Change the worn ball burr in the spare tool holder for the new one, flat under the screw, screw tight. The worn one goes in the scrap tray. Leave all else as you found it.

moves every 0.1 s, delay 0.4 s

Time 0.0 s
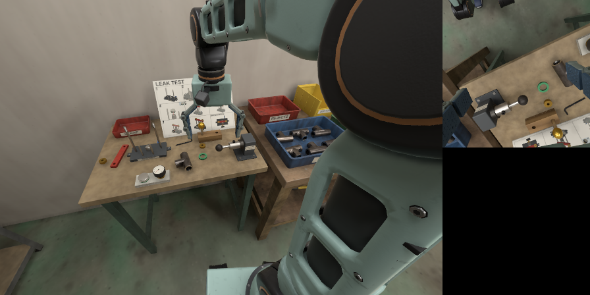C543 R494581351501600499400501496138e526502270

hold
R500498500
R500493500e500493500
R500486500e500485500
R500481500e500480500
R500476500e500479500
R500474500e500479500
R500476500e500479500
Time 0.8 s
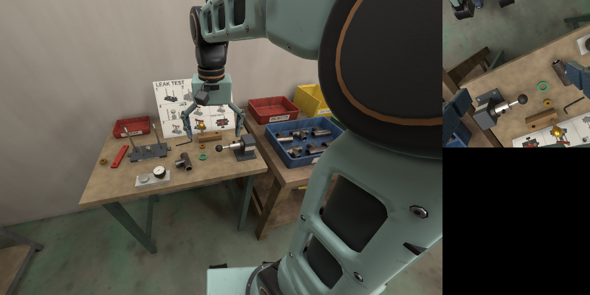C543 R494581351501600499400501496138e527502270

R500479500e500480500
R500481500e500480500
R500481500e500480500
R500481500e500480500
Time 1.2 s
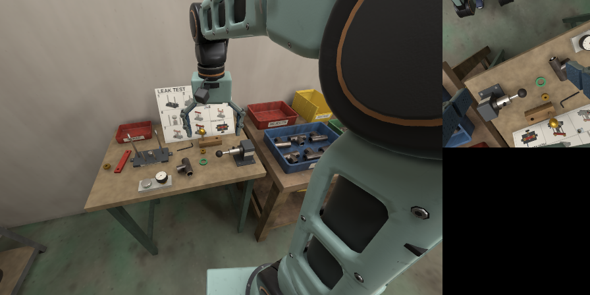C543 R494580351501600499400501496138e527502270

R500480500e500480500
R500480500e500480500
R500480500e500480500
R500481500e500480500
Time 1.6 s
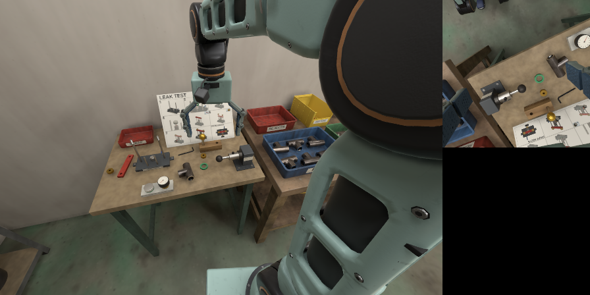C543 R494580351501600499400501496138e527502270

R500482500e500480500
R500485500e500480501
R500492500e500486501
hold
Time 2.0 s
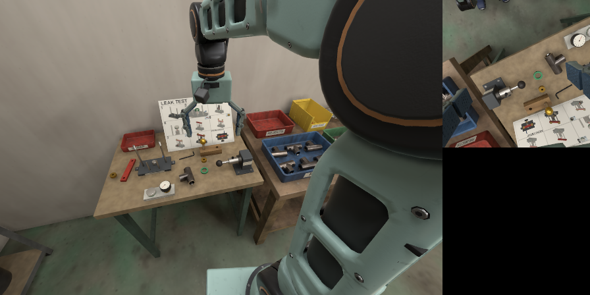C543 R494580351501600499400501496138e527502270

hold
hold
hold
hold
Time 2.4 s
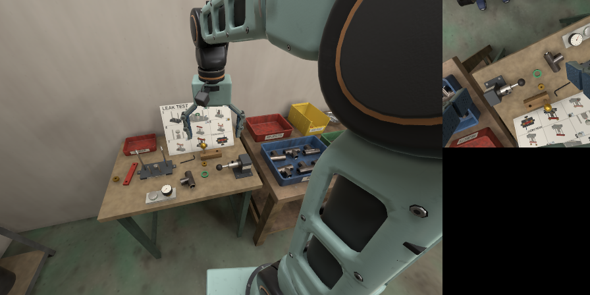C543 R494582351501600499400501496138e527502270

hold
B500503500
B500507500
B500510500
B500513500
B501517500
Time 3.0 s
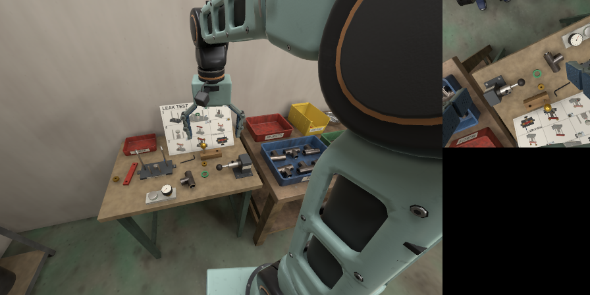C543 R494582351501600499400501496138e526502270

B501520500
B501523500
B500526500
B500528500
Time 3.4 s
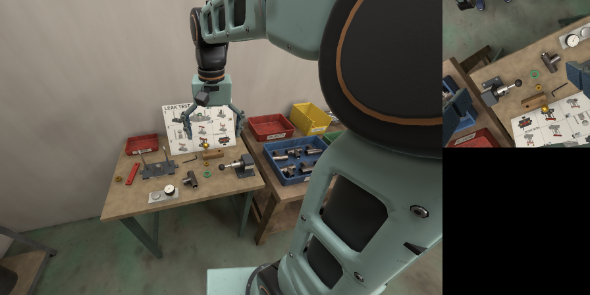C543 R494581351501600499400500496138e526502270

B501530499
B501532499
B501534500
B501536500
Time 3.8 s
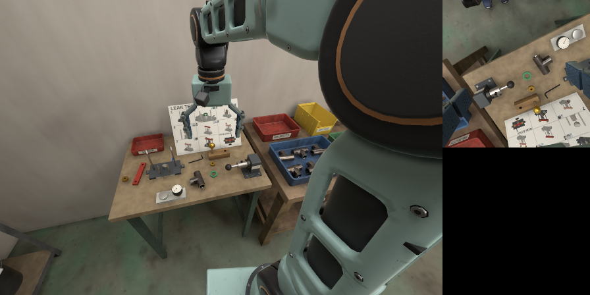C543 R494582351500600499400500496138e526502270

B501538500
B501538500
B501538500
B501539500
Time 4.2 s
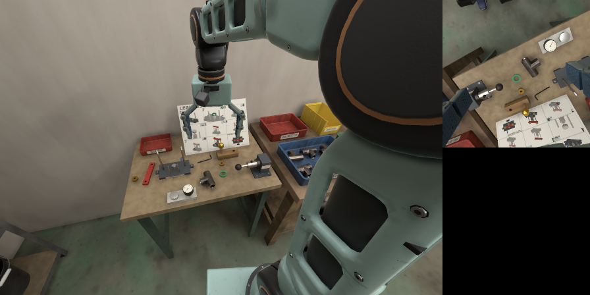C543 R494581351501600499400501496138e524502270

B501539499
B501538499
B501537500
B501537500
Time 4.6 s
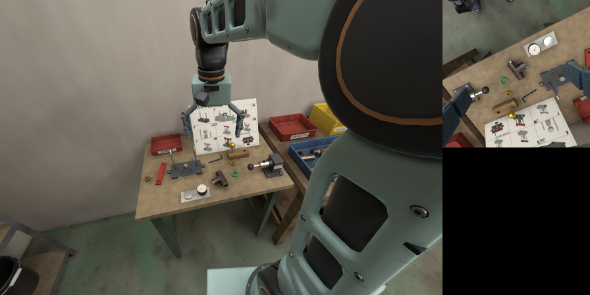C543 R494581351501600499400501496138e524502270

B500535500
B500533500
B501531500
B501529500
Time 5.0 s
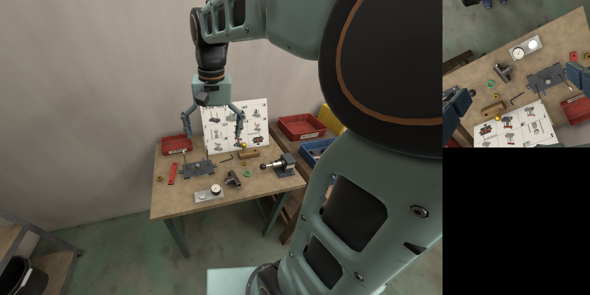C543 R494581351501600499400501496138e526502270

B501527500
B501525500
B500522499
B500518499
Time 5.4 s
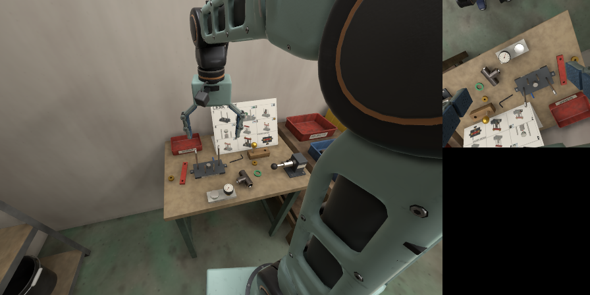C543 R494581351501600499400501496138e525502270

B500514500
B501511500
B500508500
B500505500
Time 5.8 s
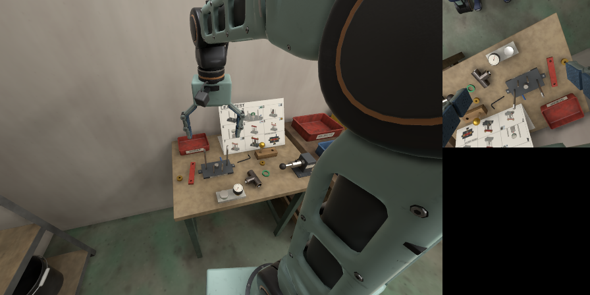C543 R494582351501600499400501496138e526502270

hold
hold
R500500500500485500460
R500500500500469500460
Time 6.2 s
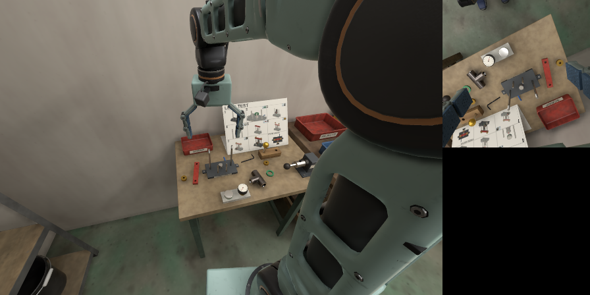C543 R494582351501600499400501496138e527502270

R500500500500463500460
R502502502500465500460
R510511513500472500460
R519521524500478500460
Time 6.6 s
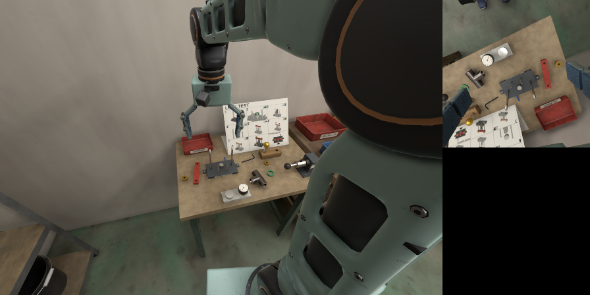C543 R494581351501600499402501480136e527502270

R523526531500482500460
R523527531500482500460
R523526530501482500460
R524526529501482500470
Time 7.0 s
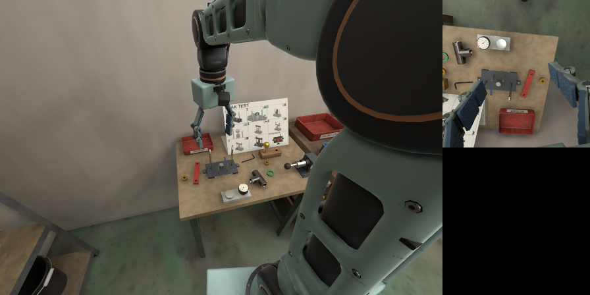C543 R497585355501600499422500437085e526503275

R524526530501482500500
R523526530501482499500
R523526530501482499500
R523526530501482500500
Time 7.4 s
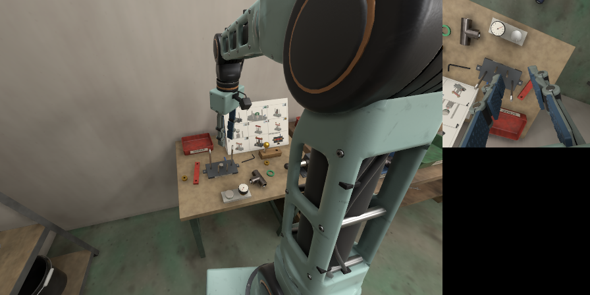C543 R507596368500600499442499418027e525506286

R524526530501482500500
R523526530501482500500
R523526529501482500500
R523526529501482500500
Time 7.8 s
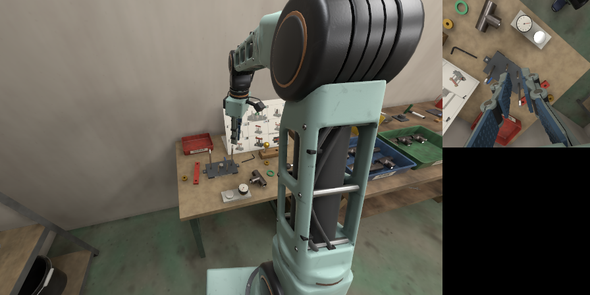C543 R517608381501600499467499406018e527511300

R523526530501482500500
R523526530501482500500
R523526529502482500500
R523527529502482500500
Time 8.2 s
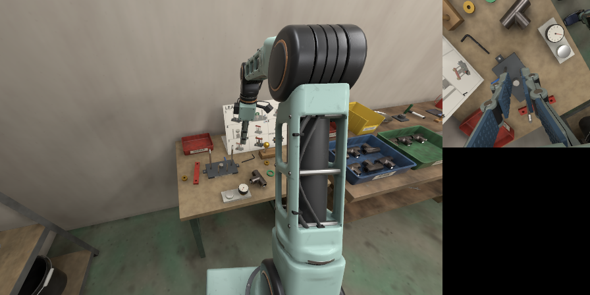C543 R528619394500600499494499400018e531520314

R520530526501483500500
R517536522501485500500
R512543516501491500500
R507544509
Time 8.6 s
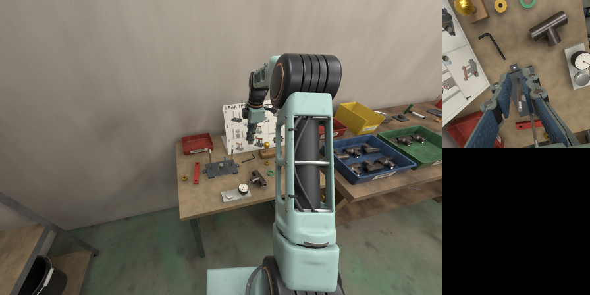C543 R538631407500600499522499402018e537532326

R502528504
R500509501
hold
R500500500
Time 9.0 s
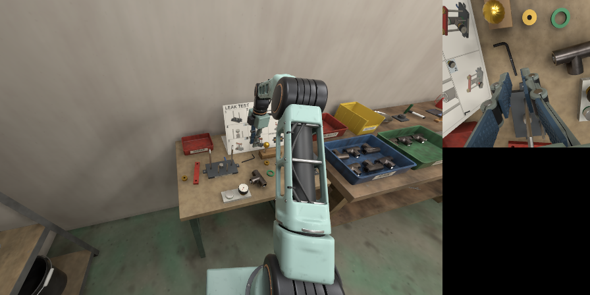C543 R544648415500600499539499408018e541545335

R500503501
R501517504
R502531507500499500500
R501538507499499500500
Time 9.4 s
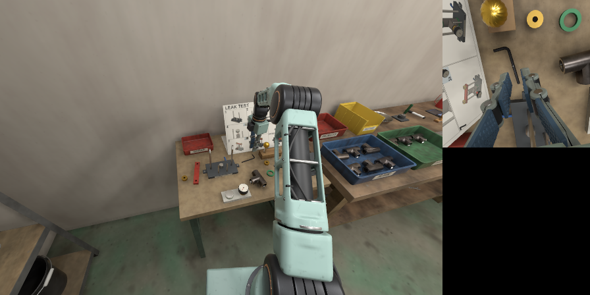C543 R545652416500600500539500408018e542546336

R500535504
R500533501
R500530500
R500522500
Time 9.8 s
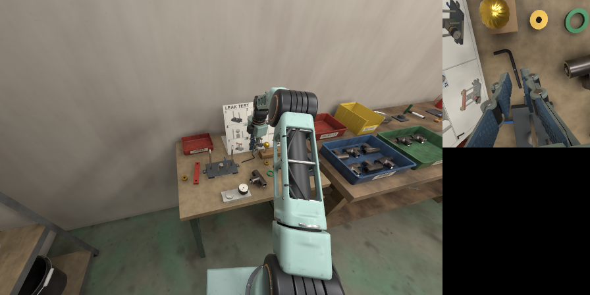C543 R545662417500600499539499408018e542554340

R500512500
R500504500
hold
hold
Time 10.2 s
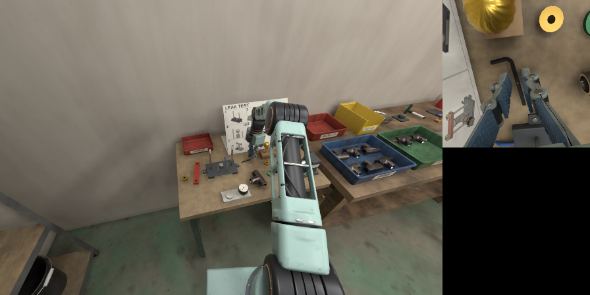C543 R545676418500600498539499408018e542562343

R500503500
hold
R500504500
hold
hold
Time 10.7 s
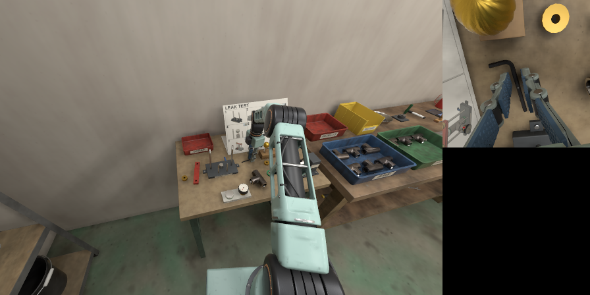C543 R545677418500600499539499408018e542562343

R500504500500500500491
R500504500500500500491
R500504500500500500491
hold
R500503500500500501497
hold
R500502500500500500500
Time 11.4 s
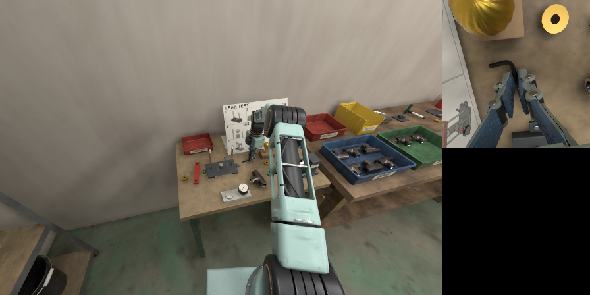C543 R545677418501600499539499408008e542563343

hold
hold
hold
R500485500
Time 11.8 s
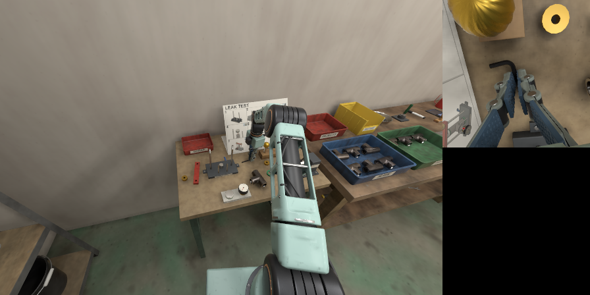C543 R545677418500600499539499408006e542562343

R500467500
R500452500
R500448499e496473488
R500446499
R499450499499503500500
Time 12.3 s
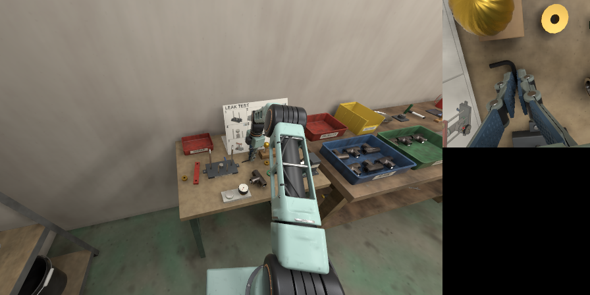C543 R545673418500600499539499408006e542558341

R500469500499520500500
R500490500499538500500
R499501501499547500500
R499501501499549500500
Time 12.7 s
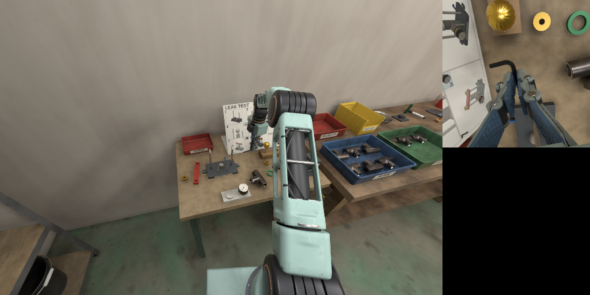C543 R545650418500600500539500408006e541547336

R500500500500548500500
R500501499500548500500
R500500499500548500500
R500500500499548500500
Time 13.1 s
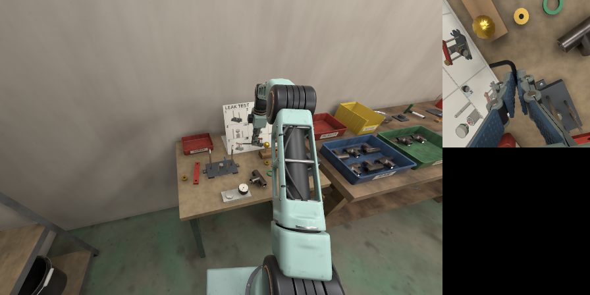C543 R545645418500600499483499401006e537546336

R500500501499548500500
R500501500500548500500
R500501500500548500500e487502501
R500500500500549500500
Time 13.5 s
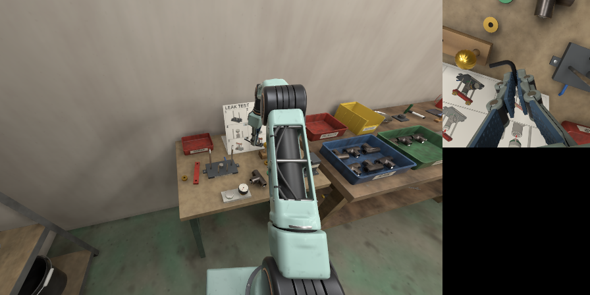C543 R545645418500600499422500438006e533546336

R499500500500548500500
R500500500500548500500
R500500500500548500500
R502500499501546500500
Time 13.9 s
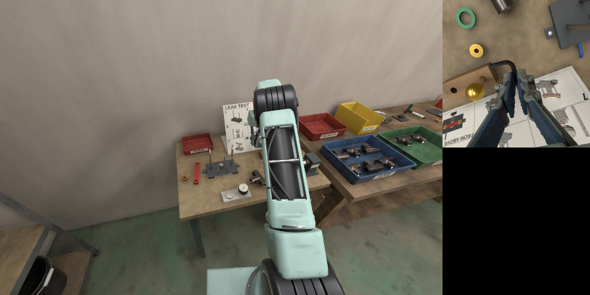C543 R545645418500600499400500506006e528548337

R512500495506531499500
R523498490513516497500
R528497487516509496500
R528497487517507496500
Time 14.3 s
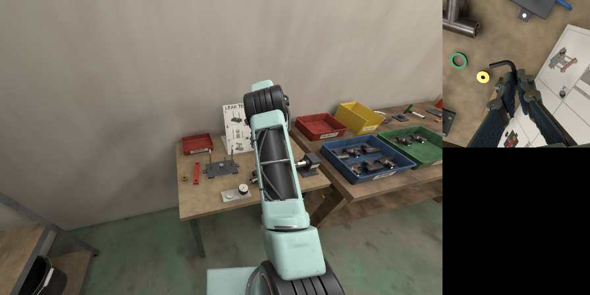C543 R545645418500600500429500571006e524548337

R527498488517507497500
R528497488517507498500
R527497488516506499500
R526498489516506499500
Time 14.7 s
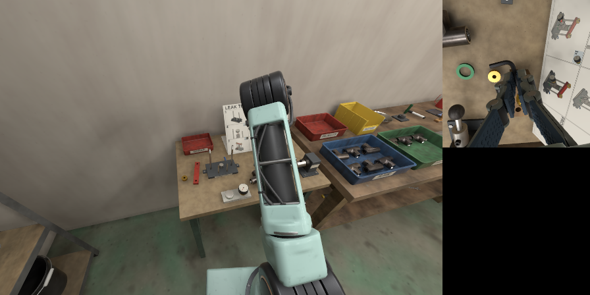C543 R553645415505599515448489585006e523537330

R522498491513506500500
R517498493510505500500
R514499495508504501500
R514500494508503501500
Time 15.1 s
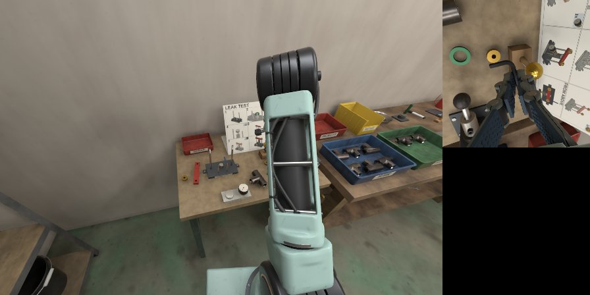C543 R565644409510591539456469584006e529525320

R514501492508503501500
R514497493508503501500e556504478
R513497495508503501500
R514497495509504502500
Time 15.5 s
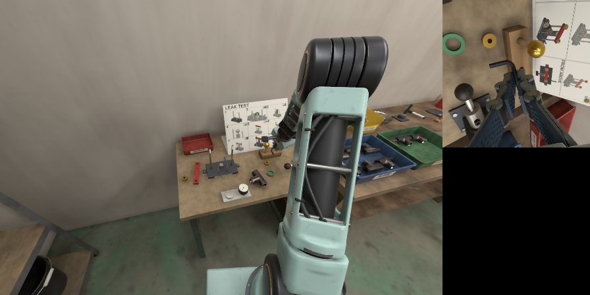C543 R574644405514583554463453581006e550520310

R518498493513505503500
R523497490516506503500
R525496490517506504500
R525497490518506504500
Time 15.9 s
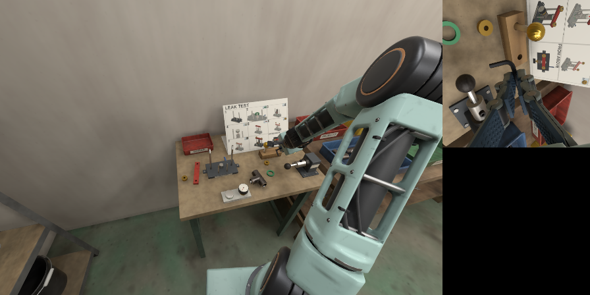C543 R579643402516576563468444576006e571522301

R525498489518506505500
R524499489517506505500
R524499489517506504500
R523499489517506504500
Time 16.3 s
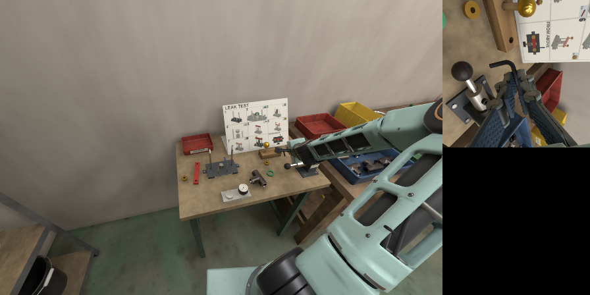C543 R589642398520561577477426564006e596535288

R523500488518505505500
R522501489518505504500
R522504491518504504500
R520508494518503503500
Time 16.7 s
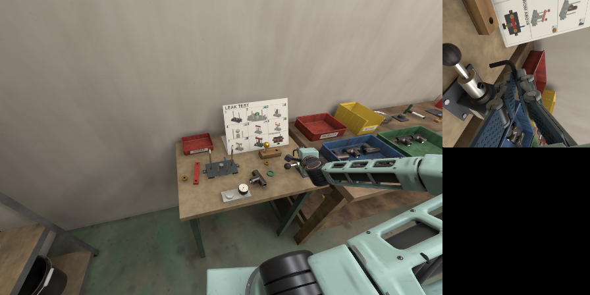C543 R600640394524541588488411545006e612553273

R516513498518501503500
R509517502517500502500
R503513502510500501500
R500505500504500500500
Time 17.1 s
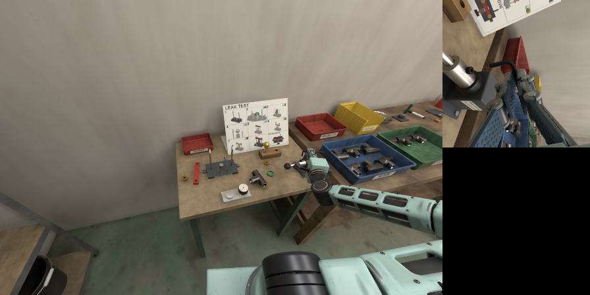C543 R608640390528521594496403523006e620570263

hold
R500501500
R499502501
R496508503500499500500
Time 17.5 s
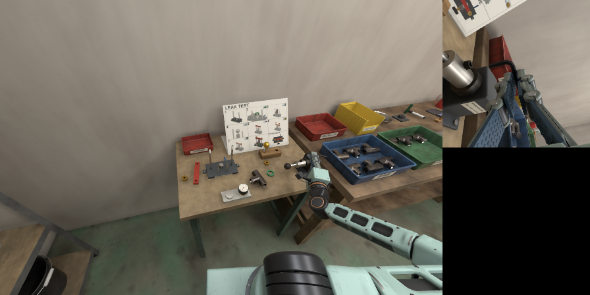C543 R613645390529500596499400500006e622595257

R494515504500498500500
R495515503
R498511502
R499506501e499508500
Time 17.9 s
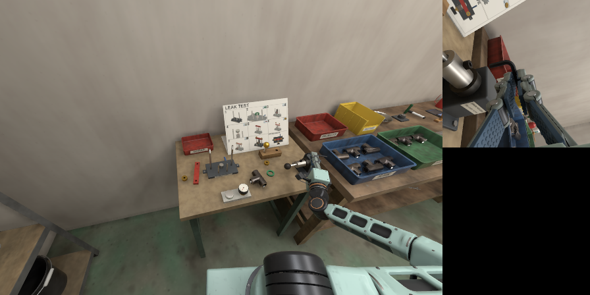C543 R612646390529500596499400500006e622595257

hold
hold
hold
hold
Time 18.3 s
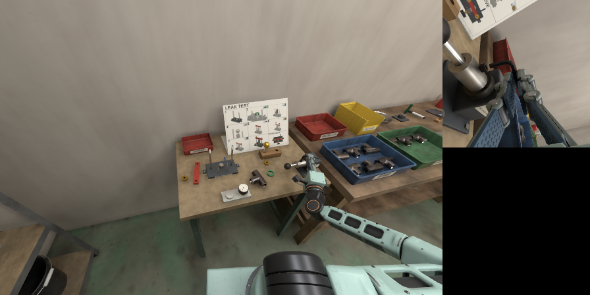C543 R611652392528500596499400500006e622601259

R500500499
R500501499
R501503499
R501504500
R500504500
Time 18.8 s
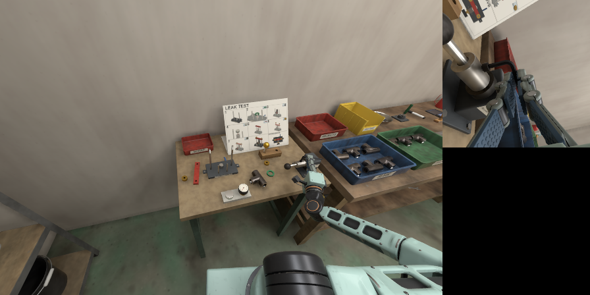C543 R611652392528500596499400500006e622601259

R500505500
hold
hold
hold
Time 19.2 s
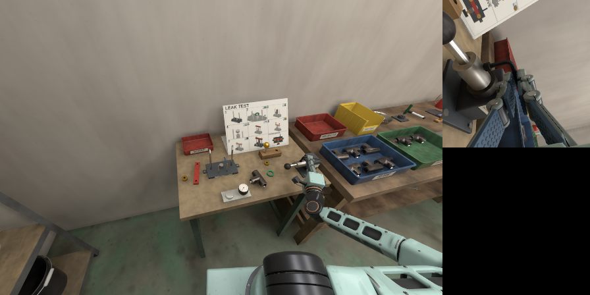C543 R611653391527500596499400500006e622602259

R501502500
hold
hold
R500500500500500500500
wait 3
R500500500500500500508
hold
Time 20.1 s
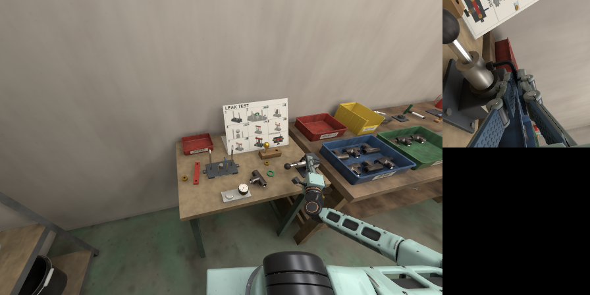C543 R611654391527499596500400499006e621603259

hold
hold
R499500497499500499500
R497498489498499499500
R496497484495497497500
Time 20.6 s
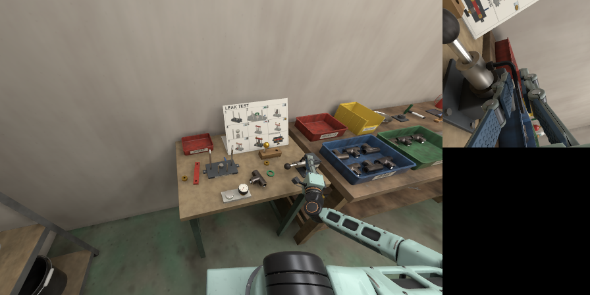C543 R611654391527499596500400499014e621603259

R497497489491494493500
R498498497489491490500
R498498500487491490500
R499498500486492490500
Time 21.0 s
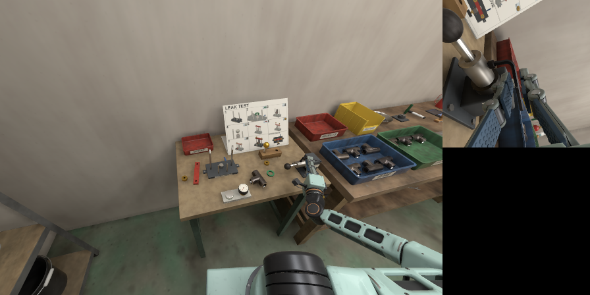C543 R609653387525502597497400503014e622598256

R499497500486492489500
R499498500486492489500
R499497500486492490500
R499497500486493490500
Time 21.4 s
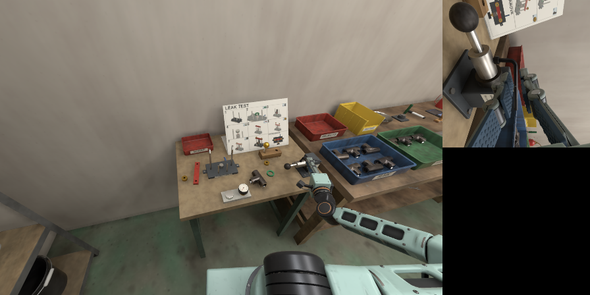C543 R609652386515517597481404520014e621580257

R500497500486494490500
R499497501485494490500
R499497501484495490500
R500496500484495491500
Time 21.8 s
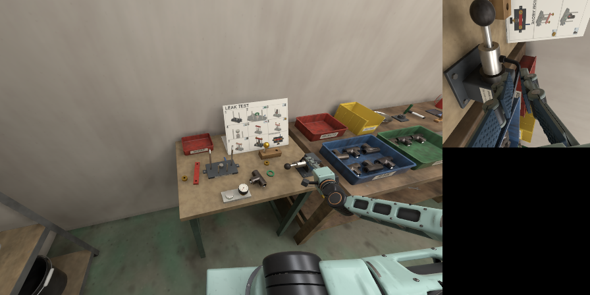C543 R609651386508535593463414536014e617561263

R500497500483496491500
R500496500483497492500
R499495500482499493500
R500494499482500494500
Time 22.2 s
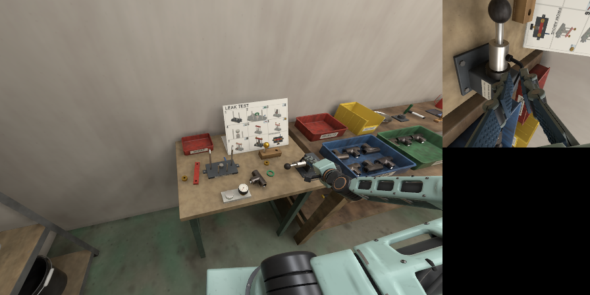C543 R609650386507555583448431550014e607543272

R499493500482502495500
R500493500481504497500
R500492500481505499500
R501492499482507501500
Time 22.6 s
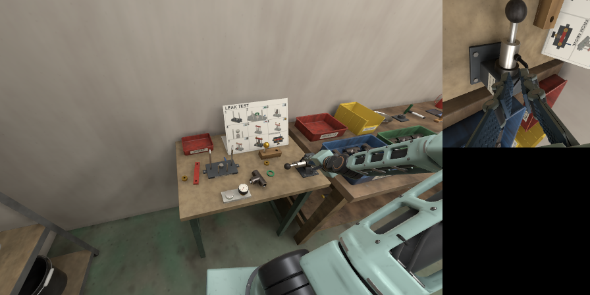C543 R609648385511573567439452563014e590528284

R502492500483509503500
R503493501484510505500
R505496501485510507500
R506497501486511507500
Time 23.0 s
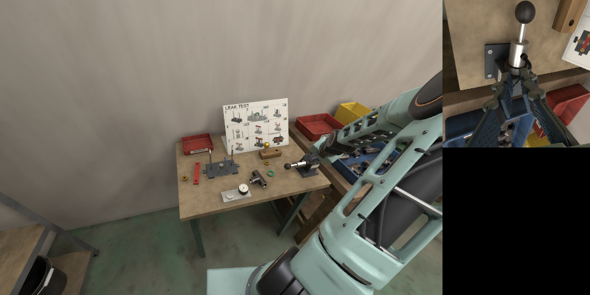C543 R609645385516587547442470576014e577521294

R507499501487511508500
R507500502487511509500
R508502501487511510500
R506503501490509508500
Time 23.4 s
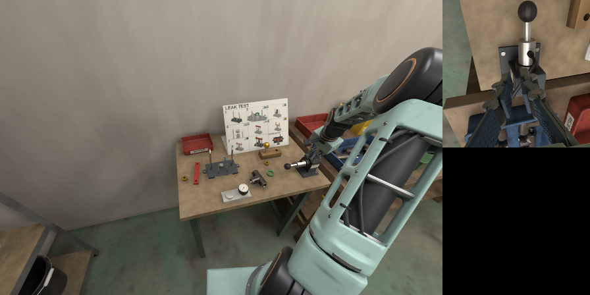C543 R611642385513597520459487590014e571525305

R503502500495504504500
hold
hold
hold
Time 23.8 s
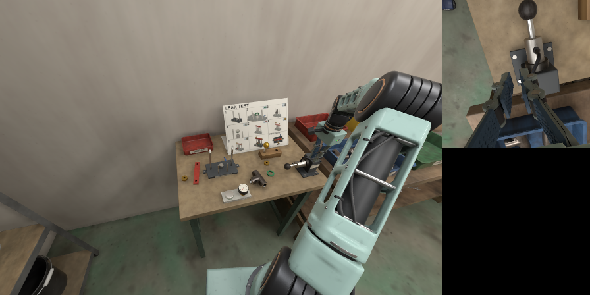C543 R614642386501600501475499597014e576536314

R502507499500500500486
R503513498
R504516498e507507501
R503515500e507507501
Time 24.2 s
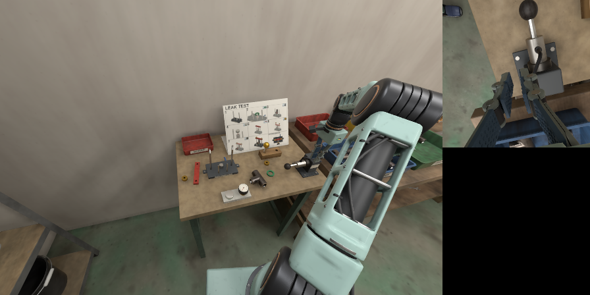C543 R614642386500600500475500597014e576537315

R502515501
R503515503
R508509509
R512503515
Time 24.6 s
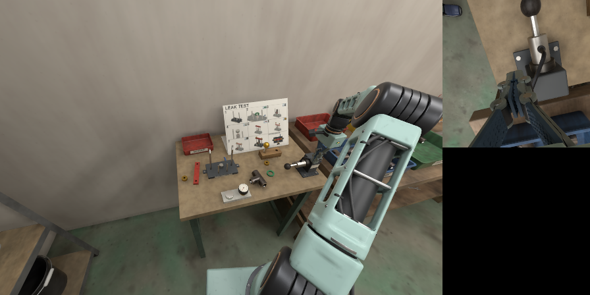C543 R615648386500600500475500597000e579540315

R511500519
R508500522
R506500527
R502501528
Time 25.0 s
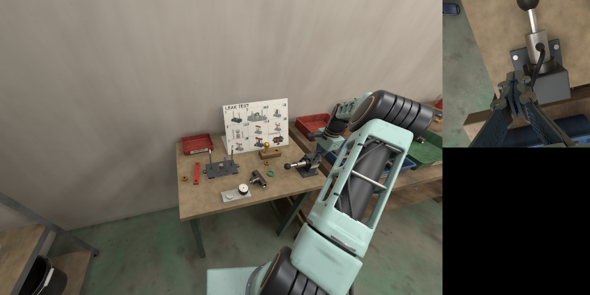C543 R618652388500600500475500597000e580544318

R493501530
R483501531
R468500528
R457500520
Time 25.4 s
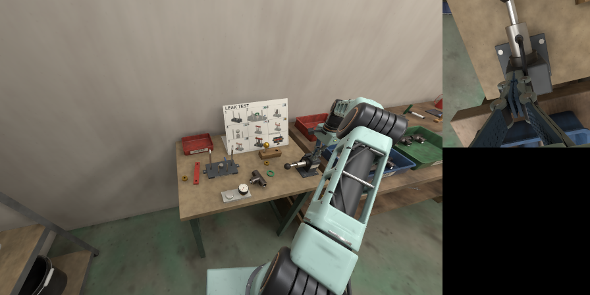C543 R620652399500600500475500597000e581556325

R451500504
R454499485
R464499467
R479499456e497456472
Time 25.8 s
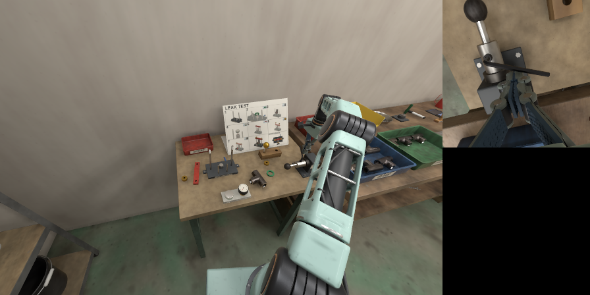C543 R608653410500600500475500597000e574560331

R499500452
R517501454
R534501464
R545500478
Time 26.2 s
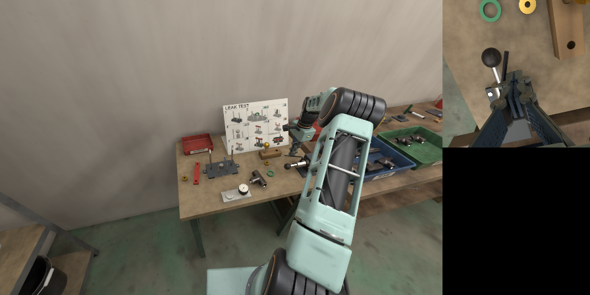C543 R593652398501600501475499597000e569541323

R549500499
R546501518
R535501534
R520501545
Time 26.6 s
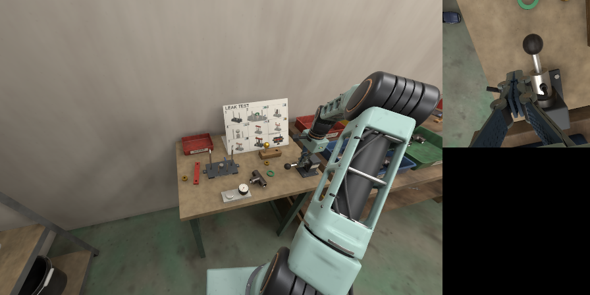C543 R603652384500600501475499597000e572534316

R498500548
R480500545
R463500534
R453500520
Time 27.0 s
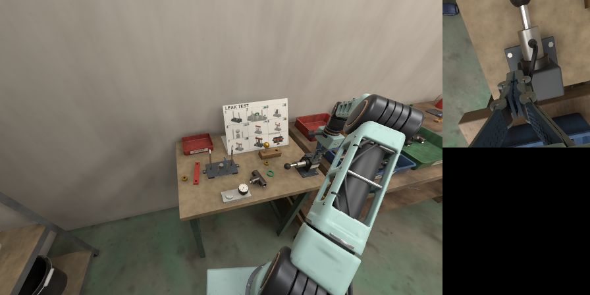C543 R620652396499600500475500597000e581552323

R451500499
R455499481e486455485
R468499464
R484499454
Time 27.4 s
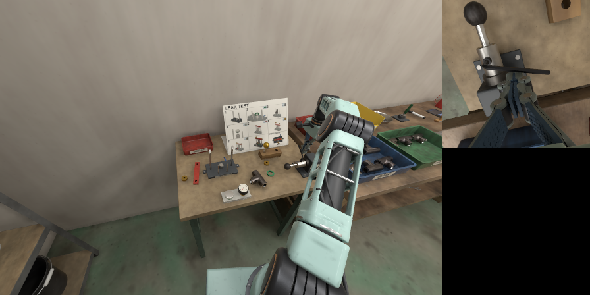C543 R607653410500600499475501597000e573560332

R504500451
R521501455
R537501468
R547500484
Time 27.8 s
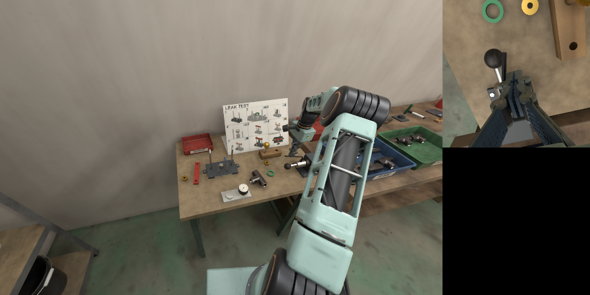C543 R593652399501600501475500597000e569544326

R548501505
R543501522
R531501537
R515500547
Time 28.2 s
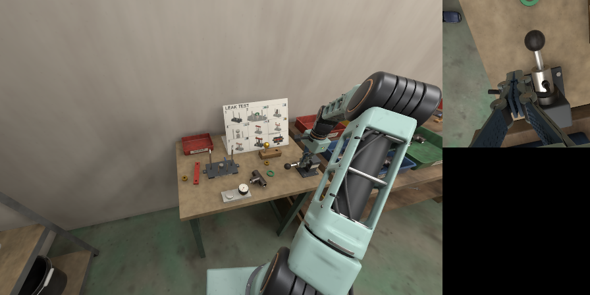C543 R607652383500600501475499597000e575536315

R493500549
R477501544
R470501530
R472500517
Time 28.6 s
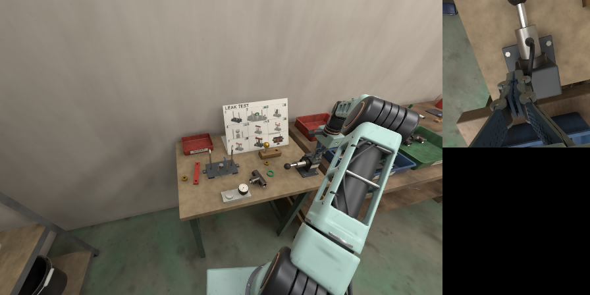C543 R620652397499600499475500597000e580554324

R483499507
R495498502
R506494499
R513490496
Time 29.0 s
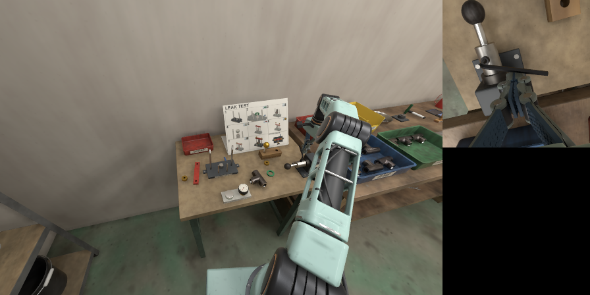C543 R611653409500600499475501597000e576563331

R511492496
hold
hold
hold
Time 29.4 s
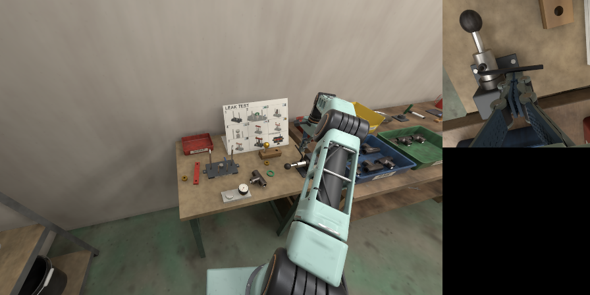C543 R610651410500600500475500597000e574562332

R496485496500500500528
R491471491e498471488
R480476480
R471493469
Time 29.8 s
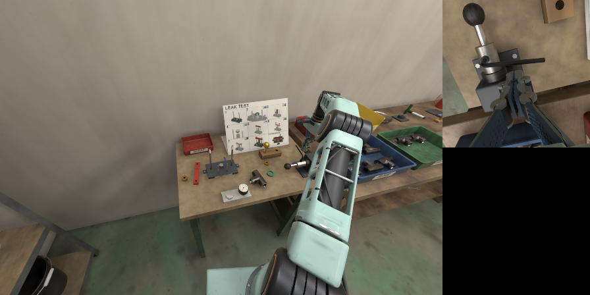C543 R612649410500600500475500597000e575562331

R470508469
R475518474
R485530484499501501500
R495535494
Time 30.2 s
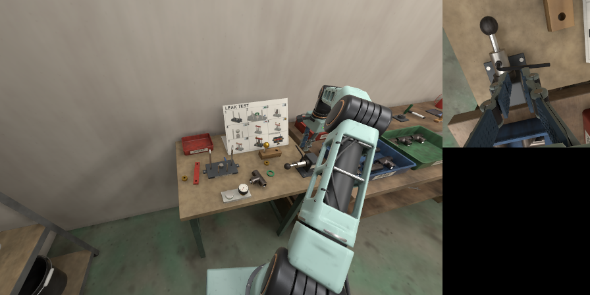C543 R604642401500600501475499597028e572544323

R499535499
R500531501
R500525501
R500519500
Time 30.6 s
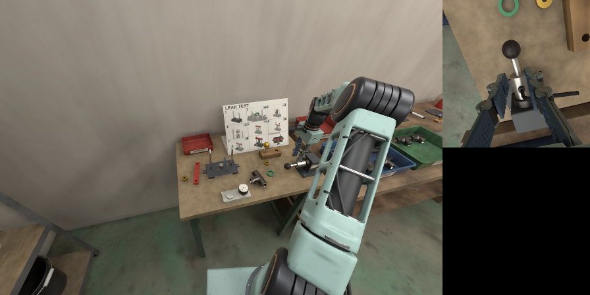C543 R597651394500600500476500597028e570538320

R500511499
hold
hold
R500499500500500500472
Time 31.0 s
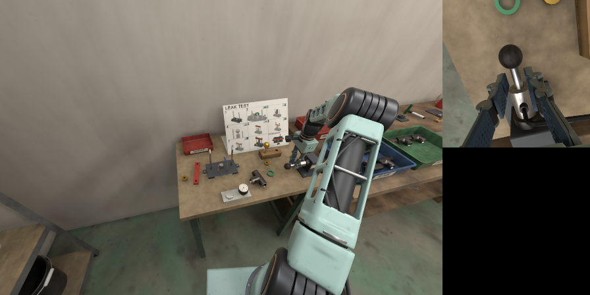C543 R597664394500600500476500597028e572546325

hold
hold
hold
R501500499
hold
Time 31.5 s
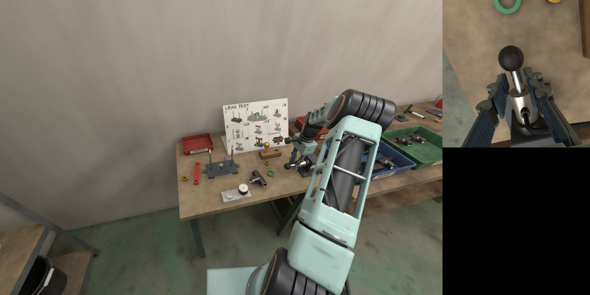C543 R597665394500600500476500597027e572546325

hold
R497500498
R494500497
R488500496
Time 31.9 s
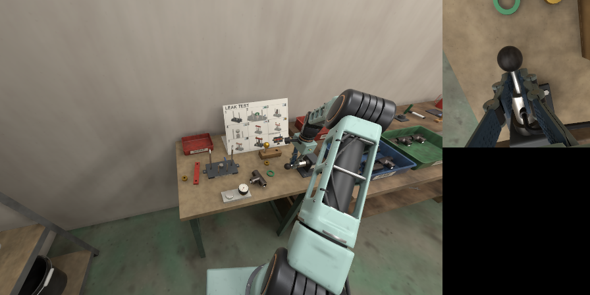C543 R597665394500600500476500597013e572546325

R483500495
R481500494e494492498
R477498493e493489496
R474482493501501499500
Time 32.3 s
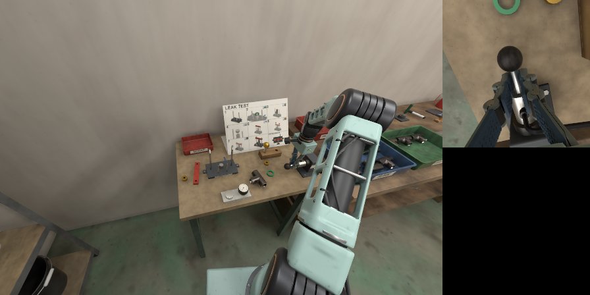C543 R596665394500600501476499597013e571545325

R474465495502502498500
R468459504503501498500
R461468513503499498500
R456478521503498498500
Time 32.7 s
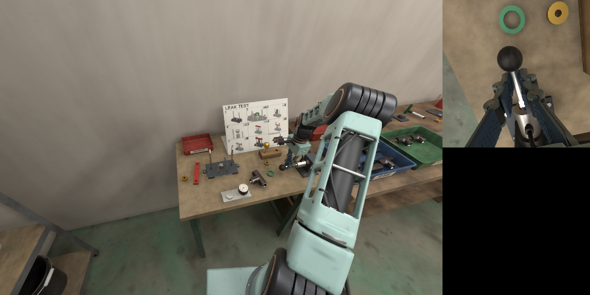C543 R586665391500600500476500597013e566539322

R453482523504498499500
R452483523505498500500
R453483522505498500500
R453484522505498501500
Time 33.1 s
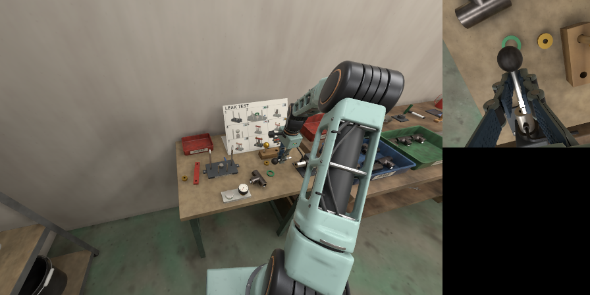C543 R572650394505600506476496597013e554529319

R453485523506498501500e483499502
R452486523506499501500e483501503
R452488523506499502500
R450489523506499502500
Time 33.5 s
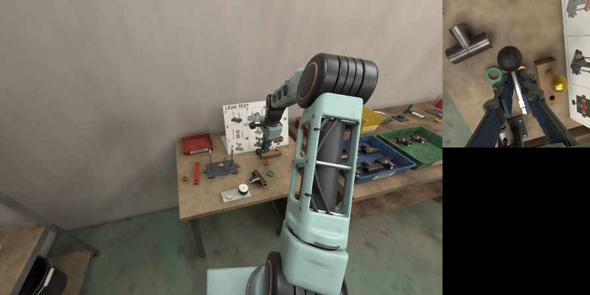C543 R551643404505599512473490596013e544527321

R452491523506499502500
R451493523506499503500
R451495523506500503500
R452496523505500503500
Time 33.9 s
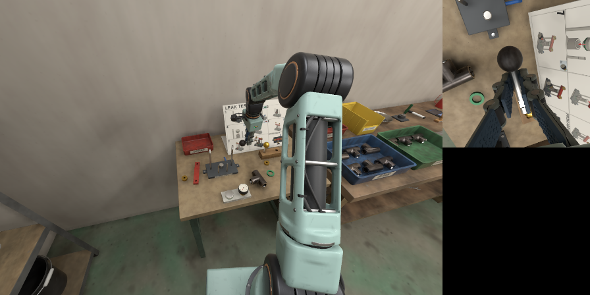C543 R530637415503598521472481594013e536528323

R451497523506500504500
R451499524506501504500
R451499523506501504500
R450498524507501505500
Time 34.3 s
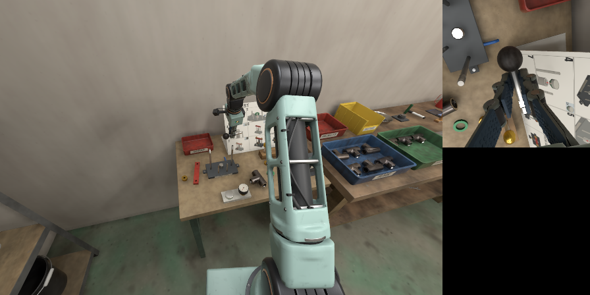C543 R509635425500596529472472592013e526533327

R451499523507501505500
R452502523507501505500e480525511
R454507523506501505500
R462522519505501504500
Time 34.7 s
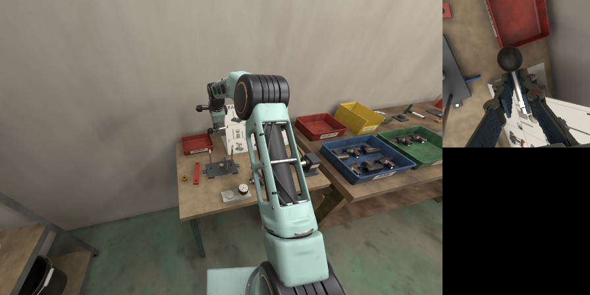C543 R487635436496593536475464590013e516542331

R472537514
R485548508
R496549503501500501500
R501532500
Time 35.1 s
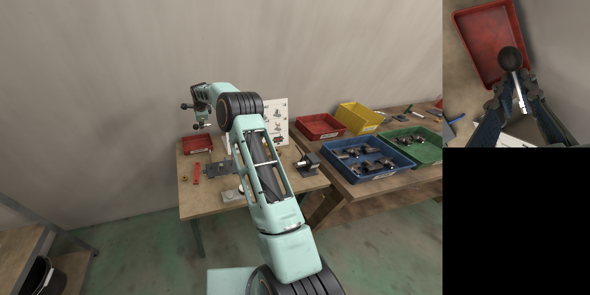C543 R467637446490589544479455587013e506555337

R502511500
hold
hold
hold
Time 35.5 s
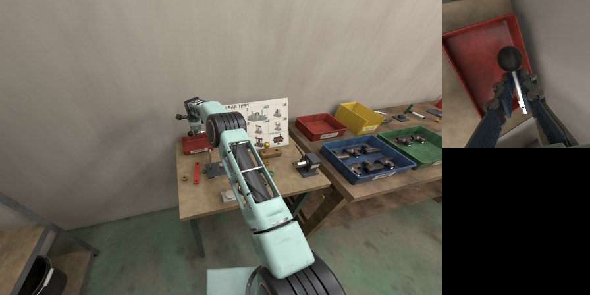C543 R461655448490588546480453586013e503567340

hold
R501513498500499500500
R501527496
R501532496500499500500
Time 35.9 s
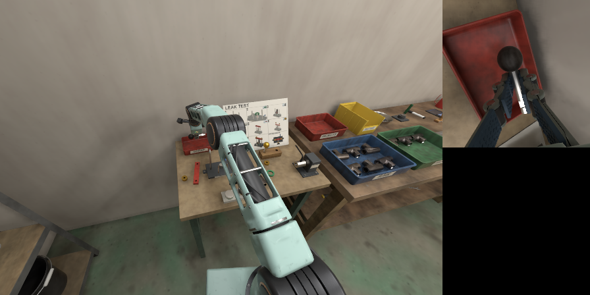C543 R461658448489588546480453586013e503568340

R500526498
R500518500
R500511500
R500504500
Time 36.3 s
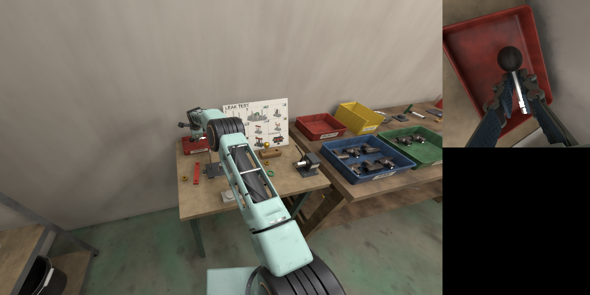C543 R461668447489588545479453586013e502572341

hold
hold
hold
R500499500500500500511
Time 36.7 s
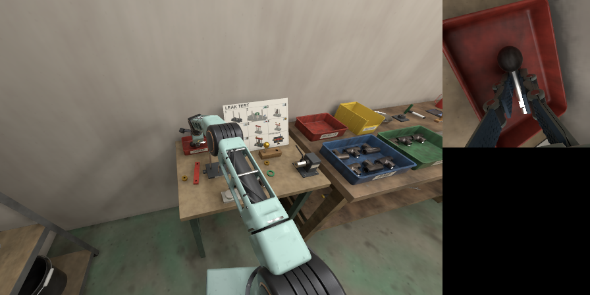C543 R461674447489588546478453586013e502576342

hold
hold
hold
R501492495
R503475487
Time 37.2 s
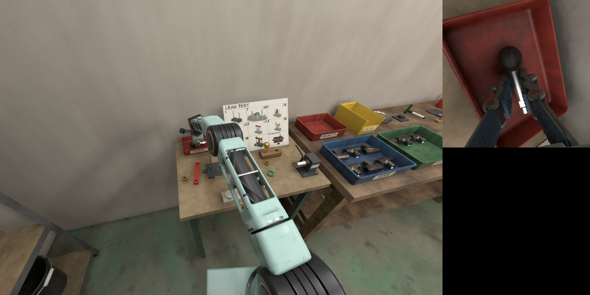C543 R461673447489588546478453585021e502576342

R502458488500500501500
R500450498500500503500
R507455504498500504500
R522462501495501504500e529479501
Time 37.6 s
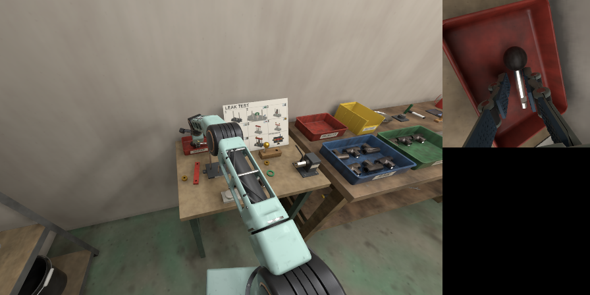C543 R462672446489588546478453586024e502574341

R536473493492502504500e535480501
R545487486490503504500
R549497481488504505500
R551499480488504506500
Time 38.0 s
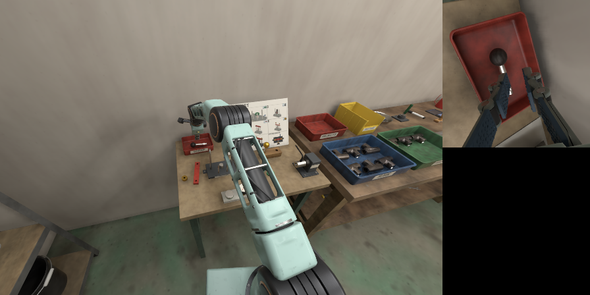C543 R464651445485588545481453586024e510556338

R552498480488504507500
R552499480489504508500
R552500481490505509500
R552499482491505510500
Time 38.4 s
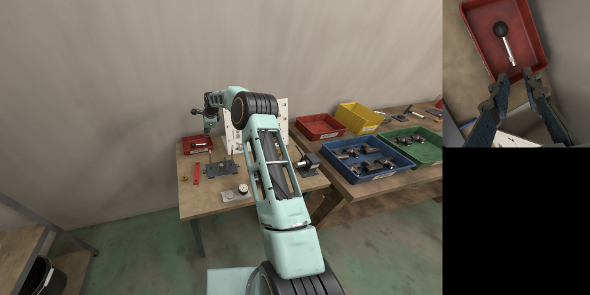C543 R481646439482592534487463592024e522550338

R552499484492505511500
R553499486494506512500e549506492
R553500487495507513500
R553500489497507514500
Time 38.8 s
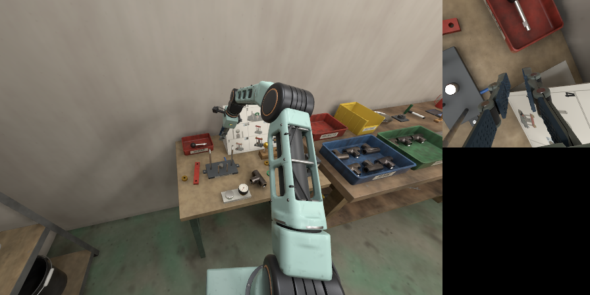C543 R506645430471593520499479598024e544546335

R553499491499507514500
R555500492501507515500
R554499494503507515500
R554500494505508514500
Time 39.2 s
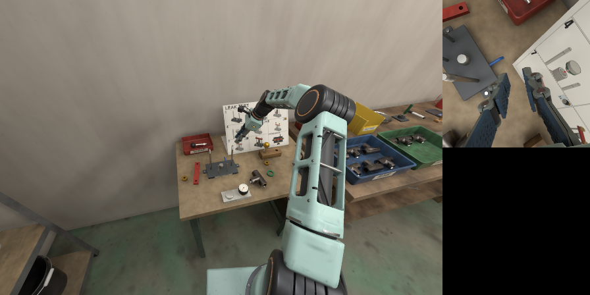C543 R529645423456588516512487599024e565548330

R554500494506508514500
R554499494508508513500e542527475
R549505495509507512500e538532477
R540514496509506512500
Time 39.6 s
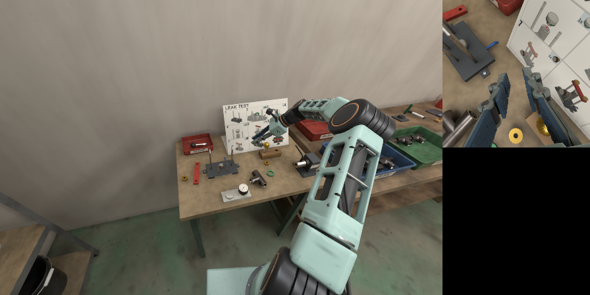C543 R552644420439576524525489596024e584556322

R525516498507504509500
R510509500
R501502500
hold
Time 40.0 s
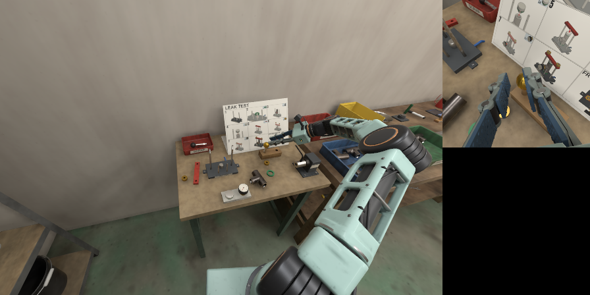C543 R574645418430559540538484591024e600569313

hold
hold
R500500500500500500530
hold
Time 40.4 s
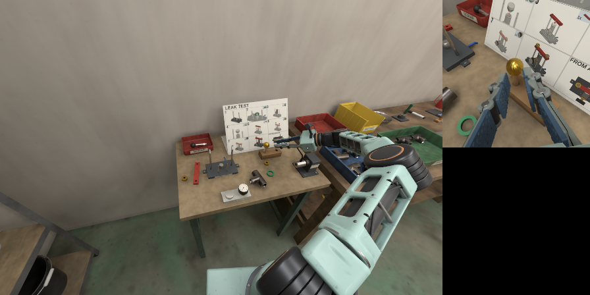C543 R579649417428553544541482589024e602573312

hold
hold
hold
hold
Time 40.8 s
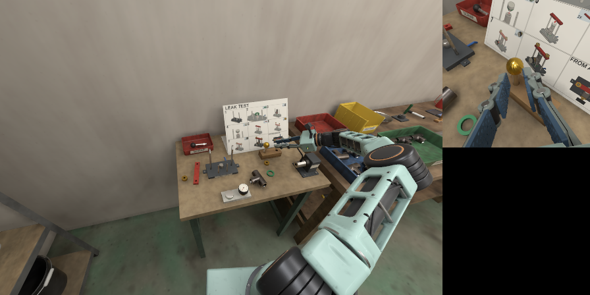C543 R579649417428553544541482589028e602573312

R498501501
R489508506
R479515511
R477517513
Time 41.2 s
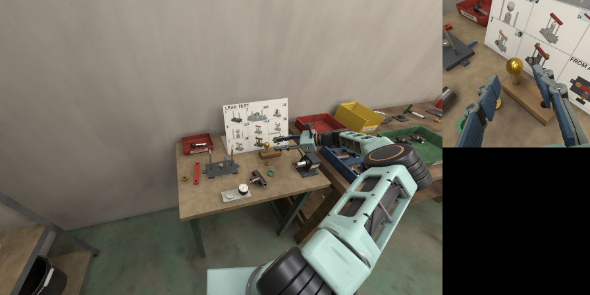C543 R579649417428553544541482589054e602573312

R481514511
R484512509
R486511508
R491506506
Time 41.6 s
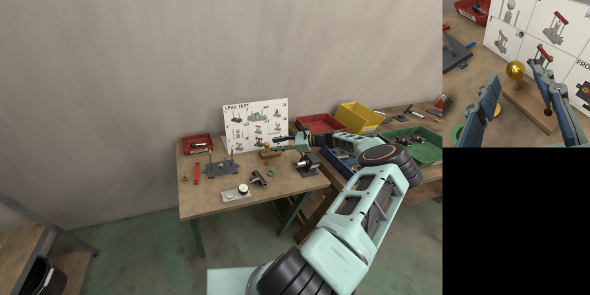C543 R572654421428553544541482589054e600576315

hold
hold
hold
R500500500500500500460
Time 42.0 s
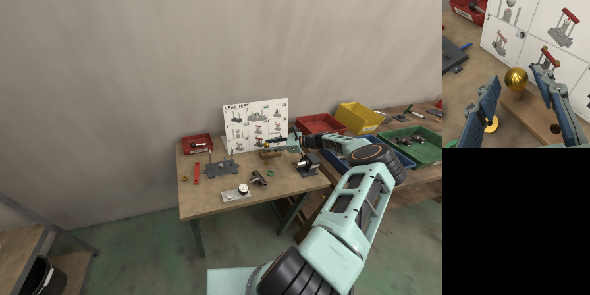C543 R566658424428553544541482589054e598579318

R500500500500500500460
R500500500500500500460
R500500500500500500460
R500500500500500500490
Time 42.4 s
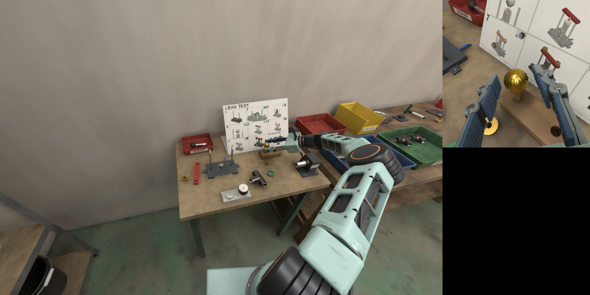C543 R566658425428553544541482589053e598579318

R500500500500500500490
R500500500500500500490
hold
hold
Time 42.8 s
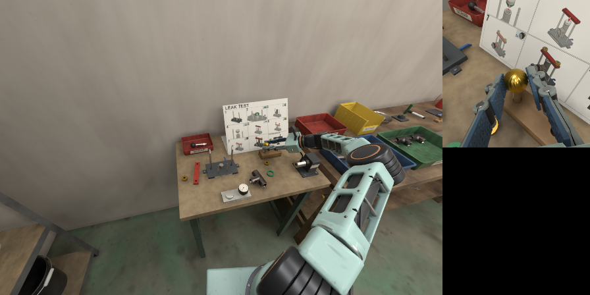C543 R566658425428553544541482589034e598579318

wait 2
R500493500
R500485500
R500473500
R500468499
R500478499
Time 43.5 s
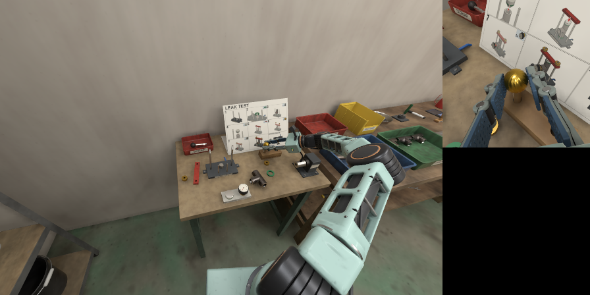C543 R566658425428553544541482589034e598578318

R500492499
hold
R500499500500500501500
R500499499500500499500
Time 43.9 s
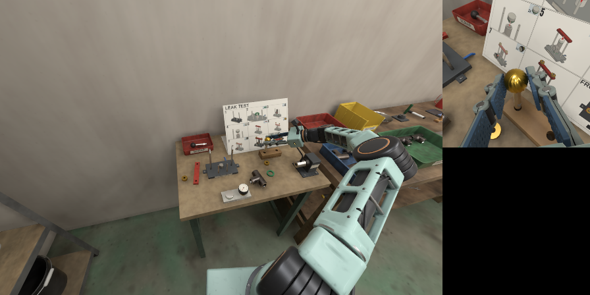C543 R566647425428553545542482589034e597571317

R501501494499501493500
R502501489498502486500
R503500485499502482500
R504501485499501481500
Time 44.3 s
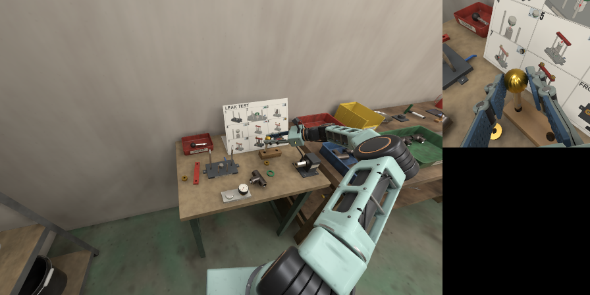C543 R566647425428553544542482589034e597571316

R505502485499501482500
R504501485499501482500
R503501485500500482500
R504501485501500482500
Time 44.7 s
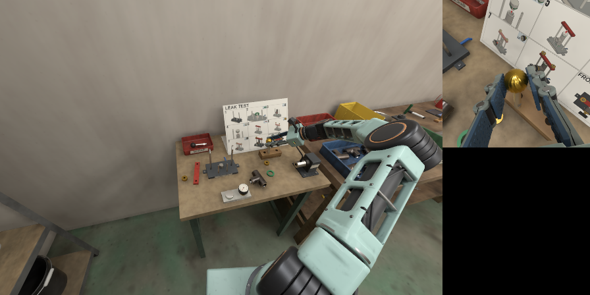C543 R567648419444570545539473588034e594554312

R504502484502500482500
R504501484502500482500
R504501483502499482500
R504501483503499482500
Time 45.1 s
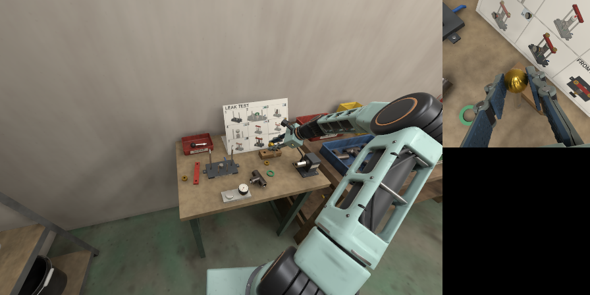C543 R569649413463581546532464588034e587542310

R505501482504499482500
R505501481504499482500
R505502480505499483500
R505502480505498483500
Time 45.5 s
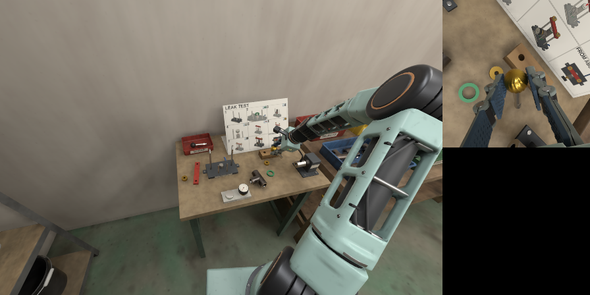C543 R571650405489586550518452586034e573528307

R506503479505497483500
R505506479506497483500e473496509
R505513481506497484500
R504518485505496484500
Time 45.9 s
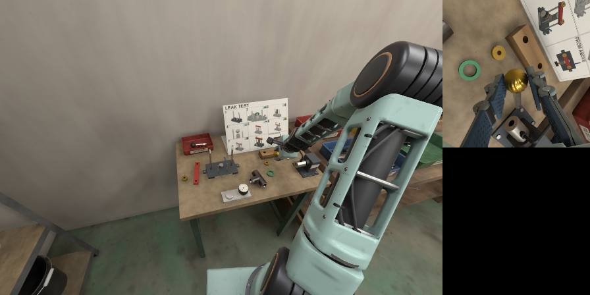C543 R573651397510581557502442582034e561521307

R503523490505494484500
R501523495505494485500
R501514499504496491500
hold
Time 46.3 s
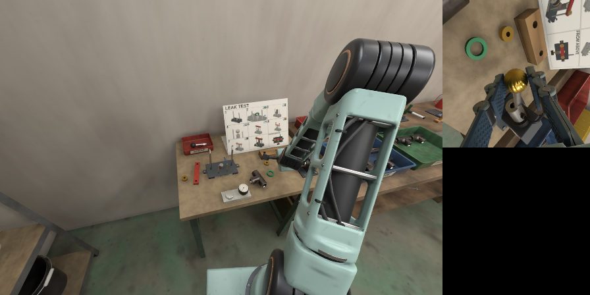C543 R576656389525572565483437576034e553523313

hold
hold
R504503503501501499500
R509507505502502498500
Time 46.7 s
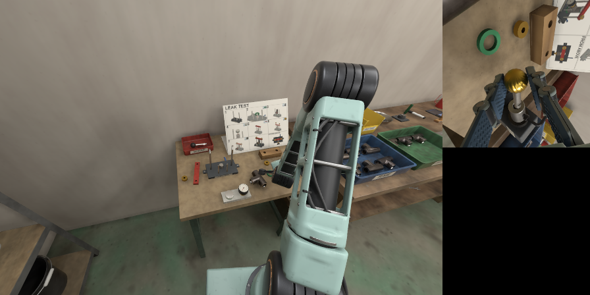C543 R576662387530564571469436571034e552531322

R507506503
hold
R500498500
hold
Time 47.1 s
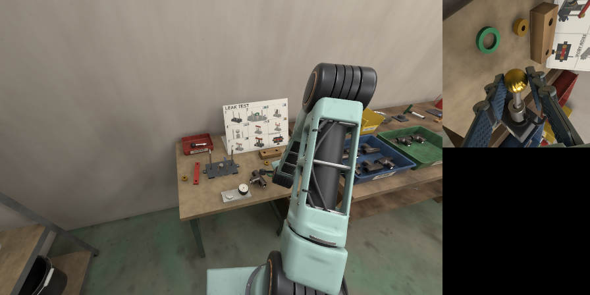C543 R578664389532562571469436570034e553533324

hold
hold
hold
R501500500
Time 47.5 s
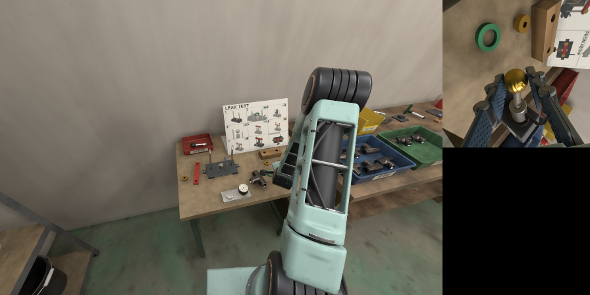C543 R579664389532562571469436570034e553534324

R503501501500500498500
R506503501500500496500
R508504502501500495500
R511504502502500494500
R514503503501500495500
R516501504501500497500
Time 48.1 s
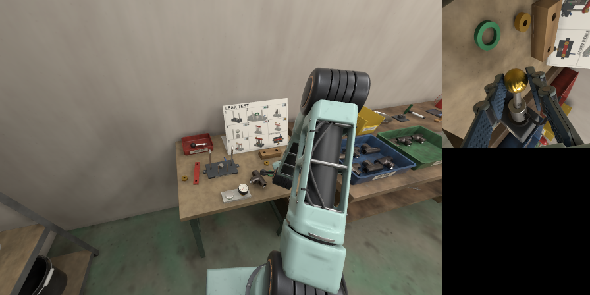C543 R580665389534562571467437570034e552535326

R515500503
R511500502
R506500501500500499500
R503500500
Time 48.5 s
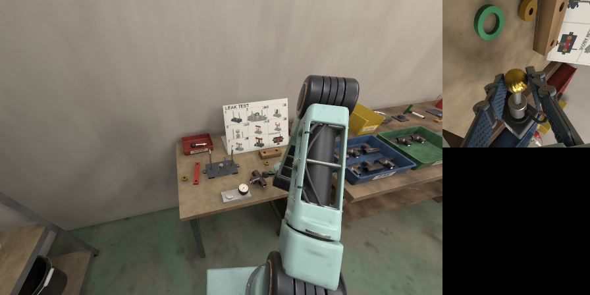C543 R586667391538558572463438569034e554539328

R501500500
hold
R500500500
hold
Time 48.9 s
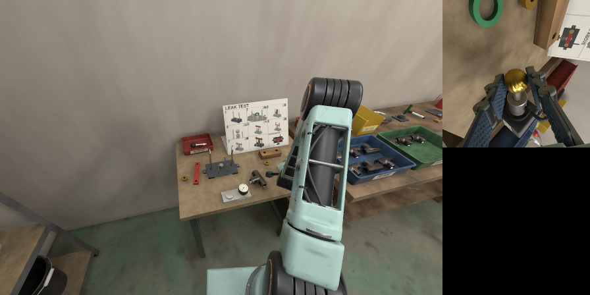C543 R589667392538557572463438569034e555540328

hold
R501500500500500500512
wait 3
R496496493
R490487482
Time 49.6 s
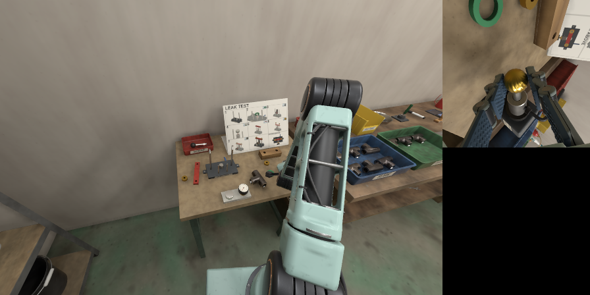C543 R589667392538557572463438569040e555540328

R488477479498500502500
R491472485493500506500
R496470492489500509500
R498468497487500511500
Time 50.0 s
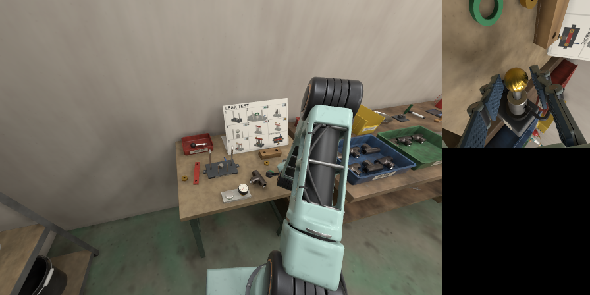C543 R588665389538558572463438569046e554537326

R500467501485500511500
R502468505484499511500
R506475511483499510500
R510487518483499509500
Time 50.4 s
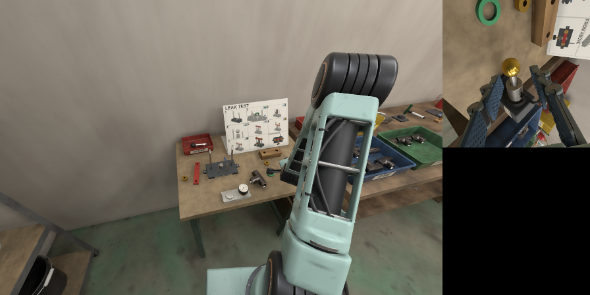C543 R584653383532569565469443576046e551520310

R511497524483498509500
R512501524483498508500
R513502523483498507500
R512502524483498507500
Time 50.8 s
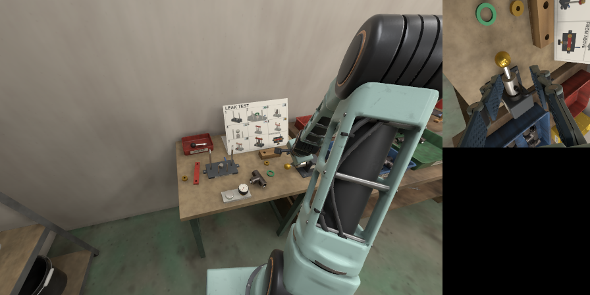C543 R586641387520586547476458588046e550515303

R512502524483499506500
R513502523485499505500
R511501521487499505500
R507501512492499503500
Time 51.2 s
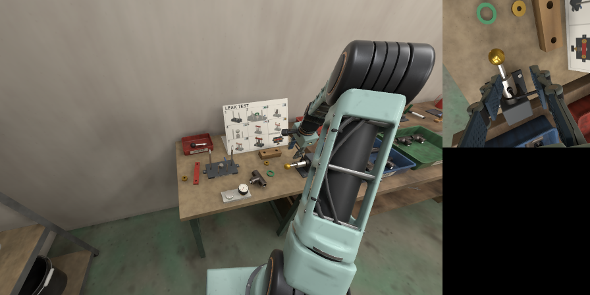C543 R592641397508597523477480595046e557527317

hold
hold
hold
R501506502501500500460
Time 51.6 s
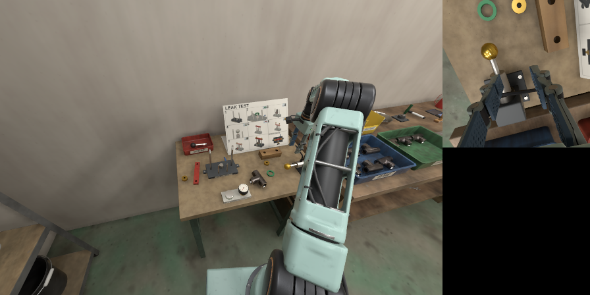C543 R596642406500600500476500597046e562546330

R503512504500500500460
R503516504500500500460
R503515503500500500463
R503515502
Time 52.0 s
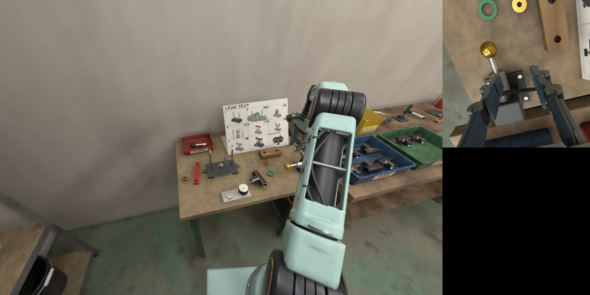C543 R597642407500600500476500597046e562547330

R505514503
R514509506
R526503507
R537500500
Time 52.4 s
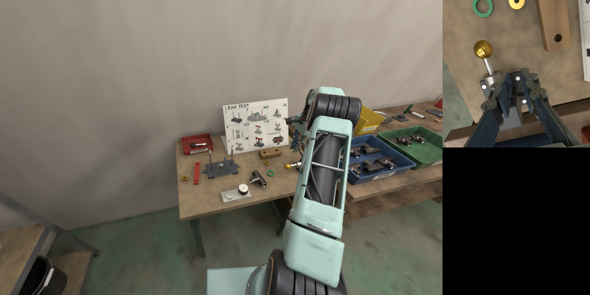C543 R598649408499600500476500597004e564552333

R545500490
R540500475501500499500
R528500462
R509499455
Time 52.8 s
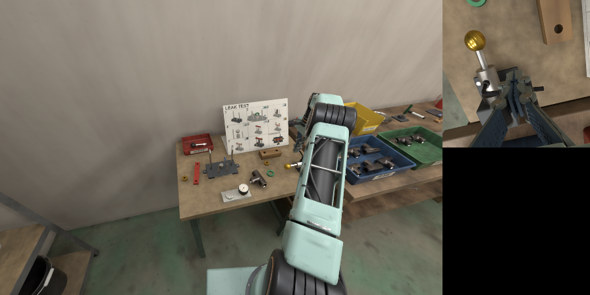C543 R606652410499600500476500597000e570561334

R493500454
R475500460
R462500471e482465483
R453500489
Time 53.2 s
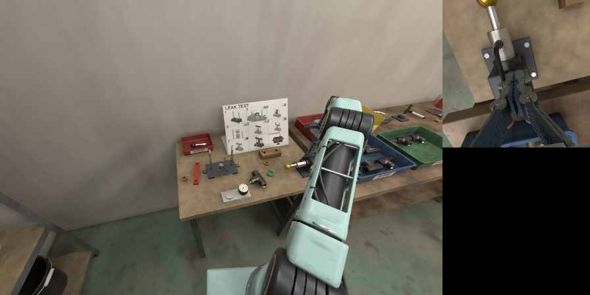C543 R620652400500600500476500597000e575556329

R453500505
R459501523
R469501536
R487500544
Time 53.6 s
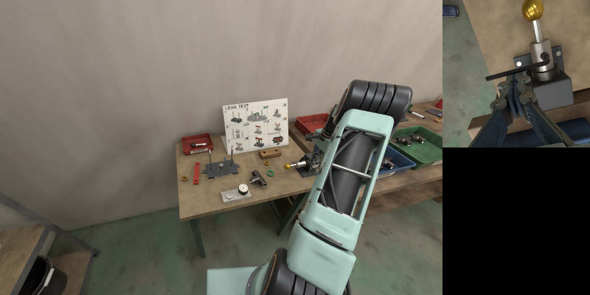C543 R611652384500600502476499597000e569537320

R504501547
R522501541
R536501531
R547500514
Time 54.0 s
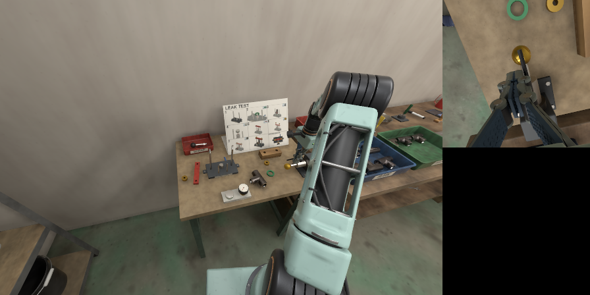C543 R594651392500600501476500597000e561536324

R549500498
R544500479
R534500466
R517499456
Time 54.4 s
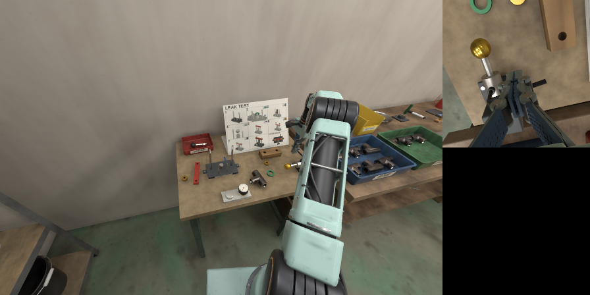C543 R603652410500600499476501597000e568560334

R499499453
R480499457
R466500467
R455501483
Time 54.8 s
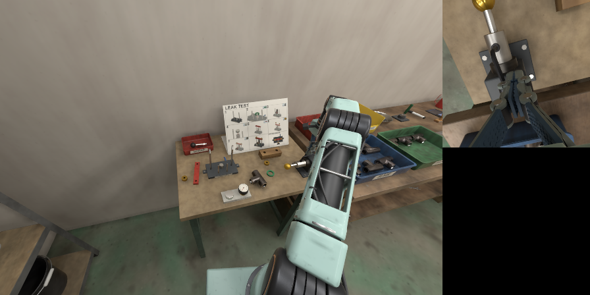C543 R620652400500600500476500597000e575553327

R452501499
R455500517e482498508
R465500532
R482501542
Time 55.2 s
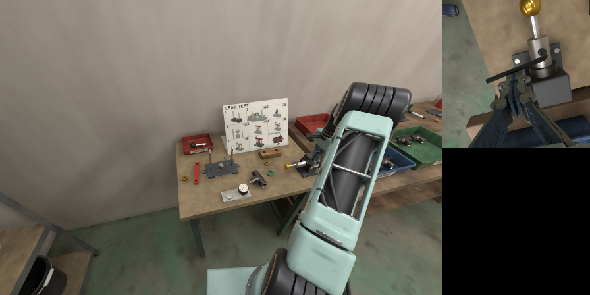C543 R610652384500600501476499597000e567535319

R497501547
R516500544
R532500535
R545501519
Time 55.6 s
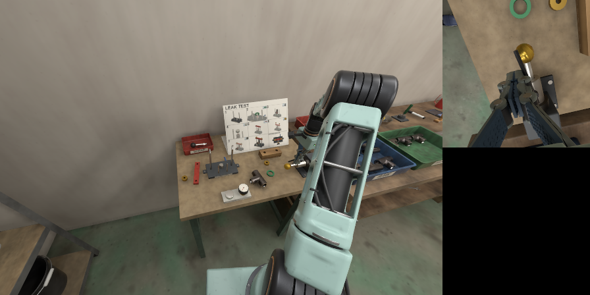C543 R594651393501600500476500597000e561539326

R548501504
R543500491
R533500483
R522499479
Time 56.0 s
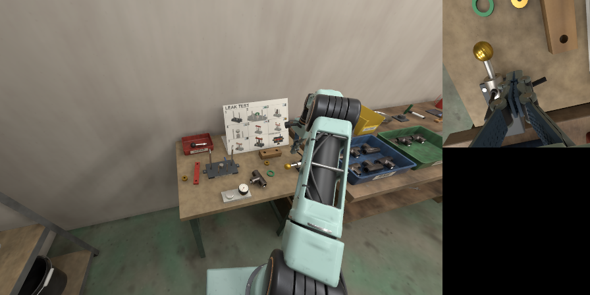C543 R602652409500600499476501597000e568558334

R513499480
R507500487
hold
hold
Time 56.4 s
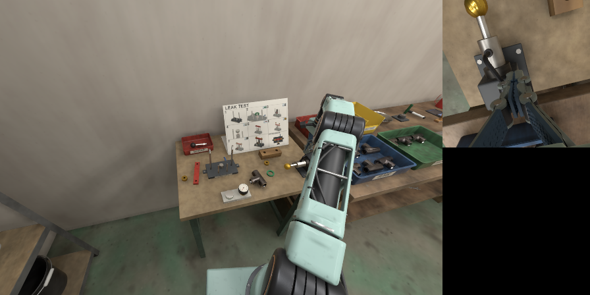C543 R618652405500600500476500597000e575560331

hold
R502501497
R502501495
R503500493
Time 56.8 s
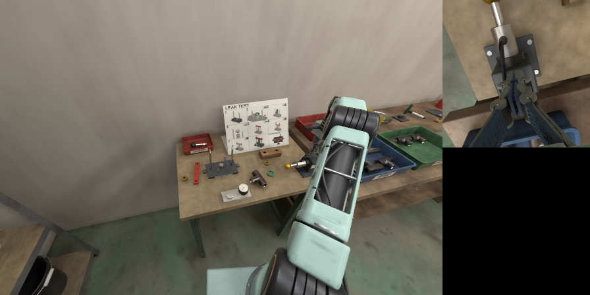C543 R620652401500600501476499597000e575556329

R503500493
R503500492
R503500491
R504501490
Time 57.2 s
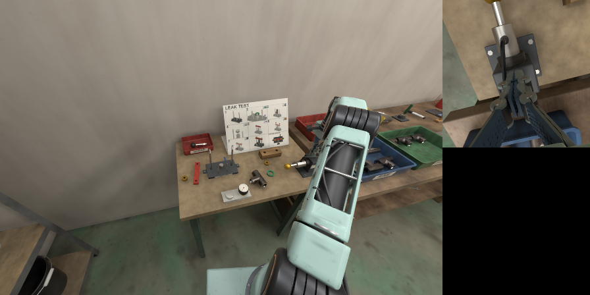C543 R620652400500600501476499597000e575555328

R504501490
R503500489
R503500489
R503500489
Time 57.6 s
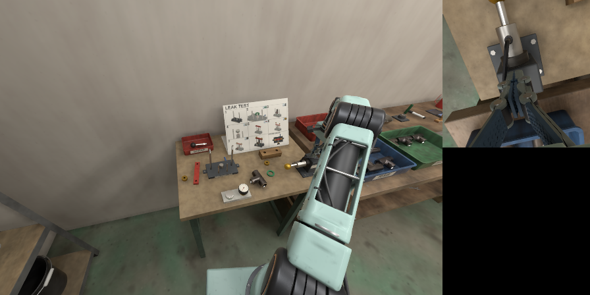C543 R620652398500600501476499597000e575553327

R502501488
R502501487
R502501487
R502500488
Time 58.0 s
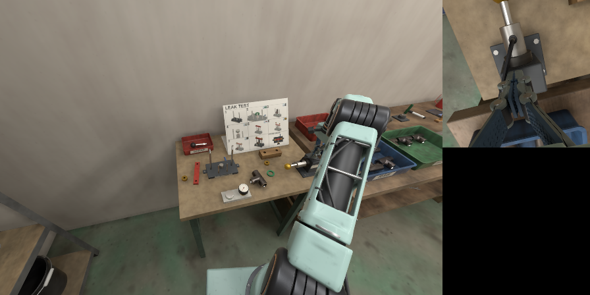C543 R620652396500600502476498597000e575551326

R500499499500500500500
hold
hold
hold
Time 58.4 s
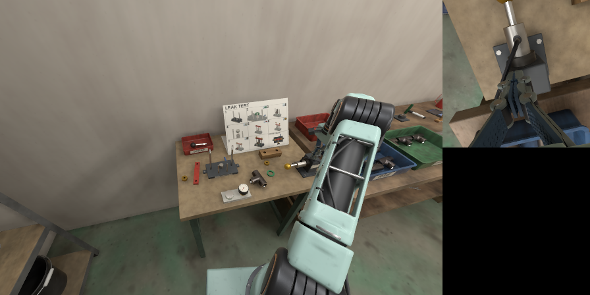C543 R620652395500600502476498597000e575549324

hold
hold
R499493503499500500517
R498485508500500500500
R496479504503501497500
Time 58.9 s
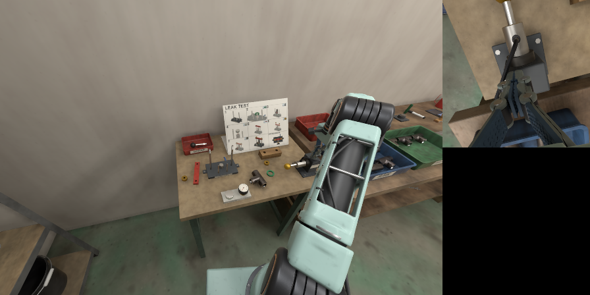C543 R620651396500600503476497597000e575549325

R494480497506503494500
R494487492510504491500
R494496492513504490500
R494501492515505490500
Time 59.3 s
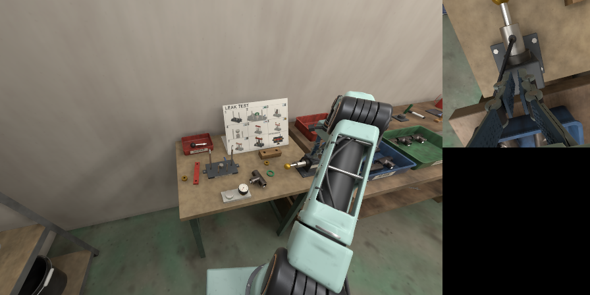C543 R620647398501600503476497597015e574549326

R494501492515504491500
R494501492515503492500
R495501492516504493500
R495501492517504494500
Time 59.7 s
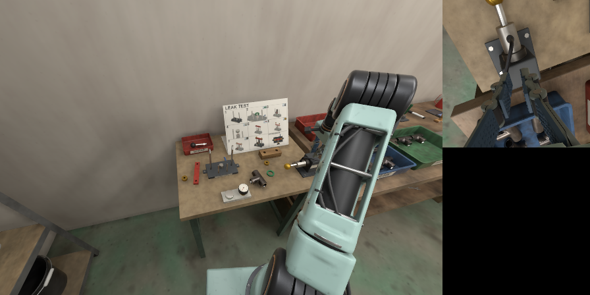C543 R617643395515597519481483597017e566533318

R495501492517503495500
R496501492517502496500
R496501492517502496500
R496500492518503498500
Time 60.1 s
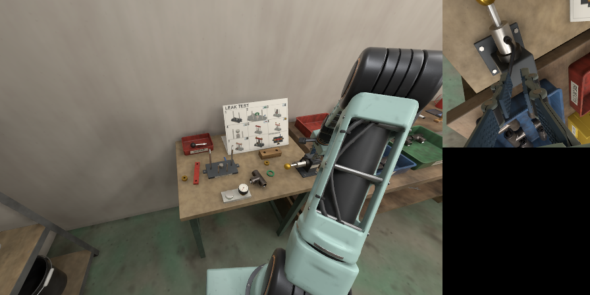C543 R615644391529585543483460590017e560522308

R495500493518503499500
R495501493518502500500
R494502494519501501500
R495503494519502502500
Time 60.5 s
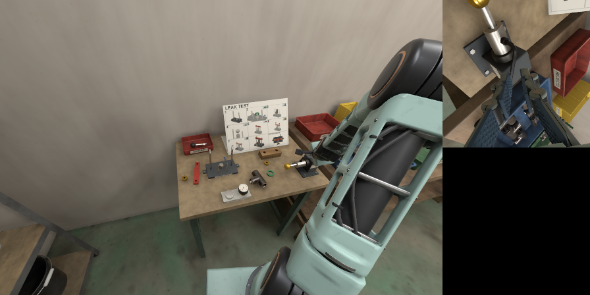C543 R612644387535570562484439577017e569521300

R496505494518502503500
R497506496518501503500
R499507497519501503500
R499509499519501504500
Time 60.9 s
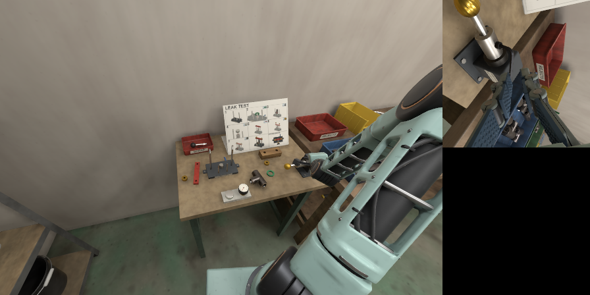C543 R610645384537551578488420558017e581527298

R500509501518501504500
R501508502518501503500e525546508
R501507502519500502500
R501507502519500502500
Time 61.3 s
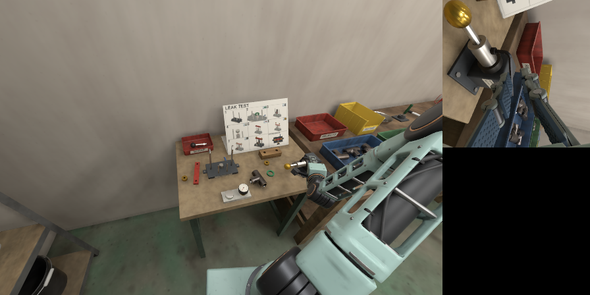C543 R609647382537533587492408538017e591537299

R502506501517500501500
R500503500510500500500
R500501500504500500500
R500500500
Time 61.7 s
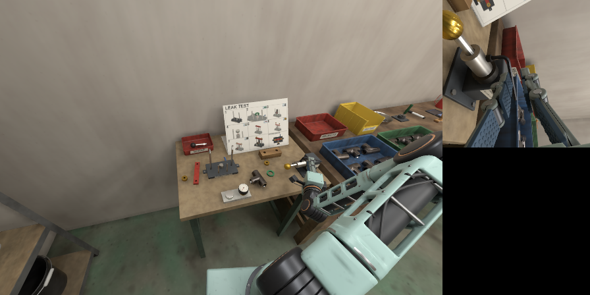C543 R609651383537506593498400508017e605562302

hold
R500501502500499500500
R502504509500496500500
R504508517500493501500
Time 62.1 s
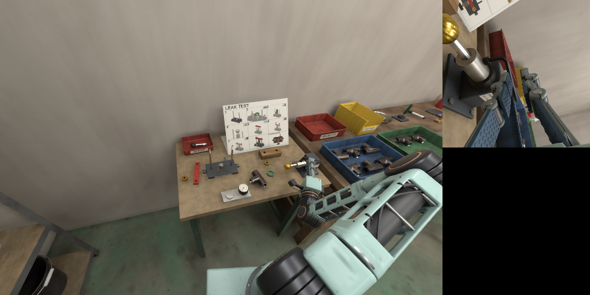C543 R609651384537497593498400498017e608570302

R505506519500494501500
R505503516500497500500
R503501509
R501500503
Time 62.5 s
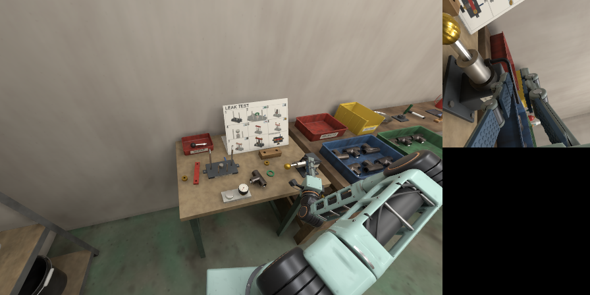C543 R610653388532497595499400497017e607571303

hold
hold
R500500500500500500483
hold
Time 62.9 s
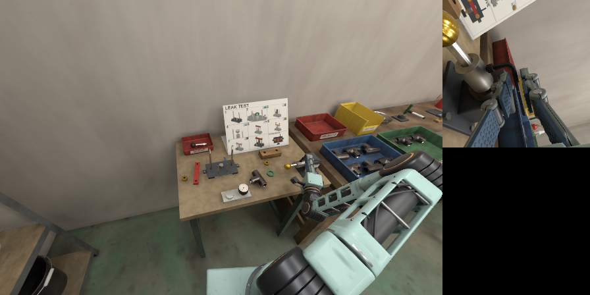C543 R611654392529497596499400497017e607572304

hold
hold
hold
hold
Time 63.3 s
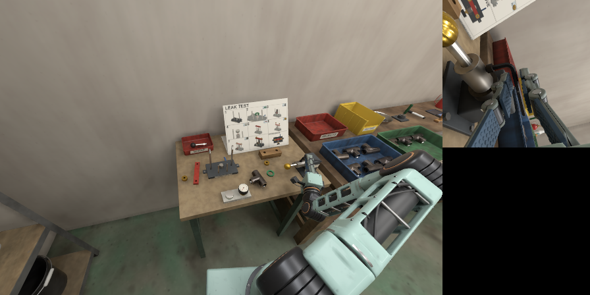C543 R611654392529497596499400497008e607572304

hold
hold
R500495499
R500488500499500500500
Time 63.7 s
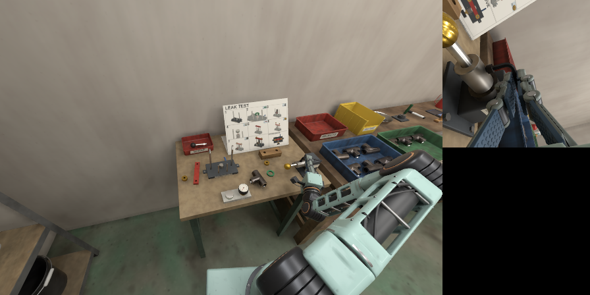C543 R611654392529497596499400497006e607572304

R500482500495498498500
R499479500490497496500
R497478501486497494500
R495481502484496492500
R489487505483495492500
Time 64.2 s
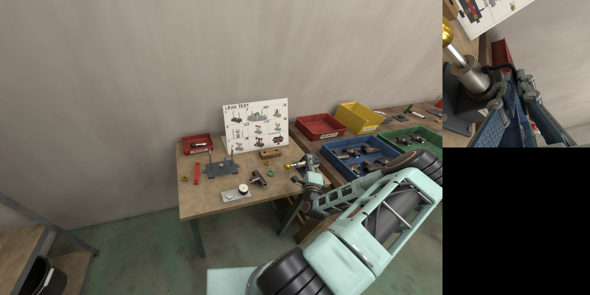C543 R611652392529498596499400498006e606569304

R484494507483495493500
R480498508483494494500
R479501509483494494500
R478501509483494494500
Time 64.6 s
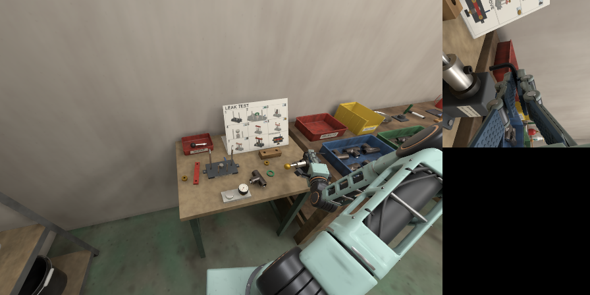C543 R610642392524516596488403519006e596544301

R477502510483494494500
R476502510483494494500
R476502510482494494500
R474502510482494495500
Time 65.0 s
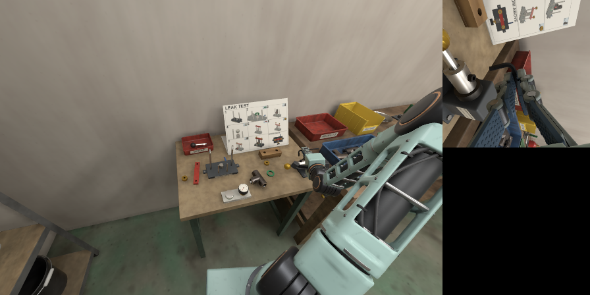C543 R602641396519535592478411539006e586534302

R473502511482494496500
R472502511482495496500
R471502511482495497500
R470502511482495498500
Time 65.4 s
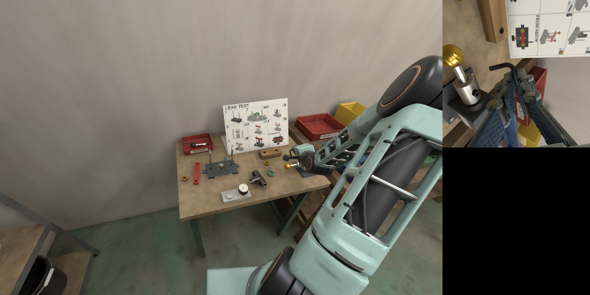C543 R591642400515559580464428559006e569523304

R471502511482495498500
R470503511482495499500
R469503512482496500500
R469502512481496501500
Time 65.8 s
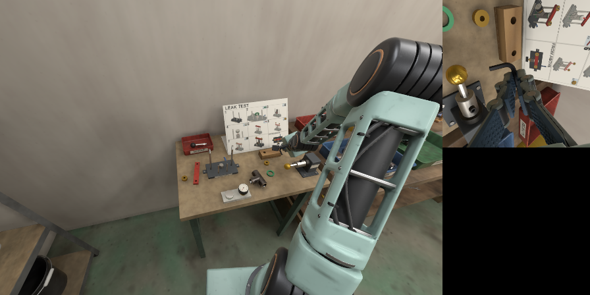C543 R579643405512577562456448573006e557520308

R469502511481496502500
R468502511482495503500e499525526
R468503512483495504500
R468503512483495505500
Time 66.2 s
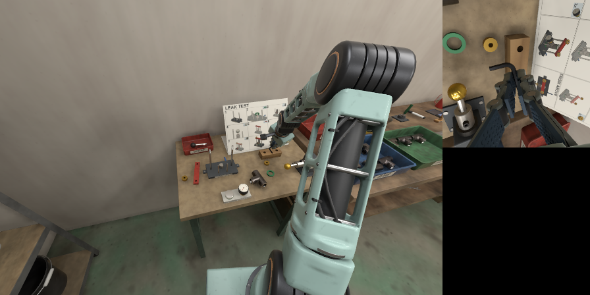C543 R566644410509591540450470581006e549525317

R469502511484492504500
R481501507490477502500
R494500502497460501500
R501499499500453500500
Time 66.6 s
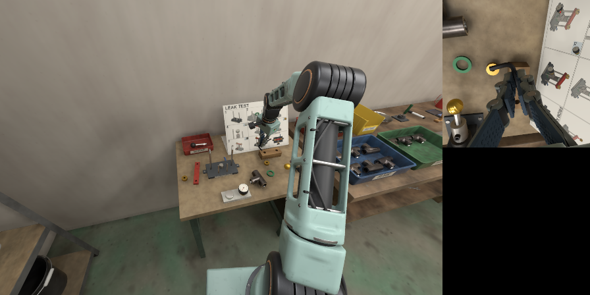C543 R554645415504598517446488583006e548534326

R501500499501452500500
R500501500500453500500
R501500500500452500500
R500499500500452500500
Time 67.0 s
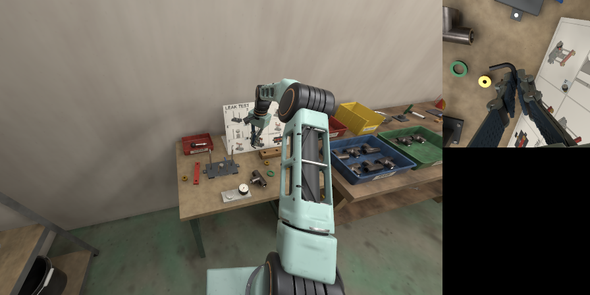C543 R545645418498600501415498553006e549546334

R500500500501452500500
R500500500501452500500e510507502
R500500500500453500500
R500500500500452500500
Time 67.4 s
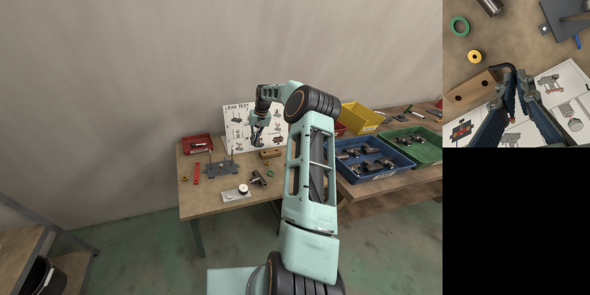C543 R545645418498600499402497483006e553549335

R500500500500452500500
R500500500501452500500
R500501500501452500500
R500500500501451500500
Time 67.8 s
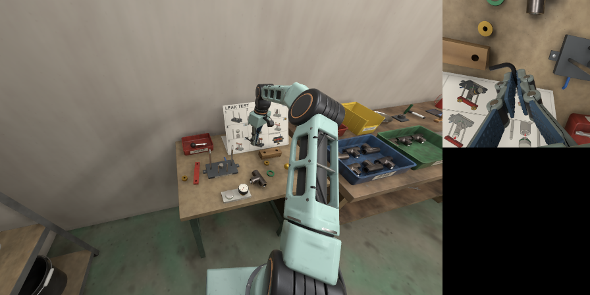C543 R545645418498600497437497422006e556552335

R501503500500455500500e508508501
R500521500500472500500
R500542500
R500550501
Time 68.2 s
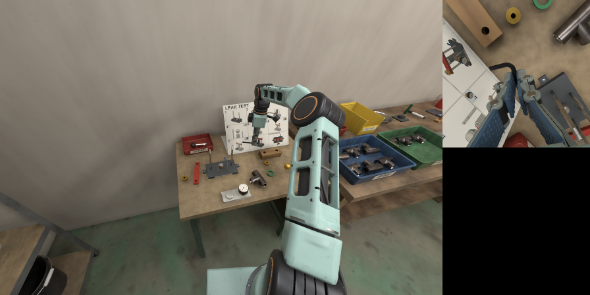C543 R545645418499600497496497400006e558553336

R500548501
R500543500
R500538500
R500526500
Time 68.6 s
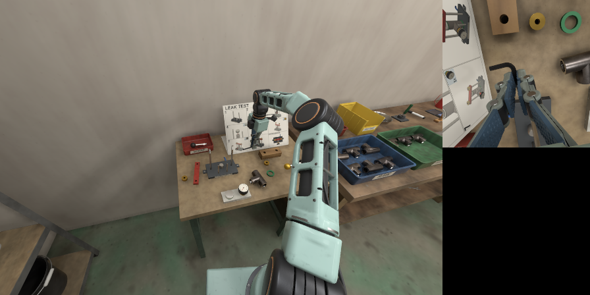C543 R545658418500600496539496408006e561562338

R500514500
R500505500
R500502500
hold
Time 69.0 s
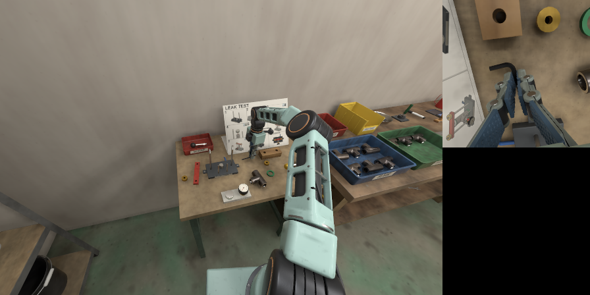C543 R545675418500600496539497408006e560571341

hold
R500501500500499500510
R500501500500499500508
hold
hold
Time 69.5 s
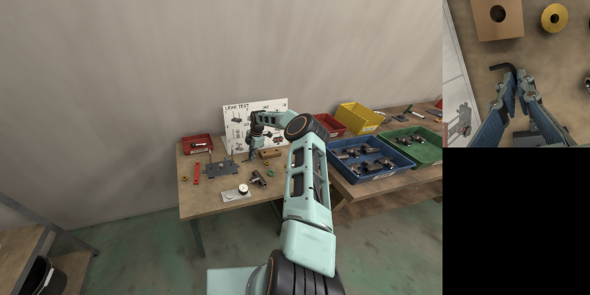C543 R545678418500600497539497408006e560571341

R500495500
R500483500
R500471500
R500463500e503482494
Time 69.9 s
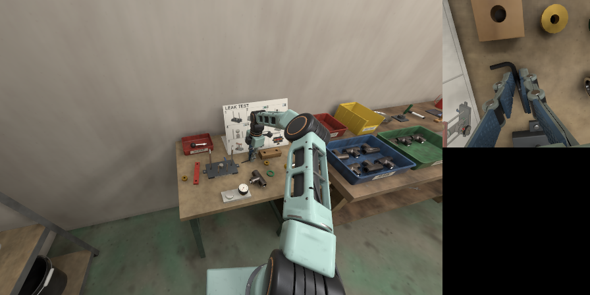C543 R545677418500600497539497408013e560571341

R500470499
R500485500
hold
hold
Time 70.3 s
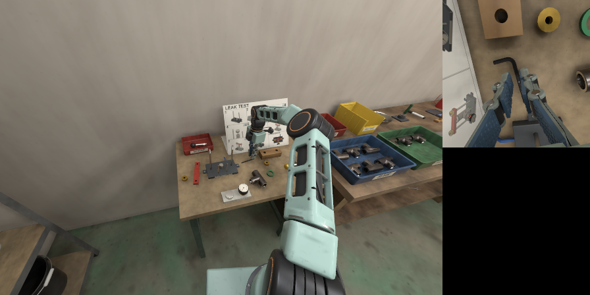C543 R545667418500600497539498408014e561565339

hold
R500478500500500500540
R500457500500500500540
R500447499500500500540
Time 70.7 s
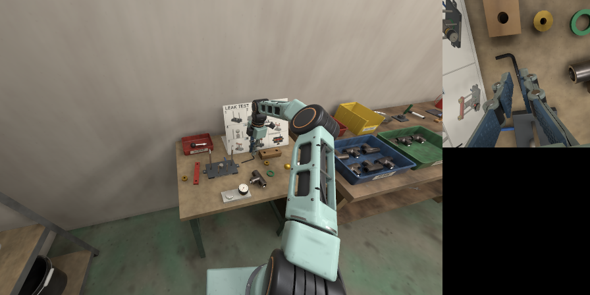C543 R545663418500600497539497408014e561563338

R500453499499500500540
R500471500499500500540
R500490500500500500534
hold
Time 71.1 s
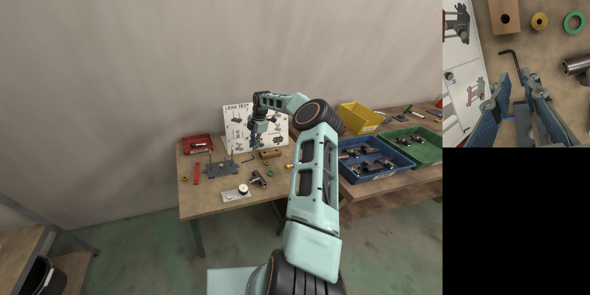C543 R545651418500600497539498408027e561558337

hold
hold
hold
hold
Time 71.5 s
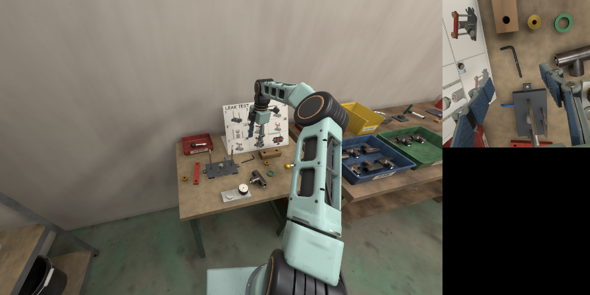C543 R545640418500600498539498408080e560552335

hold
hold
hold
hold
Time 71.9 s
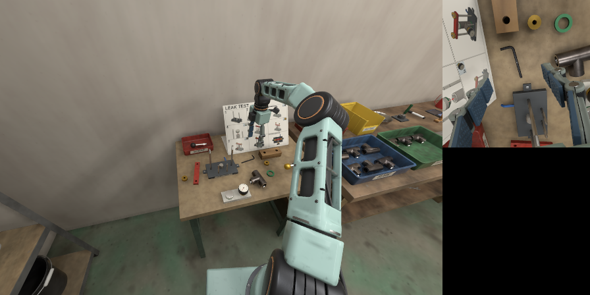C543 R545640418500600497539497408081e560553335

hold
hold
hold
hold
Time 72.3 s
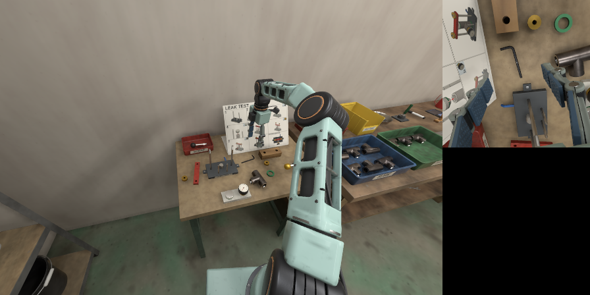C543 R545640418500600497539497408081e560553335

done
